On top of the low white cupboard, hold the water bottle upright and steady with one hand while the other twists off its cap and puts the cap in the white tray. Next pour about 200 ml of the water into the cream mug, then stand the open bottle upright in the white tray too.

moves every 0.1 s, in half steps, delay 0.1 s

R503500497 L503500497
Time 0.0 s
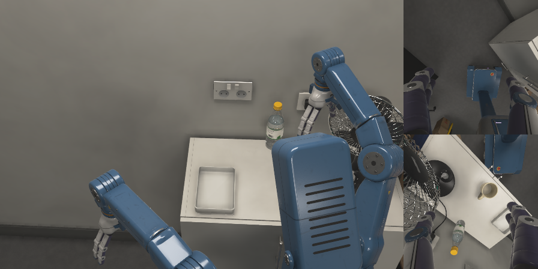C544 R592743524500600499426500433126t500425646i512574647m488574647e620719453 L445770430499600500575500566126t500575645i512426647m488426647e497715366

R503496495 L503496497
R503492497e463502531 L503492497e472514533
R503486497e463494531 L503484497e472506533
R503478495e465486529 L503476497e472498533
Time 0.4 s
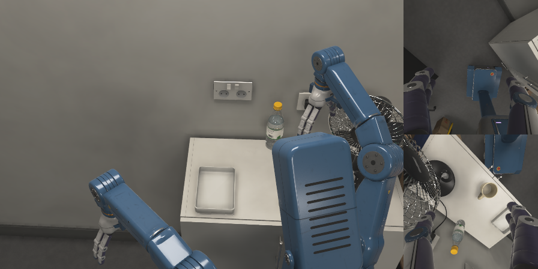C544 R592742524500600499426499433126t500425646i512574647m488574647e619718453 L445769430499600500575500566126t500575645i512426647m488426647e497715366

R503472495e465480529 L503470497e472492533
R503464495e463472529 L503462497e472484533
R503458495e461468530 L503456497e472482533
R503452495e456468531 L503450497e472482535
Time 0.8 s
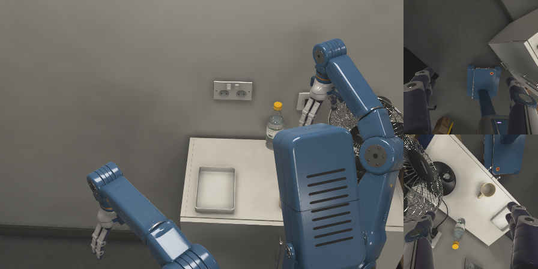C544 R592735524501600499426499433126t500425646i512574647m488574647e619712453 L445762430499600500575500566126t500575645i512426647m488426647e497708366

R501448496e453470535 L503448497e470482534
R501454496e456470533 L503454497e470482534
R503460495e462470533 L503458497e470482534
R505462495e463470531 L503460497e470482534
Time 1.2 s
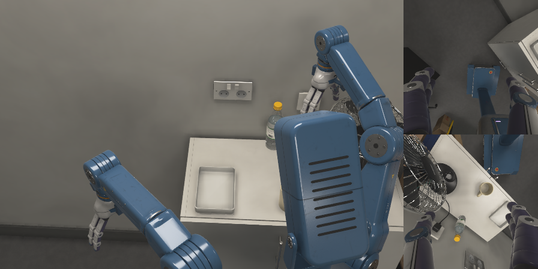C544 R592725524501600499426500433126t500425646i512574647m488574647e618703453 L445752430499600500575500566126t500575645i512426647m488426647e497700366

R503460495498500500500e462468533 L505458497e470480534
R503460495e460468532 L503458497e470480534
R503458495e463468531 L503456497e470480534
R503456495e461468530 L503454497e470480534
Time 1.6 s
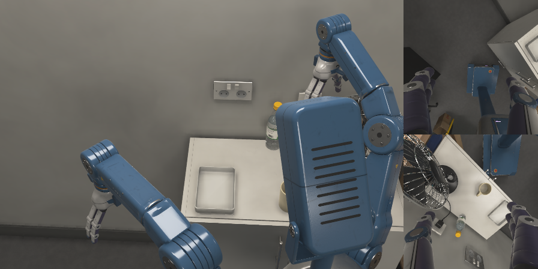C544 R592716524501600498426499433126t500425646i512574647m488574647e618694453 L445743430499600500575500566126t500575645i512426647m488426647e497691366

R503454495e458468532 L503452497e469480536
R503458495e460468532 L503456497e469480536
R503458495e460468532 L503458497e469480536
R503458495e460468532 L503456497e469480536
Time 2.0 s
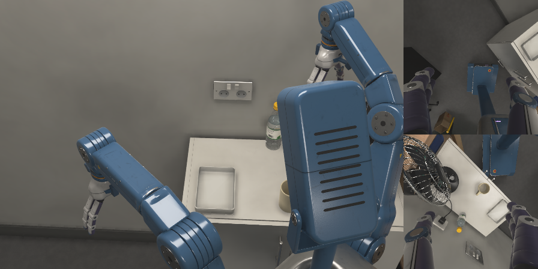C544 R592707524501600498426499433126t500425646i512574647m488574647e618685453 L445733430499600500575500566126t500575645i512426647m488426647e497681366

R503456495e458468534 L503454495e469480536
R503458495e458470534 L505456495e469482536
R503458495e458470534 L505458497e469482536
R503460495e460470532 L503458497e467482538
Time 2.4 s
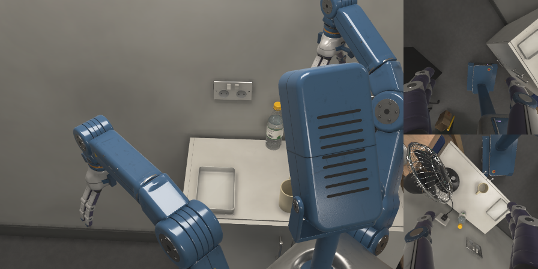C544 R592697524501600498426499433126t500425646i512574647m488574647e618676453 L445724430499600500575500566126t500575645i512426647m488426647e497672366

R503458495e458468534 L503454497e467482538
R503460495e458470534 L503456497e467484538
R504456493e455470535 L503454497e467484538
R504458493e455470535 L503458495e467484538
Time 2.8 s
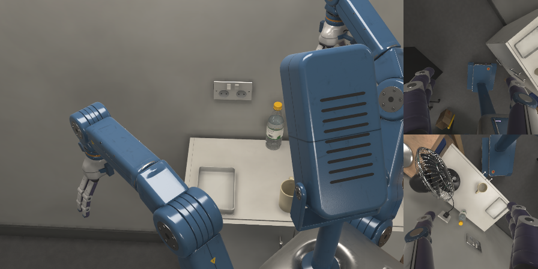C544 R592688524501600498426499433126t500425646i512574647m488574647e618667453 L445715431499600500575500566126t500575645i512426647m488426647e497663366

R503462495e457472536 L503460495e467484538
R503462495e455474537 L503460497e467486540
R505462495e455472537 L503458497e467486540
R503462495e455472537 L505458497e467486540
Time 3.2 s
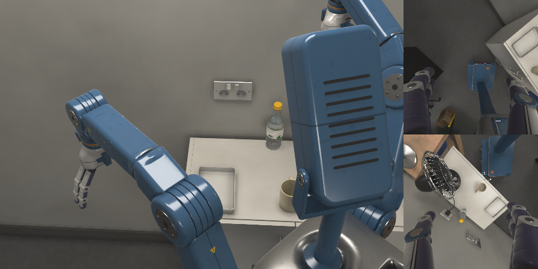C544 R592680524501600498426499433126t500425646i512574647m488574647e618658453 L445706430499600500575500566126t500575645i512426647m488426647e497654366

R503460495498502500500e455472537 L505458497e467484540
R504458493e453470537 L503456495e467482540
R504458493500500500500e455470535 L503456495e465482539
R506458493e455470535 L503456497e465484539
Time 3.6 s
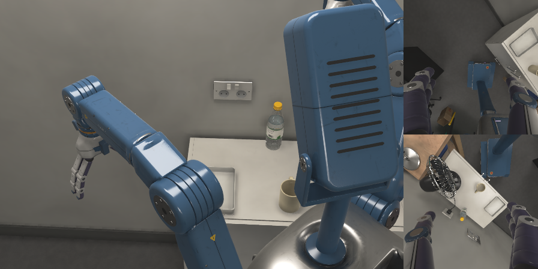C544 R592671524501600497426499433126t500425646i512574647m488574647e618649453 L445697430499600500575500566126t500575645i512426647m488426647e498645366

R505458495e453472537 L503458497e464486541
R503460495e453472537 L503458497e464484541
R503460495e453472537 L505458497e464486541
R504460493e455472537 L503458495e466484542
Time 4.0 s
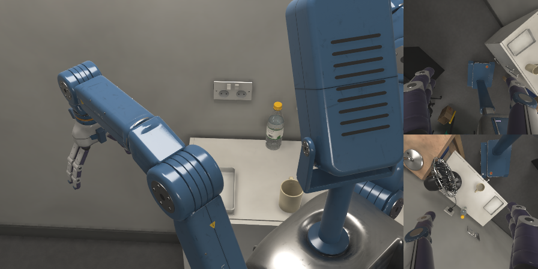C544 R592662524501600497426499433126t500425646i512574647m488574647e618640453 L445689431499600500575500566126t500575645i512426647m488426647e498636365

R504466493e457472536 L503464495e465484539
R506474493e462474535 L503472495e464488541
R506480493e457484536 L505478497e464498541
R505488495e453498539 L505486497e464512541
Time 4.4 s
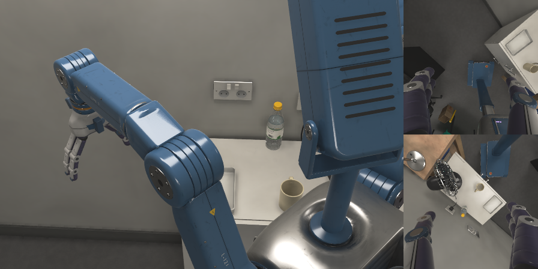C544 R592655524501600497426499433126t500425646i512574647m488574647e619632453 L445682430499600500575500566126t500575645i512426647m488426647e498627365

R503496495
hold
hold
hold
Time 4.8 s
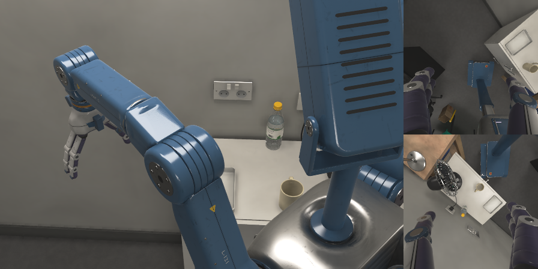C544 R592655524501600497426499433126t500425646i512574647m488574647e620630453 L445681431499600500575500566126t500575645i512426647m488426647e498626365

hold
R502512500500504502500t500501500i500499500m500499500 L504510509505506497500
R498528510500506502500t500506502i500495501m500495501 L505526524510514494500
R493546521500510502500t500504501i500497501m500497501 L506542538513520488500
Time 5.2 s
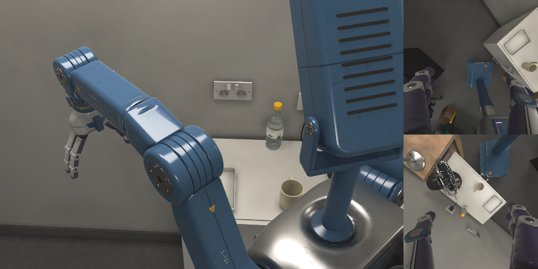C544 R592656525500600497425499434126t500426646i512573647m488573647e620630453 L445683432501600503577498564126t500575645i512426647m488426647e497626366

R489558530498514502500t500512504i500491503m500491503 L508552547516524485500
R485570540494518501500t500502499i500497499m500497499 L511558554518526485500
R480582545494520501500t500506498i500493499m500493499 L514564556522528484500
R480586545498520502500t500505497i500494498m500494498 L517566555524528485500
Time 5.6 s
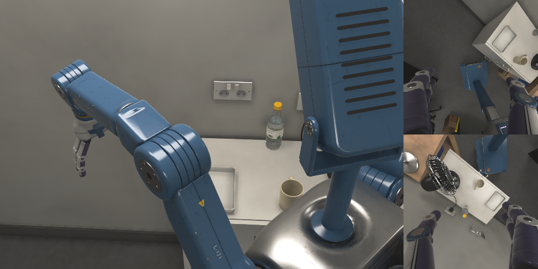C544 R588669532500600494419496442114t500434648i512565648m488565648e619633458 L446694442512598512586483548126t500575645i512426647m488426647e493629371

R482588543500520500500t500503500i500498500m500498500 L521568554524528483500
R485586540500520500500t500499499i500498499m500498499 L523568552524526483500
R485586540502520500500t500508499i500491499m500491499 L526570551526526485500
R485588540504522501500t500510499i500490499m500490499 L530574552528526486500
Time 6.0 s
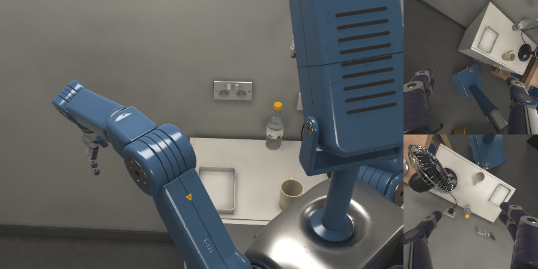C544 R584688543499600493411496454105t500437646i512560647m488560647e615639467 L450708454528593525591466526126t500575645i512426647m488426647e487635377

R485588540504522499500t500510500i500489500m500489500 L532574548528524484500
R486590538506522499500t500507500i500494500m500494500 L537576547530524484500
R486588538508520500500t500505500i500490500m500490500 L537576545530522486500
R487588538510520500500t500506500i500495500m500495500 L540578542532522487500
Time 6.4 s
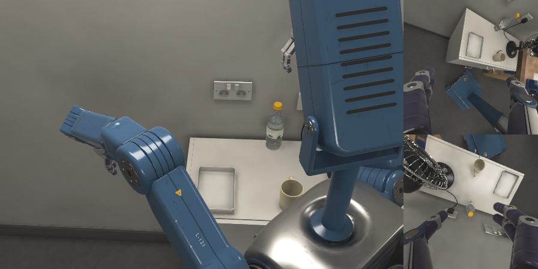C544 R579707552499600496405498468082t500449646i512548646m488548646e610646475 L455724465542583536589454501126t500575645i512426647m488426647e481644385

R487588540512522501500t500507500i500495500m500495500 L545578539532522487500
R489586539512522501500t500508500i500495500m500495500 L548580535532520487500
R489586539514520501500t500502500i500494500m500494500 L550582534534520487500
R489588539516520500500i500497500m500497500 L555586531536518487500
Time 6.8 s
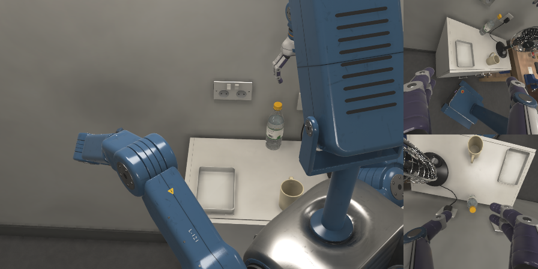C544 R575726561499600503402500482067t500457645i512541646m488541646e605653481 L463742473556570545583449477126t500575645i512426647m488426647e477655394

R492586537516520500500t500506500i500496500m500496500 L558584527535516489500
R494584538518518502500t500516498i500490499m500490499 L560584524537516492500
R494584538518518502500t500503500i500497500m500497500 L562580518537514492500
R495574532518516502500t500496500i500503500m500503500 L559570513532512493500
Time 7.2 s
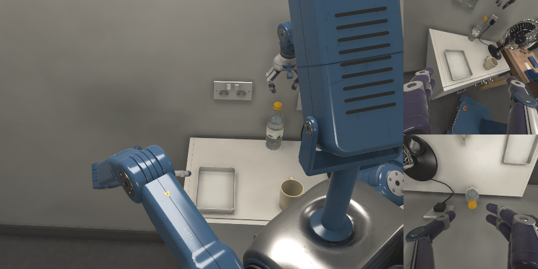C544 R572745571500599515400500496050t500467645i512534646m488534646e599663487 L474761480566553553575452454126t500575645i512426647m488426647e474671402

R497562522516514502500 L554558508528510494500
R503544513512510501500 L544544504524506495500
R507528506508508500500 L533530499517504496500
R509512498506504499500 L521514497511502498500
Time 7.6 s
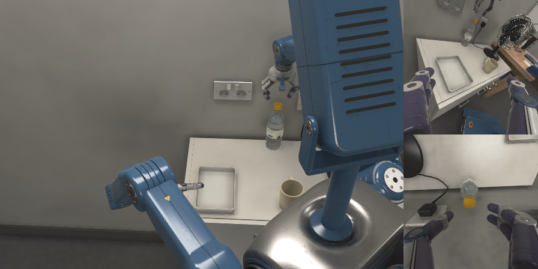C544 R570758577500597523400499504061t500460645i512538646m488538646e594671490 L483773483571541557570459441126t500575645i512426647m488426647e475684407

hold
hold
R511496488
hold
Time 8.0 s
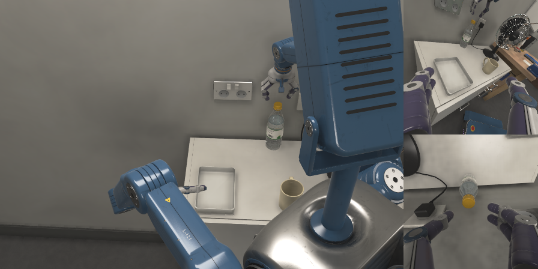C544 R569759578500597525400499505061t500460645i512538646m488538646e594672491 L485775483572539558570461440126t500575645i512426647m488426647e475687408

hold
hold
R511496486
L505494495
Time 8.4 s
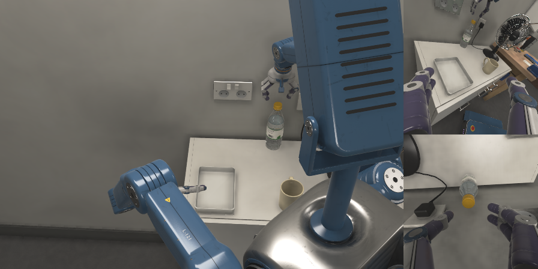C544 R569759578500597525400499505061t500460645i512538646m488538646e594672490 L485775483572539558570461440126t500575645i512426647m488426647e475687407

hold
hold
hold
R512512490t500501500i500499500m500499500
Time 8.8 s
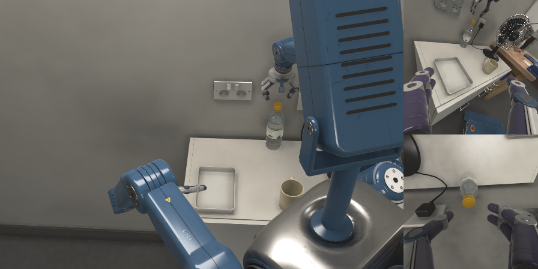C544 R569759578500597525400499505061t500460645i512538646m488538646e594671490 L485774483572539558570461440126t500575645i512426647m488426647e475687407

R514526491t500505500i500496500m500496500
R515534489
R515536489t500507500i500494500m500494500
R513532488t500504500
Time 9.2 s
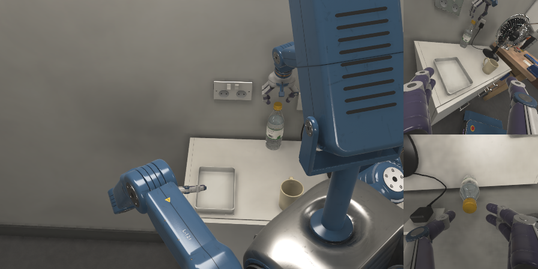C544 R570765578500597525400499505054t500464645i512535646m488535646e593674491 L485775483572539558570461440126t500575645i512426647m488426647e475687407

R512524490t500510500i500490500m500490500
R510516490t500506499i500496500m500496500
R511508488t500514496i500489498m500489498
R511502488t500501500i500499500m500499500
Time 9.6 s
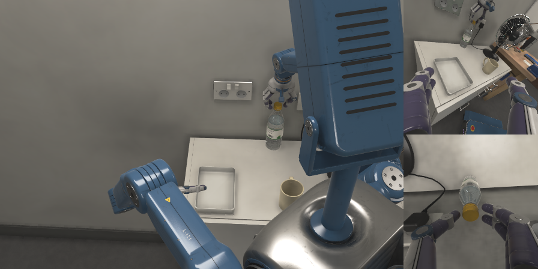C544 R570770578500597525400499505038t500473645i512528646m488528646e592678492 L485775483572539558570461440126t500575645i512426647m488426647e475687407

Rt500509498i500492498m500492498
Rt500515495i500488497m500488497
hold
R511500486t500518492i500487496m500484495
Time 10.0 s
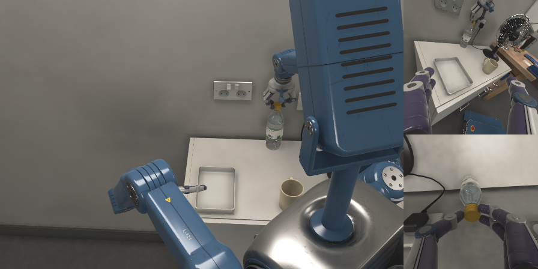C544 R571771578500597525400499505023t500481643i512520645m488522645e592678492 L485775483572539558570461440126t500575645i512426647m488426647e475687407

hold
Rt500521491i500485495m500481494
hold
hold
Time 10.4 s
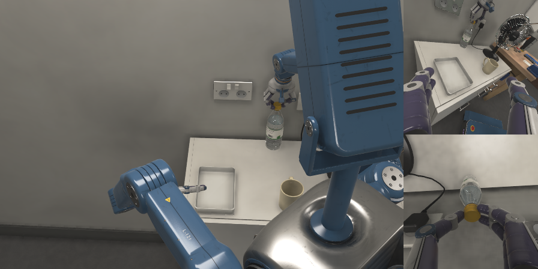C544 R571771578500597525400499505022t500481643i512519644m488521645e593678492 L485775483572539558570461440126t500575645i512426647m488426647e475687407

hold
R508484481 L511504496504500499500
R506474471 L519512496508502500500
R503468458500504498500 L526518495511502498500
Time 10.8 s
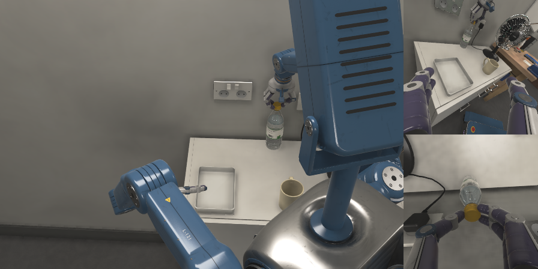C544 R570769577500597525400499505022t500482643i512519645m488521646e593677492 L486776483572538558569462439126t500575645i512426647m488426647e475687408

R500464443500506498500 L528520496513502499500
R495464431500514498500 L532524495515504497500
R493470421500522498500 L536526496517504498500
R488480413500530498500 L540530495519502498500
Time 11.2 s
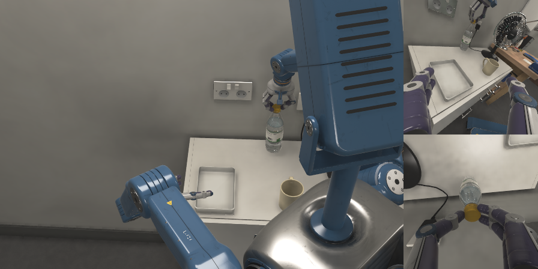C544 R568764566502597525401499511022t500482643i512519645m488521646e597666488 L491781483574531560567467434126t500575645i512426647m488426647e476693409

R485484409500534500500 L543532493519502498500
R483486408498538500500 L545534491519502498500
R482488414498538498500 L545532491521502498500
R480490416498538498500 L545530490521502498500
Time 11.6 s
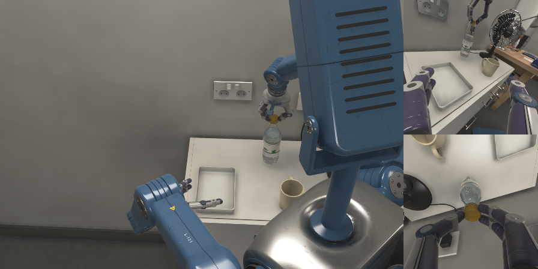C544 R563762550507597525405498531022t500482643i512519645m488521646e598655482 L498788484575523562566474429126t500575645i512426647m488426647e478703411

R479492420500538500500 L546530488519500498500
R477494419500538500500 L548528486517498498500
R477496419500538500500 L552524487515500499500
R475496419500538500500 L552522489515500499500
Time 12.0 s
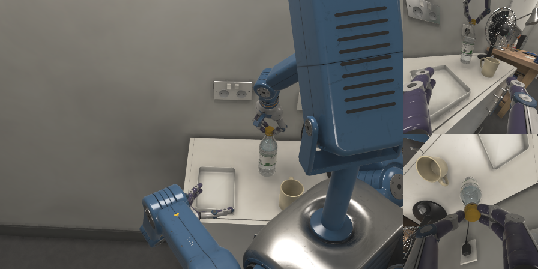C544 R556761530515596522419499558022t500482643i512519645m488521646e590648476 L508797483576513564566484426126t500575645i512426647m488426647e481712411

R473496418498538502500 L551520491515500499500
R469498419498536502500 L550518495516498500500
R463502416500538500500t500520492i500484495m500480492 L554518498517498498500
R461506416500534500500 L553516503519500498500
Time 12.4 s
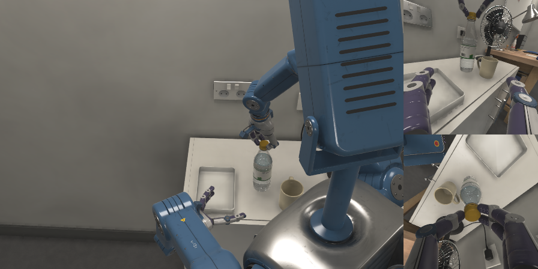C544 R549762513520596517437499578021t500482643i512519645m488521646e578643467 L518802483575506566566493425126t500575645i512426647m488426647e486720412

R461508418500530502500 L552512507517500498500
R464510431497520503500 L545506510510498500500
R466516441498512502500 L544502514504498501500t500495500i500505500m500505500
R472520453498506502500 L540500515502500500500
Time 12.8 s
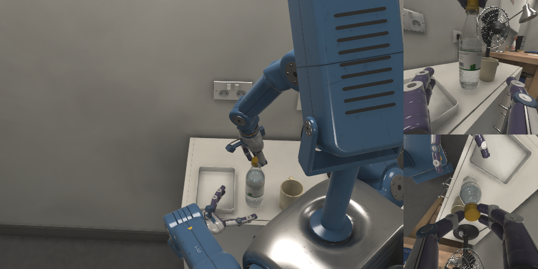C544 R540764497523596514453499588022t500481644i512519645m488521646e563642454 L527806486575499566566500425126t500575646i512426647m488426647e492730411

R477522464 L534498512t500490500i500510500m500510500
R484520478 L527494508t500489500i500511500m500511500
R491516486 L523492507t500491500i500511500m500511500
R497508493 L520490502t500493500i500511500m500511500
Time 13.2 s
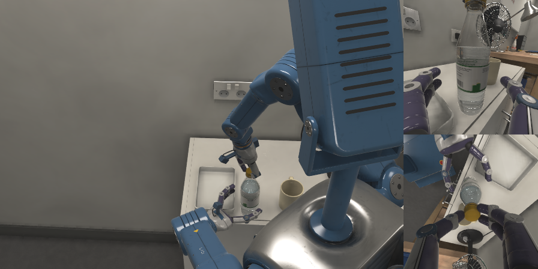C544 R536770492523596513455499589022t500481644i512519645m488521646e554645448 L533807490575498566566500425106t500562646i512439647m488439647e496734411

L517490498t500495500i500511500m500511500
L511490496t500494500i500504500m500504500
Lt500493500i500504500m500504500
Li500499500m500499500
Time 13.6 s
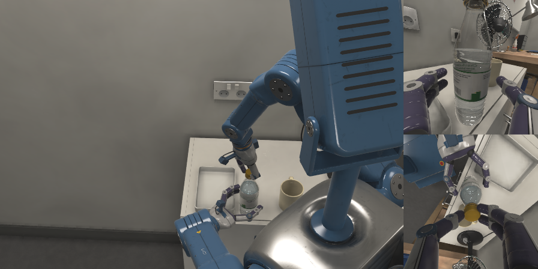C544 R536770491523597513455499589022t500481644i512519645m488521646e553646448 L535807492575499566566500425089t500555646i512449647m488449647e498735411

Lt500499500i500506500m500506500
R501498494 Lt500499500i500504500m500504500
Lt500497500i500504500m500504500
Lt500496500i500504500m500504500
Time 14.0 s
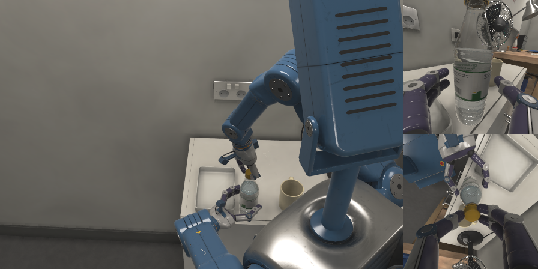C544 R536770491523597513455499589021t500481644i512519645m488521646e553646448 L535807492575499566566500425082t500552646i512453647m488453647e498735411

Lt500496500i500504500m500504500
Lt500497500i500504500m500504500
Lt500497500i500505500m500505500
Lt500497500i500505500m500505500
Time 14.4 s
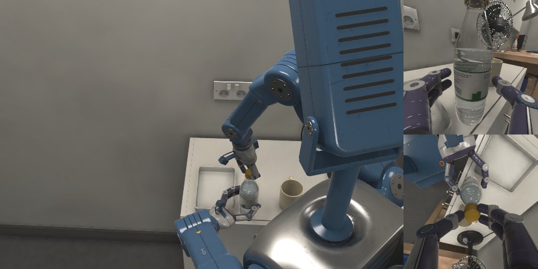C544 R536770491523597513455499589021t500481644i512519645m488521646e553646448 L535807492575499566566500425074t500548646i512457647m488457647e498735411

Lt500497500i500505500m500505500
Lt500497500i500505500m500505500
Lt500496500i500505500m500505500
Lt500496500i500505500m500505500
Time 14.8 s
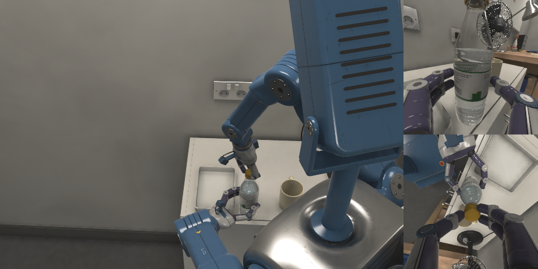C544 R536770491523597513455499589022t500481644i512519645m488521646e553646448 L535807492575499566566500425064t500544646i512463647m488463647e498735411

Lt500496500i500505500m500505500
Lt500500499i500500499m500500499
Lt500489498i500508498m500508498
Lt500478495i500516496m500516496
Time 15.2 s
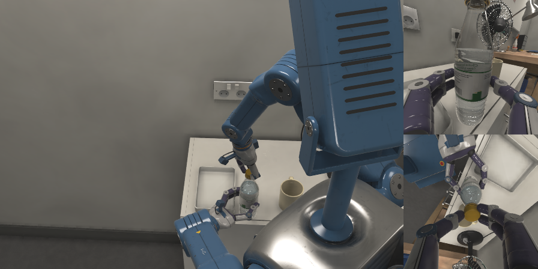C544 R536770491523597512455499589021t500481644i512519645m488521646e553646448 L535807492575499566566500425060t500541646i512465647m488465647e498735411

Lt500472493i500522495m500522495
hold
Lt500472493i500523495m500523495
hold
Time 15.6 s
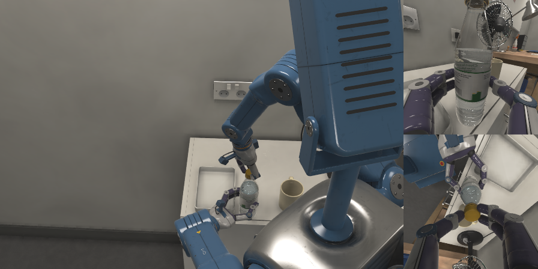C544 R536770491523597512455499589022t500481644i512519645m488521646e553646448 L535807492575499566566500425054t500538645i512467646m488467646e498735411

hold
hold
hold
L505488489
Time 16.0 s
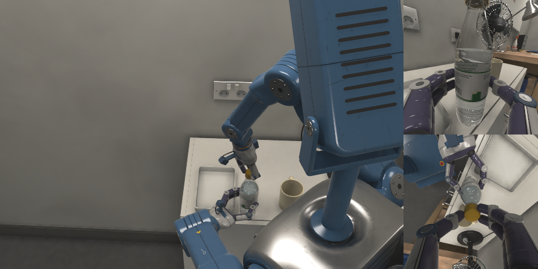C544 R536770491523597512455499589022t500481644i512519645m488521646e553646448 L535807492575499566566500425053t500538645i512468646m488468646e498735411

hold
hold
L506490489
hold
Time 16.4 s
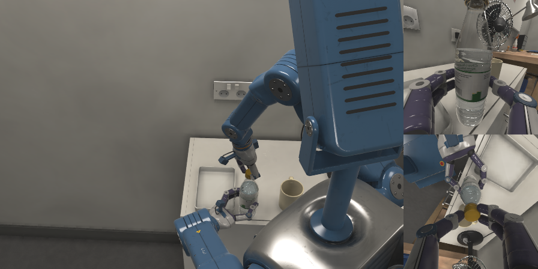C544 R536770491523597512455499589021t500481644i512519645m488521646e553646448 L535807492575499566566500425053t500538645i512468646m488468646e498735411

R503496495
hold
hold
R501496496
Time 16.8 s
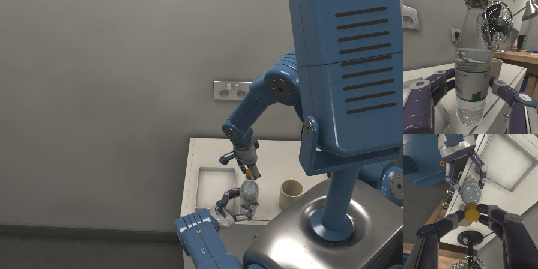C544 R536770491523597512455499589022t500481644i512519645m488521646e553646448 L535807492575499566566500425053t500538645i512467646m488468646e498735411

R503496495
hold
hold
R501496496
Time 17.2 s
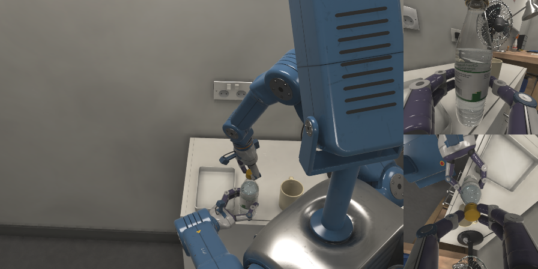C544 R536770491523597512455499589022t500481644i512519645m488521646e553645448 L535807492575499566566500425053t500538645i512468646m488468646e498735411

Rt500520491i500486495m500482493
R501498496t500510496i500493498m500491497
R499500496t500499500i500501500m500501500
R497500495t500498500i500502500m500502500
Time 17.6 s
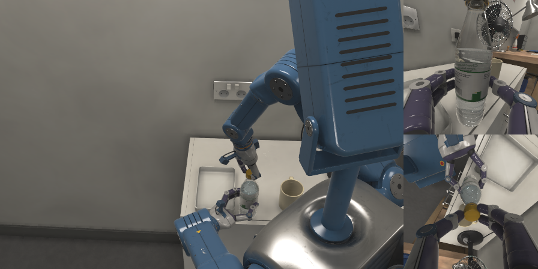C544 R536770491523597512455499589023t500480644i512519645m488521646e553646448 L535807492575499566566500425053t500538645i512468646m488468646e498735411

R499500496t500496500i500504500m500504500
Rt500488500i500513500m500512500
Rt500484501i500515501m500513501
Rt500488501
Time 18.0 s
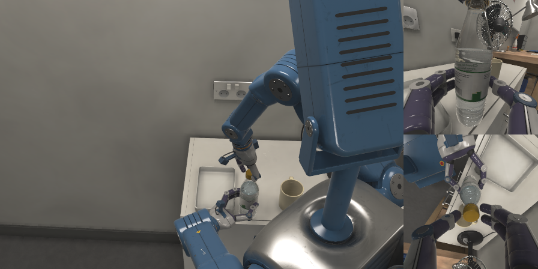C544 R536771491523597512455499589040t500471644i512527646m488529646e553646448 L535807492575499566566500425053t500538645i512468646m488468646e498735411

Rt500495501
Rm500501500
hold
R501498496496500507500
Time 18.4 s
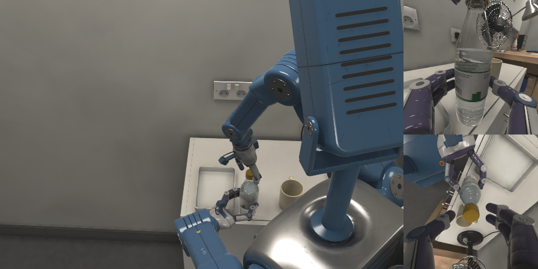C544 R536771491523597512455499589055t500463646i512535646m488535647e553646448 L535807492575499566566500425053t500538645i512468646m488468646e498735411

R503498497492500519500
R504496499488500526500
R506496499486500528500
R506496499489508522500
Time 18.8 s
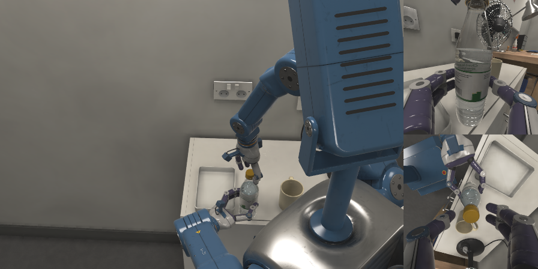C544 R536770491510599506455499589055t500463646i512535646m488535647e560644453 L535807492575499566566500425053t500538645i512468646m488468646e498735411

R502496498496522509500
R501496496500542502500
R501496496500558500500
R503494497500576500500
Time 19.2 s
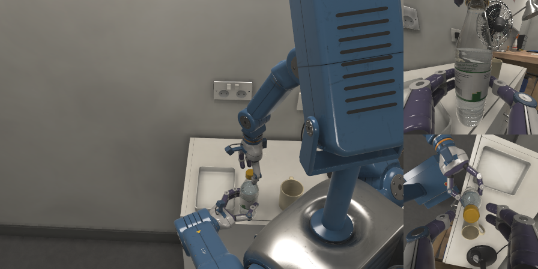C544 R535770491503600501470499595055t500463646i512535646m488535647e567642459 L535807492575499566566500425053t500538645i512468646m488468646e498735411

R504494499500594500500
R504496499500602500500
R502498498500604498500
R502500498500606498500
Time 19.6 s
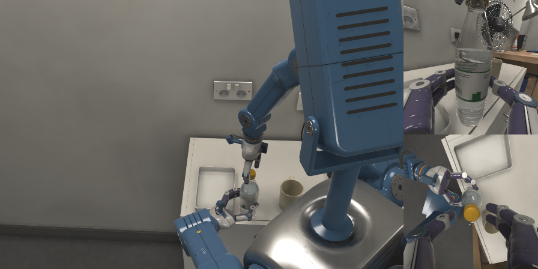C544 R533769492503600499542500591055t500463646i512535646m488535647e567642459 L535807492575499566566500425053t500538645i512468646m488468646e498735411

R502500498502604500500
R502500498502606500500
R502500498500606500500
R502500498500606500500
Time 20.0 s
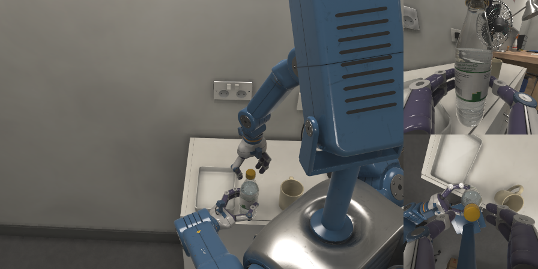C544 R531770494502600497593499536055t500463646i512535646m488535647e567642459 L535807492575499566566500425053t500538645i512468646m488468646e498735411

R503500497500606500500
R503500497500592500500
R503500497500572500500t500501500i500499500m500499500
R502498498500546500500t500505500i500495500m500495500
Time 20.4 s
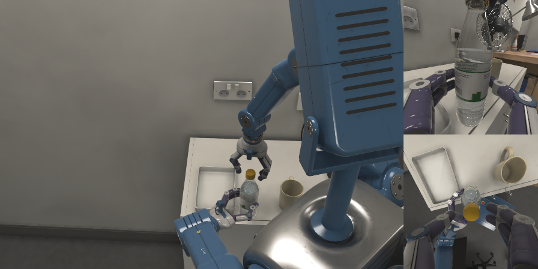C544 R531770497500600496595499467055t500463646i512535646m488535647e567643459 L535807492575499566566500425053t500538645i512468646m488468646e498735411

Rt500505500
Rt500505500i500495500m500495500
Rt500505500i500495500m500495500
Rt500505500i500495500m500495500
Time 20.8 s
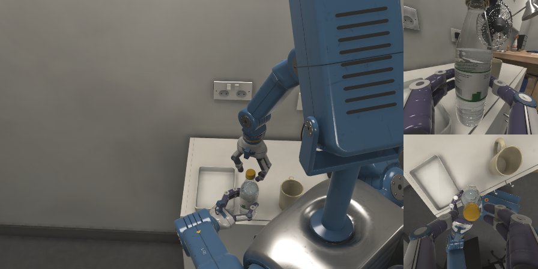C544 R532770498499600496589499455045t500469646i512530646m488530647e567643460 L535807492575499566566500425053t500538645i512468646m488468646e498735411

Rt500505500i500495500m500495500
Rt500506500i500495500m500495500
Rt500506500i500496500m500495500
Rt500505500i500496500m500495500
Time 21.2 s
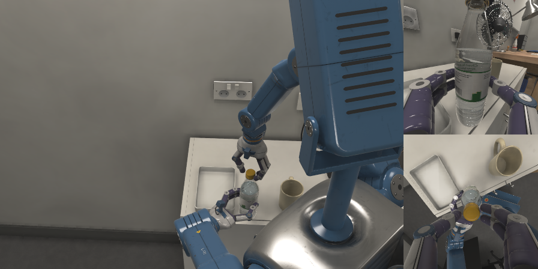C544 R532770498499600496589499455034t500474646i512525646m488525647e567643459 L535807492575499566566500425053t500538645i512468646m488468646e498735411

Rt500505500i500496500m500495500
Rt500506500i500496500m500495500
Rt500501500i500500501m500499500
Rt500511495i500492497m500492497
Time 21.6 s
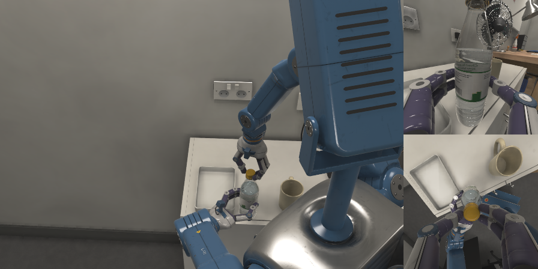C544 R532770498499600496589499455025t500479646i512522647m488520647e567643459 L535807492575499566566500425053t500538645i512468646m488468646e498735411

Rt500521490i500484494m500484494
Rt500527487i500479492m500479492
Rm500480492
hold
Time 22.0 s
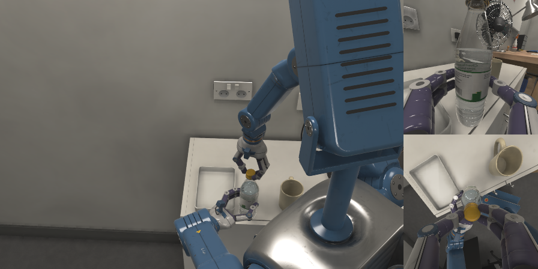C544 R532770498499600496589499455021t500481645i512521646m488518646e567643460 L535807492575499566566500425053t500538645i512468646m488468646e498735411

hold
hold
R505494497
hold
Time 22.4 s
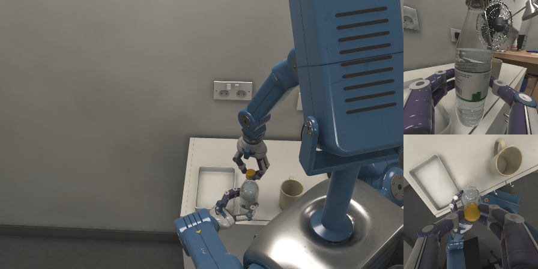C544 R532770498499600496589499455021t500481645i512520646m488518646e567643460 L535807492575499566566500425053t500538645i512468646m488468646e498735411

hold
hold
R503496497500488500500
R503496497500472500500
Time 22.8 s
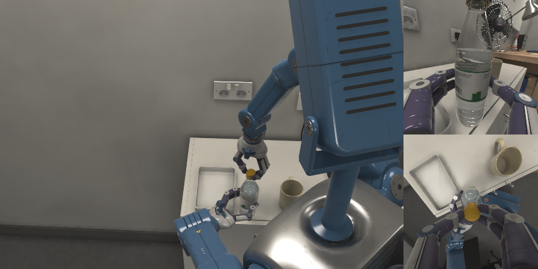C544 R532770498499600496590499456021t500481645i512521646m488518646e568643460 L535807492575499566566500425053t500538645i512468646m488468646e498735411

R503494497502456500500
R503494495502440500500
R503496495500422500500
R503496495500410500500
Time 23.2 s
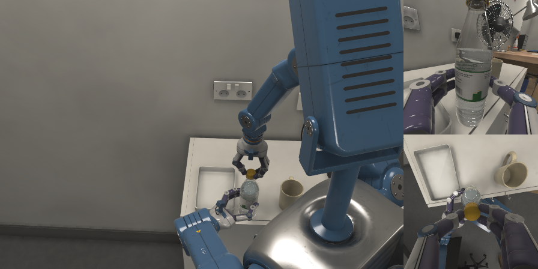C544 R531770496501600496600499490021t500481645i512521646m488518646e567642459 L535807492575499566566500425053t500538645i512468646m488468646e498734411

R503496497500400500500
R503494495500392500500t500522490i500480493m500484494
R505494495500392500500t500524489i500479492m500483494
R505494495500392500500t500525488m500482493
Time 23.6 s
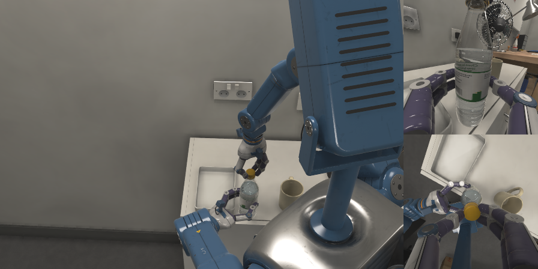C544 R531770493503600497586499551021t500481645i512521646m488518646e567642459 L535807492575499566566500425053t500538645i512468646m488468646e498735411

R505494497500392502500
R505494497500392502500i500478491
R507494497500392500500
R504496499500394500500
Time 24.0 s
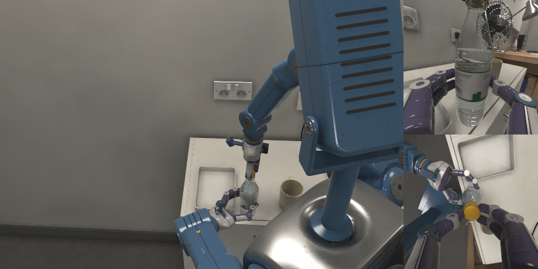C544 R535770491504600500515499599021t500481645i512521646m488518646e567642459 L535807492575499566566500425053t500538645i512468646m488468646e498735411

R504496499500392500500
R504494499500392500500
R504494499500392500500
R504496499500392500500
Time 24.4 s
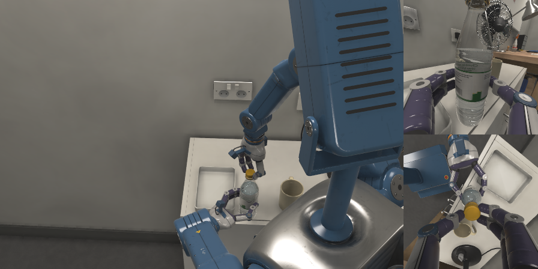C544 R538770492503600503440499580021t500481645i512521646m488518646e568642459 L535807492575499566566500425053t500538645i512468646m488468646e498735411

R504496499500394500500
R504494499500392500500
R502494498500392500500
R502496498500394500500
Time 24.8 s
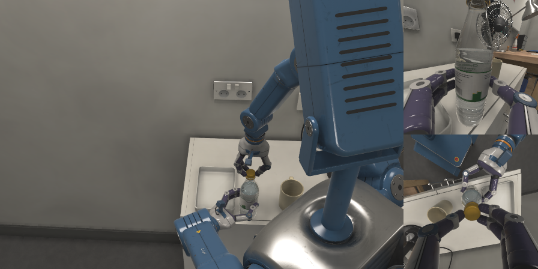C544 R540770494500600504401499515021t500481645i512521646m488518646e569642459 L535807492575499566566500425053t500538645i512468646m488468646e498735411

R502494498500392500500
R502494498500392500500
R502496498500394500500
R500496498500392500500
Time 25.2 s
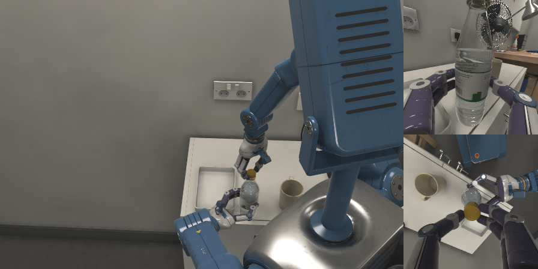C544 R539769498497600502420499440021t500481645i512521646m488518646e569642460 L535807492575499566566500425053t500538645i512468646m488468646e498735411

R500494498500392500500
R501494496500392498500
R503494497500392498500
R503496497500398500500
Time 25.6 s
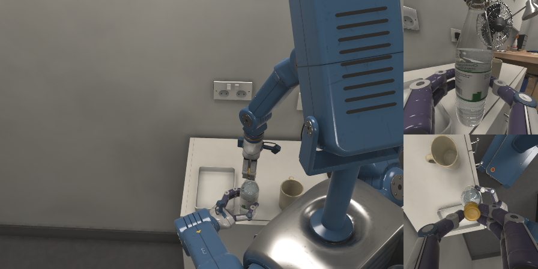C544 R537769500496600500476499403021t500481645i512521646m488518646e569642460 L535807492575499566566500425053t500538645i512468646m488468646e498735411

R501498496500416502500
R503498497500436500500
R503496497502466500500
R503492497
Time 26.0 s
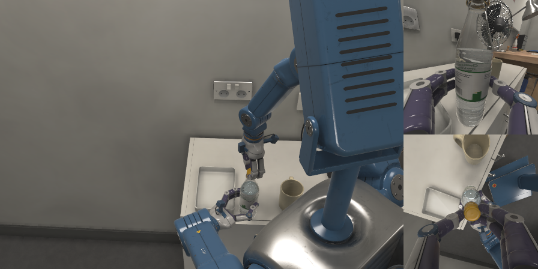C544 R534769499498600497540499409021t500481645i512521646m488518646e568642459 L535807492575499566566500425053t500538645i512468647m488468646e498735411

R503492497500498500500
hold
hold
hold
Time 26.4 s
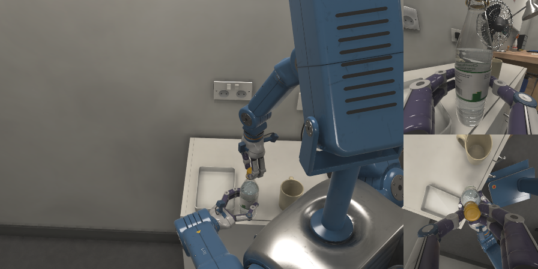C544 R534768499497600497543499410021t500482645i512521646m488518646e569641459 L535807492575499566566500425053t500538645i512468647m488468646e498735411

hold
hold
R502500498
hold
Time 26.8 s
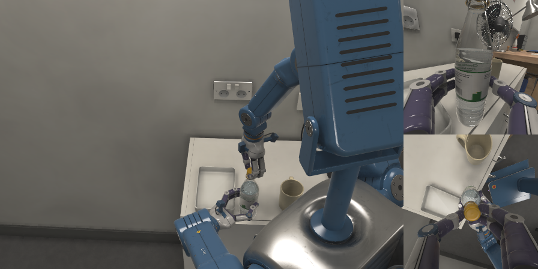C544 R534768499497600497542499409021t500482645i512521646m488518646e569641459 L535807492575499566566500425053t500538645i512468647m488468646e498735411

hold
R502484500
R497470505500502500500
R485462519502514500500
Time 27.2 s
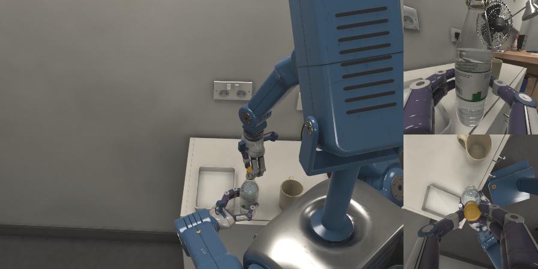C544 R534767499497600497542499409020t500482645i512521646m488518646e569641459 L535807492575499566566500425053t500538645i512468647m488468646e498735411

R473466537502530500500
R459488554500550498500
R450512567500568500500
R448538570500586500500
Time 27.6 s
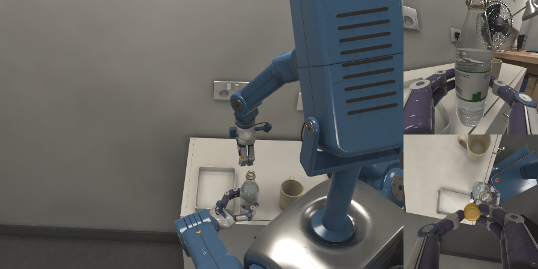C544 R528762509498600499516499401020t500482645i512521646m488518646e568642459 L535807492575499566566500425053t500538645i512468647m488468646e498735411

R453552565500598500500
R458564558502604500500
R464574551502606500500
R470580543502606500500
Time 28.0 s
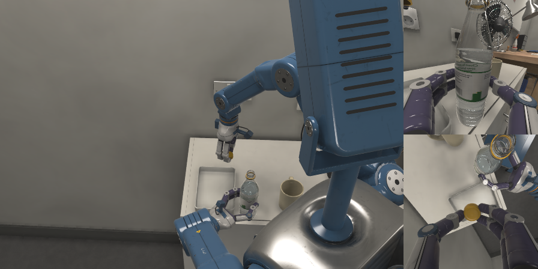C544 R520772521498600500456499410020t500482645i512521646m488518646e560658469 L535807492575499566566500425053t500538645i512468647m488468646e498735411

R475586538502606500500
R484594527502606500500
R493602513500606498500
R500600500501606496500
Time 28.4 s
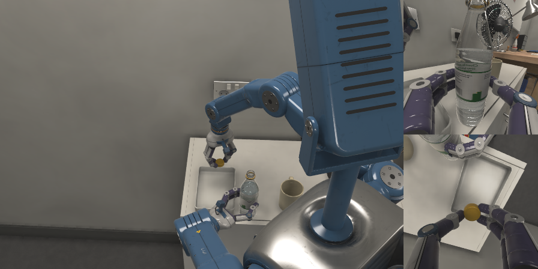C544 R515793528500600501403500475020t500482645i512521646m488518646e554679476 L535807492575499566566500425053t500538645i512468647m488468646e498735411

R506592491501602496500t500524489i500477490
R509580486501586496500
R516572481498564498500 Li500522494m500522494
R516558481503534503500
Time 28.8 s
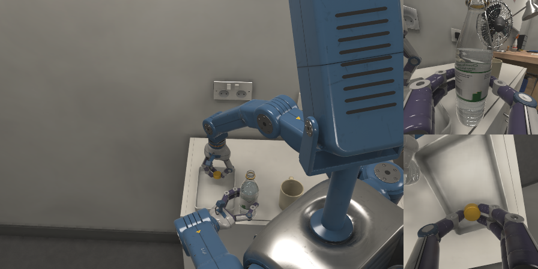C544 R513811527503600500409503541020t500481645i512521646m488518646e552699478 L535807492575499566566500425053t500538645i512468647m488468646e498735411

R516546481510510508500
R516538481514502511500
R514524483514500511500t500518492i500483493m500487495
R514514483509500506500t500506498i500494498m500496499
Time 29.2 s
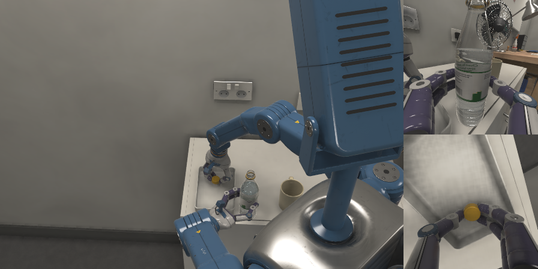C544 R512819528495599510414491550020t500481645i512521646m488518646e552704478 L535807492575499566566500425053t500538645i512468646m488468646e498735411

Rt500499500i500501500m500501500
R514504483t500497500i500503500m500503500
Rt500496500i500505500m500505500
Rt500491500i500508500m500509500
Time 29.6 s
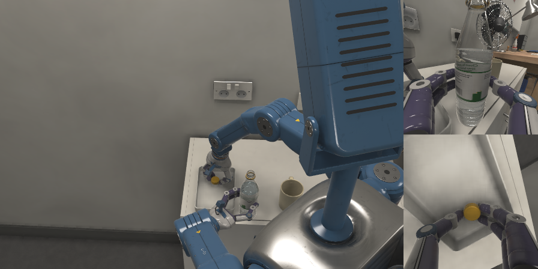C544 R512819528493599513414487549025t500479645i512523646m488520646e552702478 L535807492575499566566500425053t500538645i512468646m488468646e498735411

Rt500490500
Rt500490500i500502500
hold
R516504481
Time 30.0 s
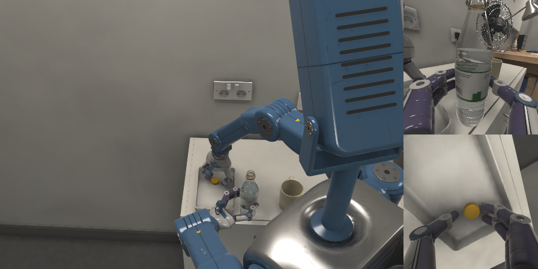C544 R511819528493599513414487549043t500469645i512530646m488528646e552702478 L535807492575499566566500425053t500538645i512468646m488468646e498735411

R516500481t500498501
Rt500500501
Rt500503500
Rt500504500
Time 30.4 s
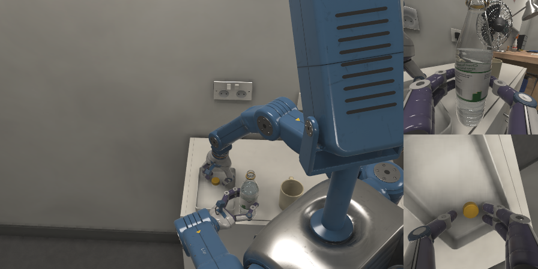C544 R512819528493599513414487549045t500467646i512529646m488529646e552701478 L535807492575499566566500425053t500538645i512468646m488468646e498735411

hold
R516500483t500501500i500501500m500501500 Lt500479496i500517496m500517496
R516480485498500500500 Lt500493499i500506499m500506499
R519458488496502501500t500499500 Lt500501500i500499500m500499500
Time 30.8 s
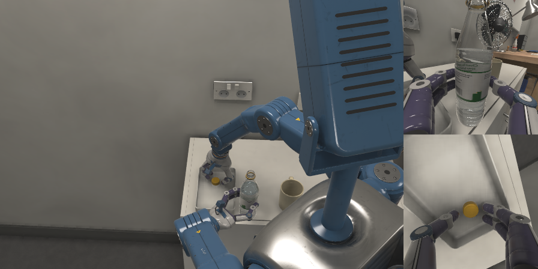C544 R512818529493599513414487549042t500470645i512529646m488529646e552701478 L535807492575499566566500425054t500539645i512468647m488468646e498735411

R536440494493508503500 L506488491t500503500i500497500m500497500
R559436495489512506500t500498500i500501500m500502500 L506488491t500504500i500495500m500495500
R580450489481518510500 Lt500515500i500480500m500480500
R593464486477522513500t500495500i500505500m500505500 Lt500528499i500471500m500472500
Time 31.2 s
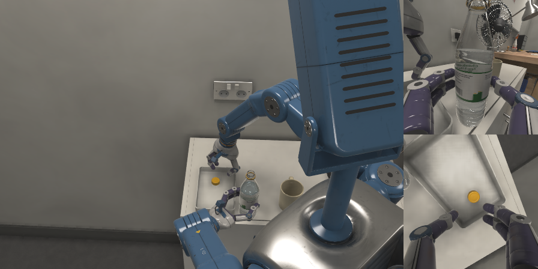C544 R518805529489599509418486555044t500469645i512530646m488530646e557687480 L535807492575498566566500425064t500544645i512463647m488463647e498735411

R590472483476522517500t500496500i500504500 Lt500523500m500476500
R579478476477520520500t500495500i500506500m500506500 L504490491t500510500i500485499m500485499
R573484465479520522500t500494500i500507500m500506500 L494490482t500501500
R564486459479520522500m500505500 L482490471
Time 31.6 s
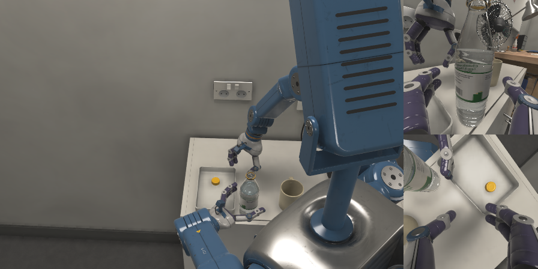C544 R535800524476597495429486570055t500463645i512535646m488536646e575678487 L534807492575499566566500425115t500568646i512436647m488436647e498735411

R555488455480520524500t500491500i500509500m500509500 L469488463
R547490453482520525500t500495500i500505500m500506500 L459488454
R542492450482520527500t500489500i500511500m500511500 L447488445
R536492447482520527500t500495500i500505500m500505500 L438488437
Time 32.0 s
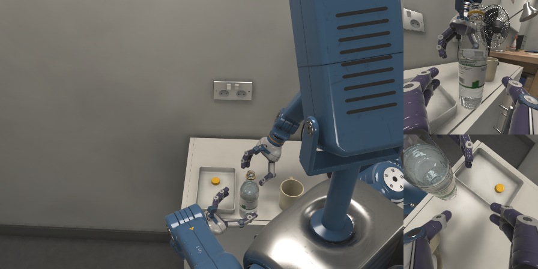C544 R544798514457589487443485581071t500455646i512544646m488544646e594675492 L526806484575499566566500425116t500567645i512434647m488434646e492730411

R532490448484520527500t500488500i500511500m500511500 L431488432
R527490451486520526500t500495500i500505500m500505500 L431488432
R525488450486522526500t500490500i500510500m500510500 L427488431500500500500
R523488454487524524500t500497500i500504500m500504500 L429488433
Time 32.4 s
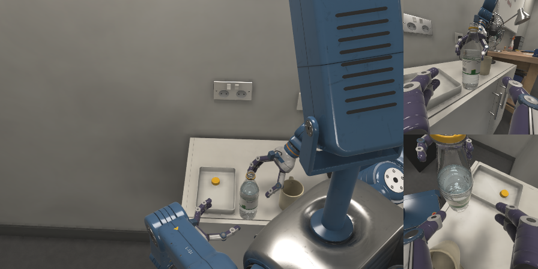C544 R548796503438577485459485590091t500445646i512553647m488553647e614678492 L511805471575499566566500425116t500567645i512434647m488434646e481725408

R520486457487526524500t500494500i500506500m500506500 L430488435
R519484459487526522500 L432488438
R518482463489528522500 L439490443
R519482469489528520500 L451492452
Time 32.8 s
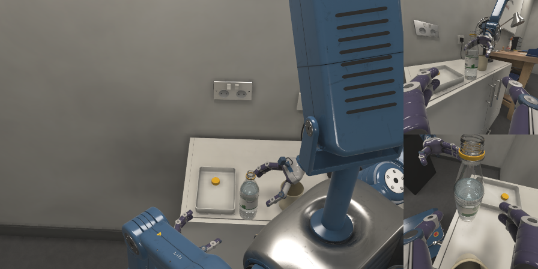C544 R549794494423564491479488597104t500439646i512560647m488560647e631685490 L496803458575499567567500425116t500567645i512434647m488434646e470722401

R520484476490530518500 L462494461
R521484480490530516500 L472494471
R522486484491528512500 L485496482
R523486489492526508500
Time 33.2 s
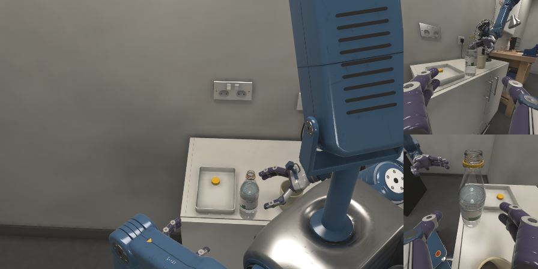C544 R550791490415553505502494600105t500438646i512560647m488560647e645693485 L488802451575499566566500425116t500567645i512434647m488434646e463721396

R522488493494520507500
R520488494495514505500
R518488494498508502500
hold
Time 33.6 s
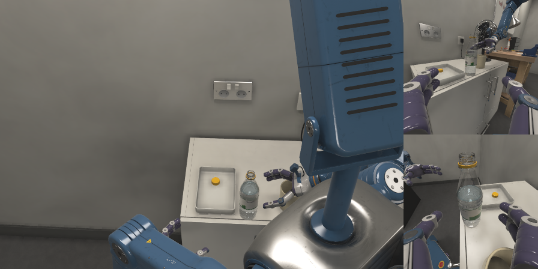C544 R551791489414549514515498599105t500438646i512560647m488560647e650697481 L488802450575499566566500425116t500567645i512434647m488434646e463721395

R515488497 L503496497
hold
hold
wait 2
R515486495
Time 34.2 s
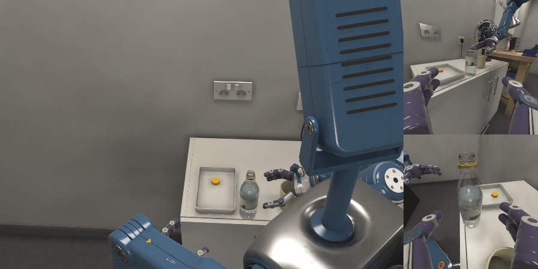C544 R551791489414549515516498599105t500438646i512560647m488560647e651698480 L488802451575499566566500425116t500567645i512434647m488434646e463721395

hold
hold
hold
hold
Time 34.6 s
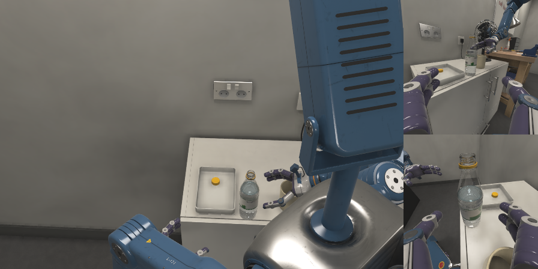C544 R551791489414549515516498599105t500438646i512560647m488560647e652699480 L488802450575499566566500425116t500567645i512434647m488434646e463721395

R502500502498500498500
R487516503t500504500i500496500m500496500
R464530504t500507501i500496501m500496501
R452538506t500505500i500496500m500496500
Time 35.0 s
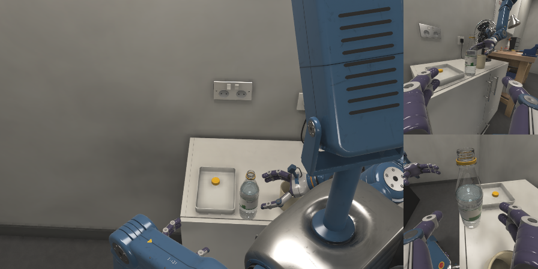C544 R548793490414550514516499599101t500440646i512558647m488558647e639693488 L488802450575499566566500425116t500567645i512434647m488434646e463721395

R452534504500498498500i500496500m500496500
R461528502t500506499i500491499m500491499
R475518501t500508500i500491500m500491500
R484510500t500507500i500496500m500496500
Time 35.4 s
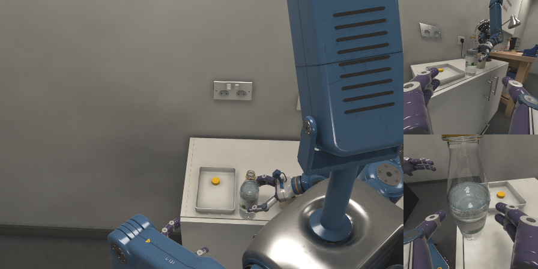C544 R538801491415550513514499599087t500447646i512551647m488551647e605694496 L488802451575499566566500425116t500567645i512434647m488434646e463721395

R494504501t500499500i500498500m500498500
R500502500t500507500i500491500m500491500
Rt500501500i500498500m500498500
Rt500502500i500498500m500498500
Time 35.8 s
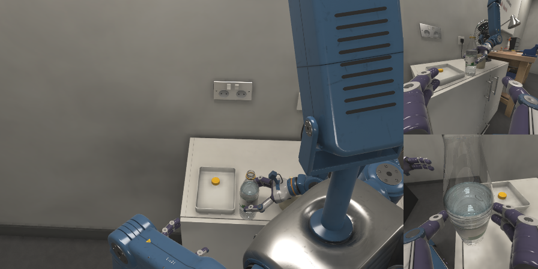C544 R536802492415550513515499599074t500453646i512544647m488544647e598695496 L488802451575499566566500425116t500567645i512434647m488434646e463721395

Rt500510499i500491499m500491499
Rt500503500i500495500m500495500
Rt500503500i500495500m500495500
Rt500505500i500495500m500495500
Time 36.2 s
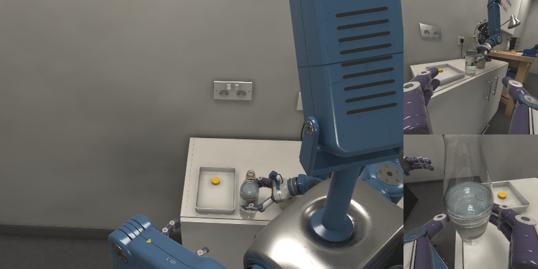C544 R536802492415550514515499599063t500458646i512539646m488539646e598695496 L488802451575499566566500425116t500567645i512434647m488434646e463721395

Rt500505500
Rt500505500i500495500m500501500
Rt500502500i500499500m500498500
Rt500513498i500491499m500490499
Rt500523494i500483496m500481496
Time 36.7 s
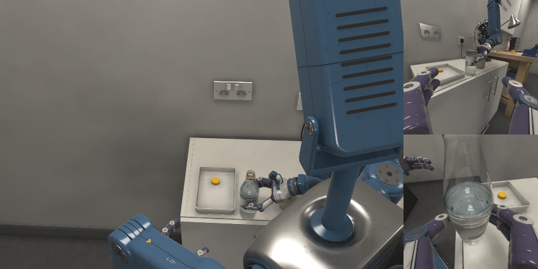C544 R536802492415550514515498599058t500461646i512535647m488538647e598695496 L488802451575499566566500425116t500567645i512434647m488434646e463721395

Rt500528492i500479495m500477495
hold
Rt500528492i500478495m500476495
hold
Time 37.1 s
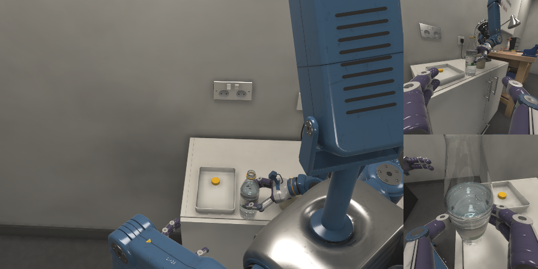C544 R536802492415550514515499599053t500464645i512533646m488535646e598695496 L488802451575499566566500425116t500567645i512434647m488434646e463721395

hold
hold
hold
R505500497
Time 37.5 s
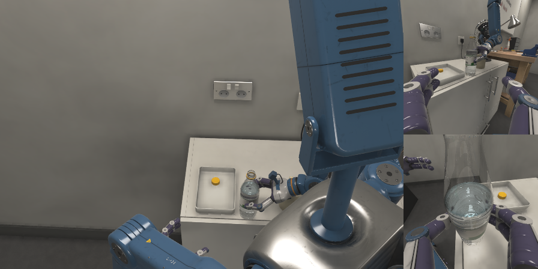C544 R536802492415550514515498599052t500464645i512533646m488535646e598695496 L488802451575499566566500425116t500567645i512434647m488434646e463721395

hold
hold
R512486492498504498500
R520474484497508497500
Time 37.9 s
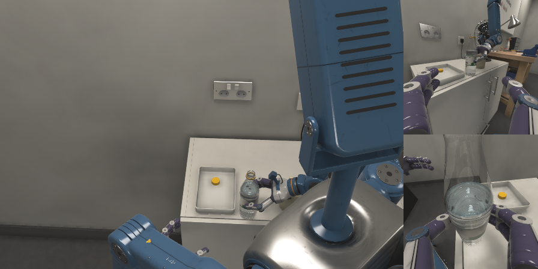C544 R536802491415551514515498599052t500464645i512533646m488535646e598695496 L488802450575499566566500425116t500567645i512434647m488434646e463721395

R528468475492512500500
R536470467487514503500
R539480464480514508500
R538488465473514512500
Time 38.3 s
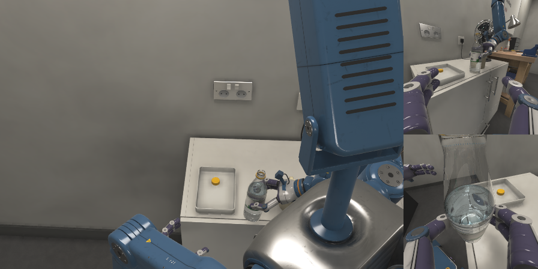C544 R541797486416551518524506597052t500465645i512532646m488535646e609692496 L488802451575499566566500425116t500567645i512434647m488434646e463721395

R538494467468514513500
R537496469468512513500
R540498468466512513500
R539498470466512513500
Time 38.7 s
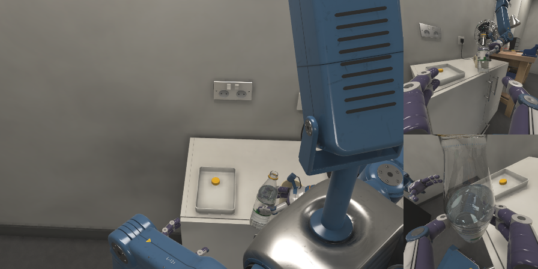C544 R547795480413547515532530590051t500465645i512532646m488535647e622696494 L488802451575499566566500425116t500567645i512434647m488434646e463721395

R537500473466512513500
R536504477466510513500
R533506481464510513500
R530508486464508513500
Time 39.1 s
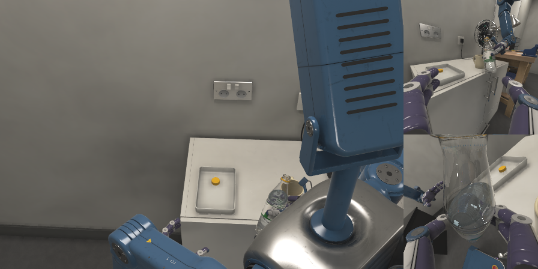C544 R554796476410542512535554576051t500465645i512532646m488535647e630700492 L488802451575499566566500425116t500567645i512434647m488434646e463721395

R526510493466506513500
R523512497466504513500
R513514497466502515500
R503514495466500517500
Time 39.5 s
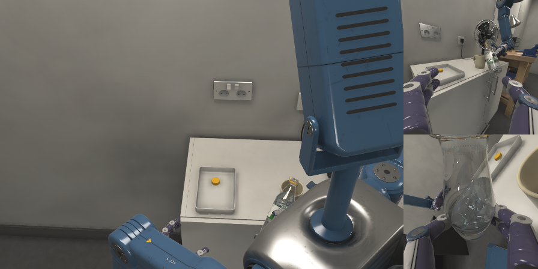C544 R558798476406535506532575558051t500465645i512532646m488535647e628705492 L488802451575499566566500425116t500567645i512434647m488434646e463721395

R496510489467500517500
R495502485469500518500
R497494485472500516500
R501490488477500513500
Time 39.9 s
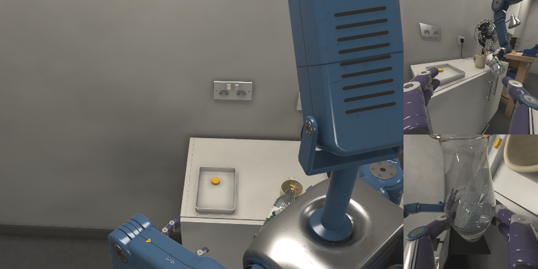C544 R558799475403523498520590538051t500465645i512532646m488535647e615712494 L488802451575499566566500425116t500567645i512434647m488434646e463721395

R502486492479502510500t500528491i500478494
R502486492481500510500
R501484494481500510500
R501484494481500510500
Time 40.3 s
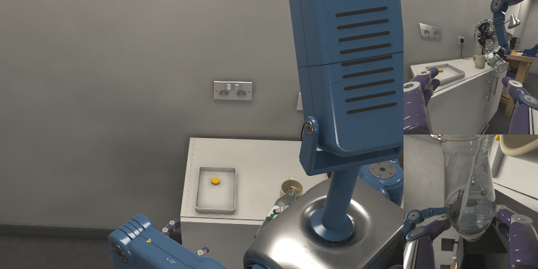C544 R558797474401515495513596524051t500466645i512532646m488536647e612715494 L488802451575499566566500425116t500567645i512434647m488434646e463721395

R503484497481500510500
R503484497483500511500
R503486497488500508500
R503490497490500506500
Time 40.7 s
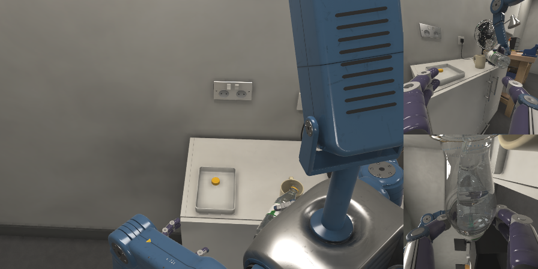C544 R558794474400507494506599512051t500466645i512532646m488536647e611717494 L488802451575499566566500425116t500567645i512434647m488434646e463721395

hold
R502496498498500502500
R502496498498500502500
R503494497498500502500
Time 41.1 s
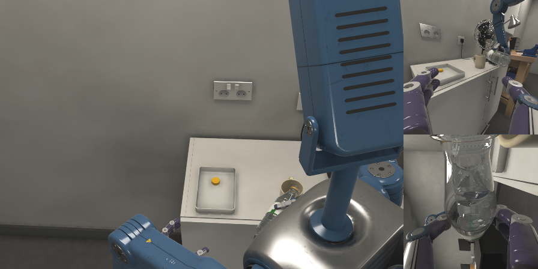C544 R558793474400504494504600508051t500466645i512532646m488536647e610717494 L488802451575499566566500425116t500567645i512434647m488434646e463721395

R503496497498500502500
R503496497498500502500
R503496497498500502500
R503494497498500502500
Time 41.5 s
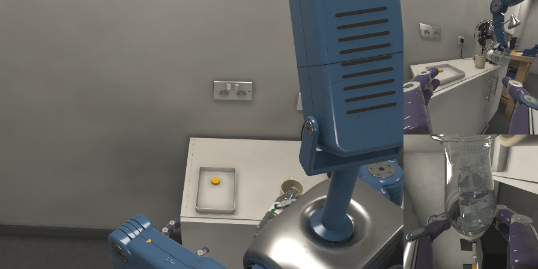C544 R558793474400503494503600506051t500466645i512532646m488536647e609718494 L488802451575499566566500425116t500567645i512434647m488434646e463721395

hold
hold
hold
hold
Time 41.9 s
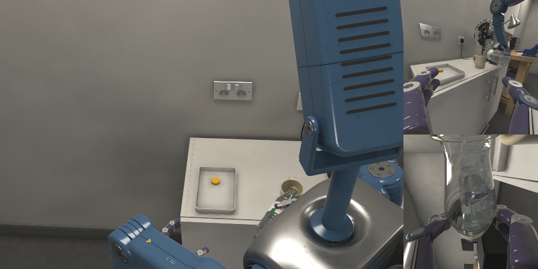C544 R558792474400502494502600505051t500466645i512532646m488536647e609718494 L488802451575499566566500425116t500567645i512434647m488434646e463721395

hold
hold
hold
hold
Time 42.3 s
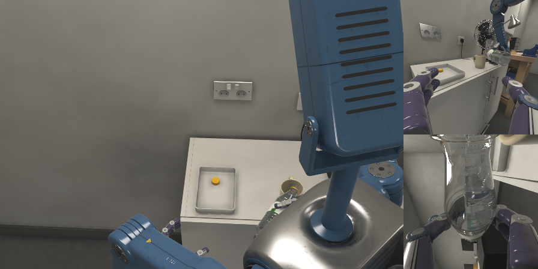C544 R558792474400502494502600505051t500466645i512532646m488536647e609718494 L488802451575499566566500425116t500567645i512434647m488434646e463721395

hold
hold
hold
hold
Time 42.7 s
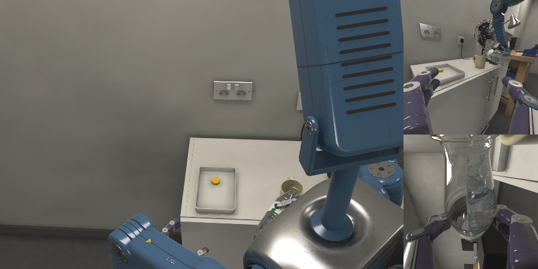C544 R558792474400502494502600505051t500466645i512532646m488536647e609718494 L488802451575499566566500425116t500567645i512434647m488434646e463721395

hold
hold
hold
hold
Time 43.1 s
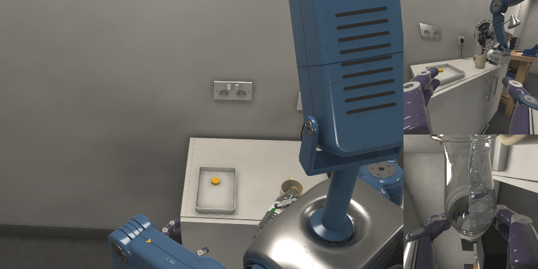C544 R558792474400502494502600505051t500466645i512532646m488536647e609718494 L488802451575499566566500425116t500567645i512434647m488434646e463721395

hold
R501498496
hold
hold
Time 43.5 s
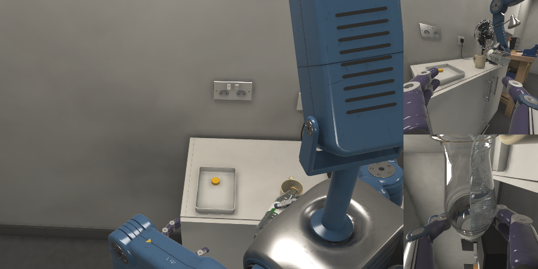C544 R557792474400502494502600505051t500466645i512532646m488536647e609718494 L488802451575499566566500425116t500567645i512434647m488434646e463721395

hold
hold
hold
hold
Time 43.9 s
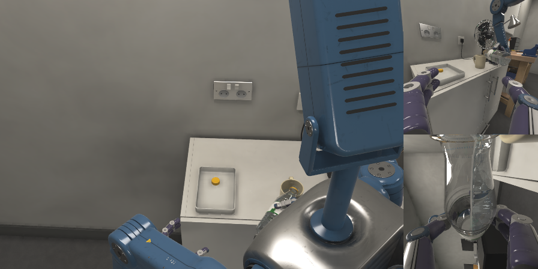C544 R557792474400502494502600505051t500466645i512532646m488536647e609718494 L488802451575499566566500425116t500567645i512434647m488434646e463721395

hold
hold
hold
hold
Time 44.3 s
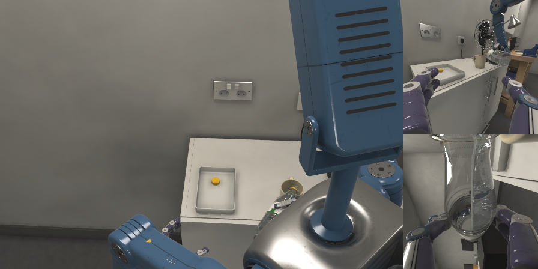C544 R557792474400502494502600505051t500466645i512532646m488536647e609718494 L488802451575499566566500425116t500567645i512434647m488434646e463721395

hold
R502492498493500503500
R502488498489500506500
R504490499491500504500
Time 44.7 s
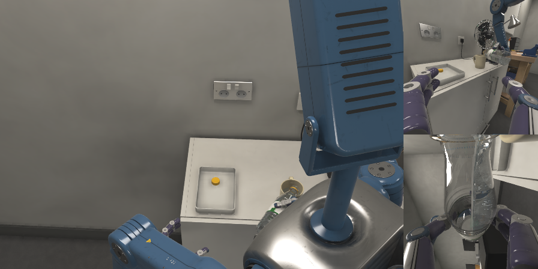C544 R557792475400501494501600502051t500466645i512532646m488536647e609718494 L488802451575499566566500425116t500567645i512434647m488434646e463721395

hold
R503504497509500496500
R501514496519500490500
R503520497526500485500
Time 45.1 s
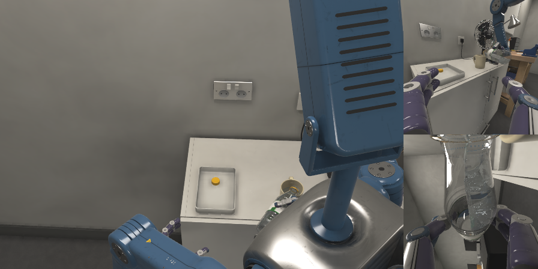C544 R557792474400502494502600504051t500466645i512532646m488536647e609718494 L488802451575499566566500425116t500567645i512434647m488434646e463721395

R504522499531498482500
R504522501533498481500
R505520503533500481500
R507516504531500482500
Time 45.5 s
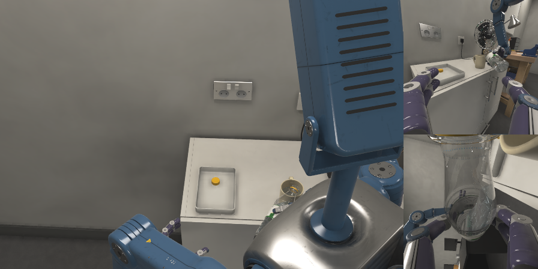C544 R557797474401516496514596526051t500466645i512532646m488536647e611716494 L488802451575499566566500425116t500567645i512434647m488434646e463721395

R508510508533500483500
R510498510533500481500
R512488511533500481500
R505472507531500482500
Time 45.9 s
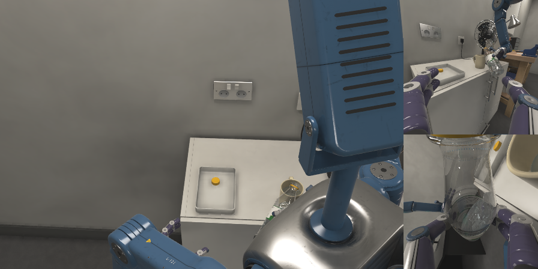C544 R558800476404529502526584548051t500466645i512532646m488536647e617711494 L488802451575499566566500425116t500567645i512434647m488434646e463721395

R490458506533500483500
R468448513533500483500
R450444524531500482500
R435450537531500480500
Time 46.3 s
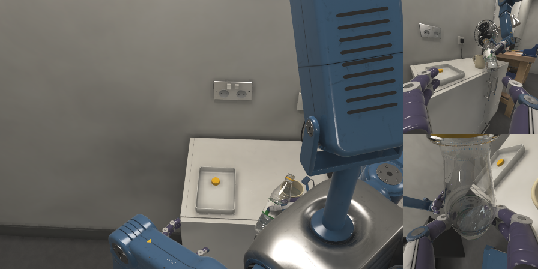C544 R552792478409540510536566566051t500466645i512532646m488536647e633701491 L488802450575499566566500425116t500567645i512434647m488434646e463721395

R424458547531500480500
R418464554531500482500
R416468557532500485500
R420474558532500485500
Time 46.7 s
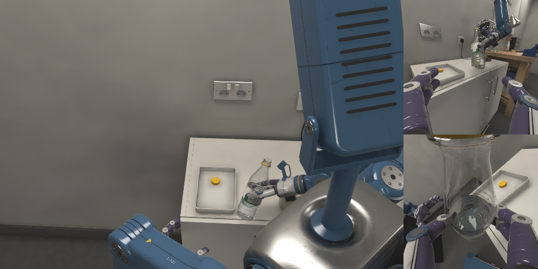C544 R537786486414548518543547577051t500466645i512532646m488536647e616688494 L488802451575499566566500425116t500567645i512434647m488434646e463721395

R424480555533500483500
R429490552534500483500
R432498546534500483500
R440510542530500484500
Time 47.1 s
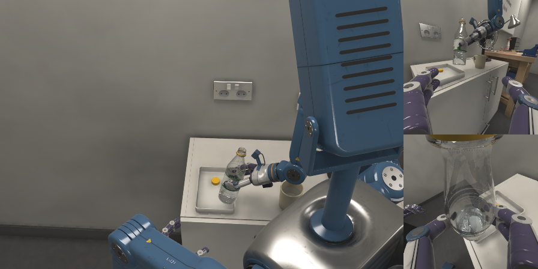C544 R518784500421553532547518586051t500466645i512532646m488535647e584676490 L488802450575499566566500425116t500567645i512434647m488434646e463721395

R447520535527500488500
R460532524518500492500
R474540515511500496500
R488540508
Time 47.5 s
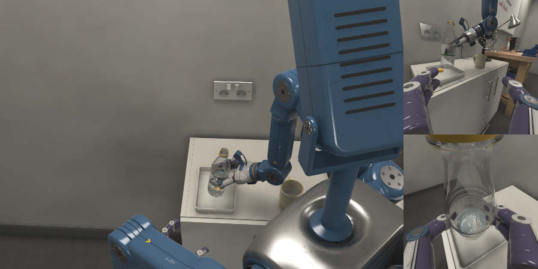C544 R508790507426554540548500588051t500466645i512532646m488535647e564678483 L488802451575499566566500425116t500567645i512434647m488434646e463721395

R498530500
R501516496
R503504495
hold
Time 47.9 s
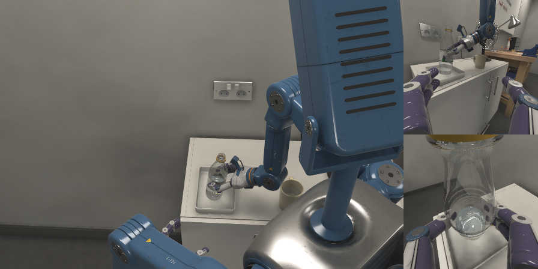C544 R507796508426553541548498588051t500466645i512532646m488535647e560686482 L488802451575499566566500425116t500567645i512434647m488434646e463721395

hold
hold
hold
hold
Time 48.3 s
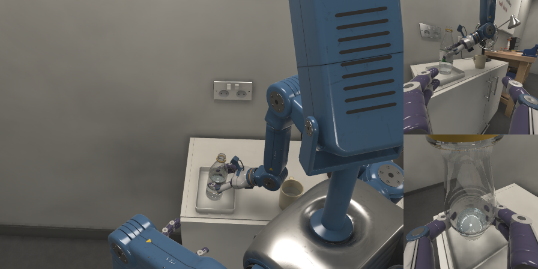C544 R507796508426553541548498588051t500466645i512532646m488535647e560686482 L488802451575499566566500425116t500567645i512434647m488434646e463721395

hold
hold
R503498497
hold
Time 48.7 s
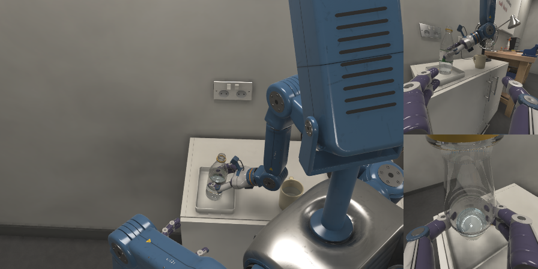C544 R507796508426553541548498588051t500466645i512532646m488535647e560686482 L488802451575499566566500425116t500567645i512434647m488434646e463721395

R500498498498500498500
R500500498497500495500
R498502498497500493500
R498506498498500491500
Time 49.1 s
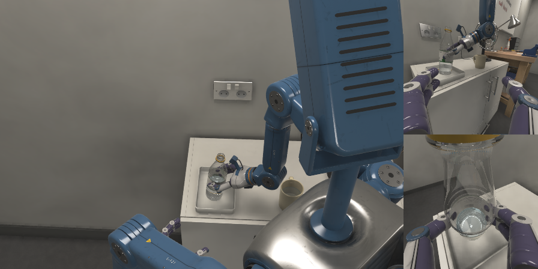C544 R506797508428556541548499588051t500466645i512532646m488535647e560685482 L488802451575499566566500425116t500567645i512434647m488434646e463721395

R498510500496500491500
R498512500496500491500
R500512498496500491500
R500510498497500493500
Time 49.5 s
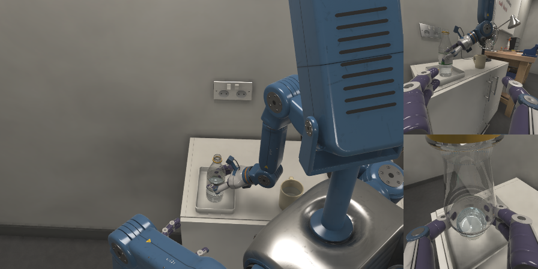C544 R505800509431561539548498588051t500466645i512532646m488535647e558684480 L488802451575499566566500425116t500567645i512434647m488434646e463721395

R500506498
R503504497498500498500
hold
hold
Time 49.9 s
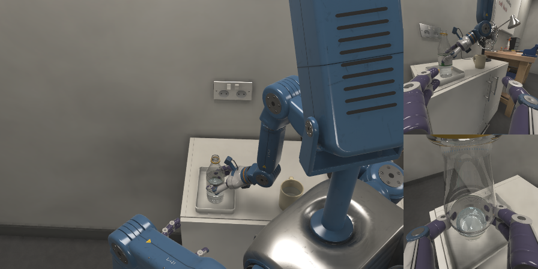C544 R505801509433564539548497588051t500466645i512532646m488535647e558685480 L488802450575499566566500425116t500567645i512434647m488434646e463721395

R502496498500500500500
hold
hold
hold
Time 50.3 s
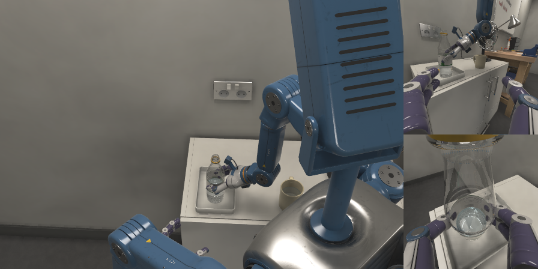C544 R505801509433564539548497588051t500466645i512532646m488535647e558684480 L488802451575499566566500425116t500567645i512434647m488434646e463721395

hold
R503500497t500521495i500483496m500482496
R503502495t500507499i500494499m500494499
R503504495t500499500i500501500m500501500
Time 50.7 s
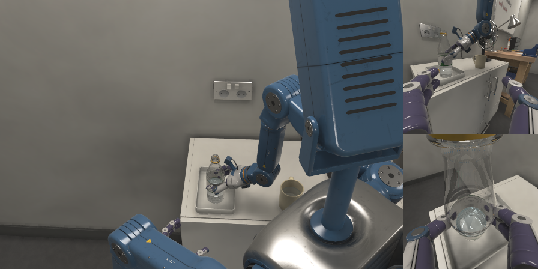C544 R505801509433564539548497588051t500465645i512532646m488536647e558684480 L488802451575499566566500425116t500567645i512434647m488434646e463721395

R503504495t500497500i500503500m500503500
Rt500496500i500504500m500504500
Rt500484500i500518500m500516500
Rt500472500i500531499m500527499
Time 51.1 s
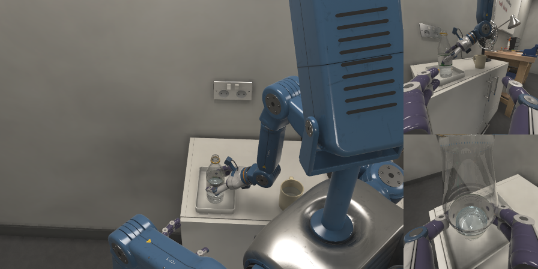C544 R505801509433564539548497588061t500461645i512537647m488540647e557685480 L488802451575499566566500425116t500567645i512434647m488434646e463721395

Rt500478500i500523499m500520499
Ri500511499m500509499
Rt500497500
hold
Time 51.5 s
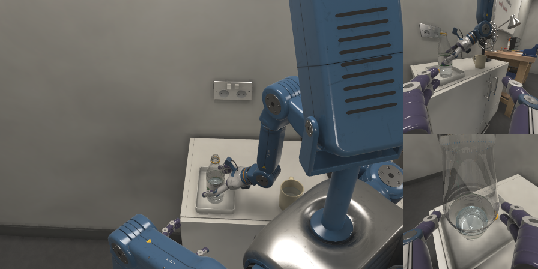C544 R505801509433564539548497588109t500436645i512562646m488562646e557685480 L488802450575499566566500425116t500567645i512434647m488434646e463721395

Rt500501500
R503498497t500501500
hold
hold
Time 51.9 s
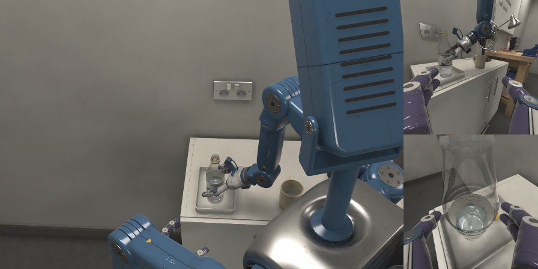C544 R505801509433564539548497588108t500437645i512562646m488562646e557685480 L488802451575499566566500425116t500567645i512434647m488434646e463721395

hold
hold
hold
hold
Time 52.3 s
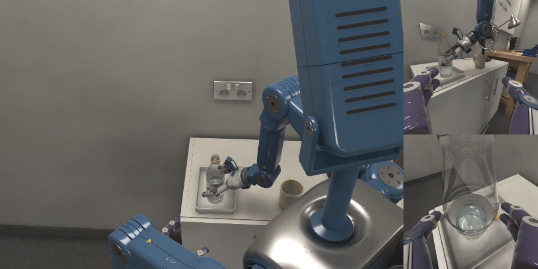C544 R505801509433564539548497588108t500437645i512562646m488562646e557685480 L488802451575499566566500425116t500567645i512434647m488434646e463721395

hold
R505498495
R517498489
R531496480
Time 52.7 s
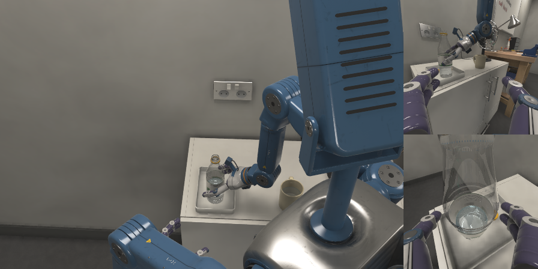C544 R506801509433564539548497588108t500437645i512562646m488562646e557685480 L488802451575499566566500425116t500567645i512434647m488434646e463721395

R549492472
R563486465
R575476457
R579468456
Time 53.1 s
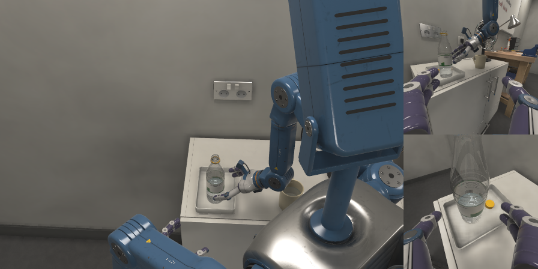C544 R516799503433564539548497588108t500437645i512562646m488562646e563683483 L488802451575499566566500425116t500567645i512434647m488434646e463721395

R572458461
R558450468
R540452476
R526462485
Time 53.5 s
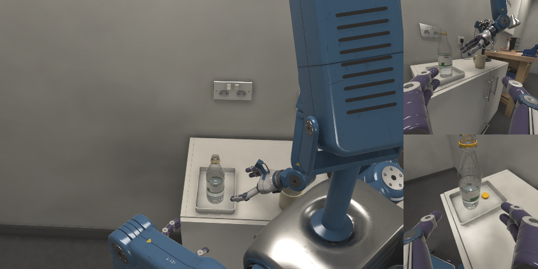C544 R530790495433564539548497588108t500437645i512562646m488562646e581677490 L488802451575499566566500425116t500567645i512434647m488434646e463721395

R512478492
hold
hold
hold
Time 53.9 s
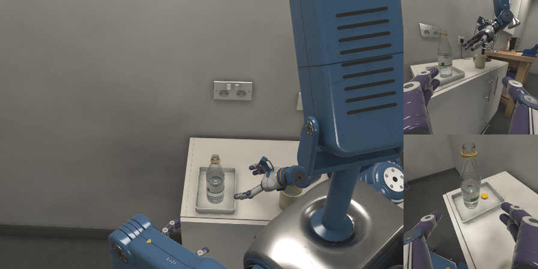C544 R531786494433564539548497588108t500437645i512562646m488562646e590673490 L488802450575499566566500425116t500567645i512434647m488434646e463721395

R507500497
hold
hold
hold
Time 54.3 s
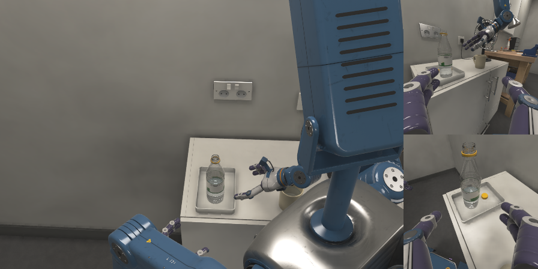C544 R531787494433564539548497588108t500437645i512562646m488562646e590674491 L488802451575499566566500425116t500567645i512434647m488434646e463721395

hold
hold
hold
hold
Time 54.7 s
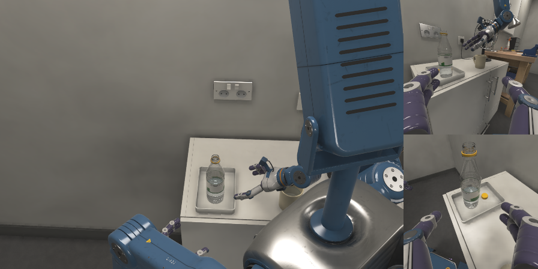C544 R531787494433564539548497588108t500437645i512562646m488562646e590674491 L488802451575499566566500425116t500567645i512434647m488434646e463721395

hold
hold
hold
hold
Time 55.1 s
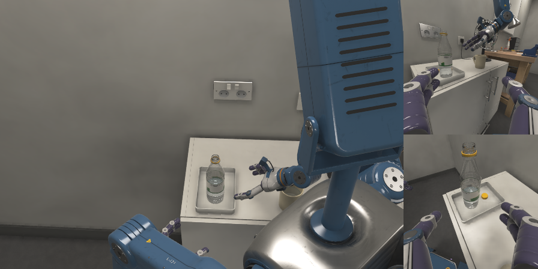C544 R531787494433564539548497588108t500437645i512562646m488562646e590674490 L488802451575499566566500425116t500567645i512434647m488434646e463721395

hold
hold
hold
hold
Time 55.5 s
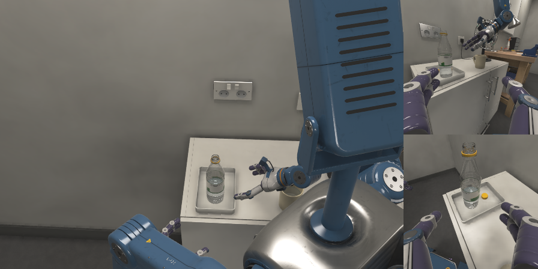C544 R531787494433564539548497588108t500437645i512562646m488562646e590674490 L488802451575499566566500425116t500567645i512434647m488434646e463721395

done
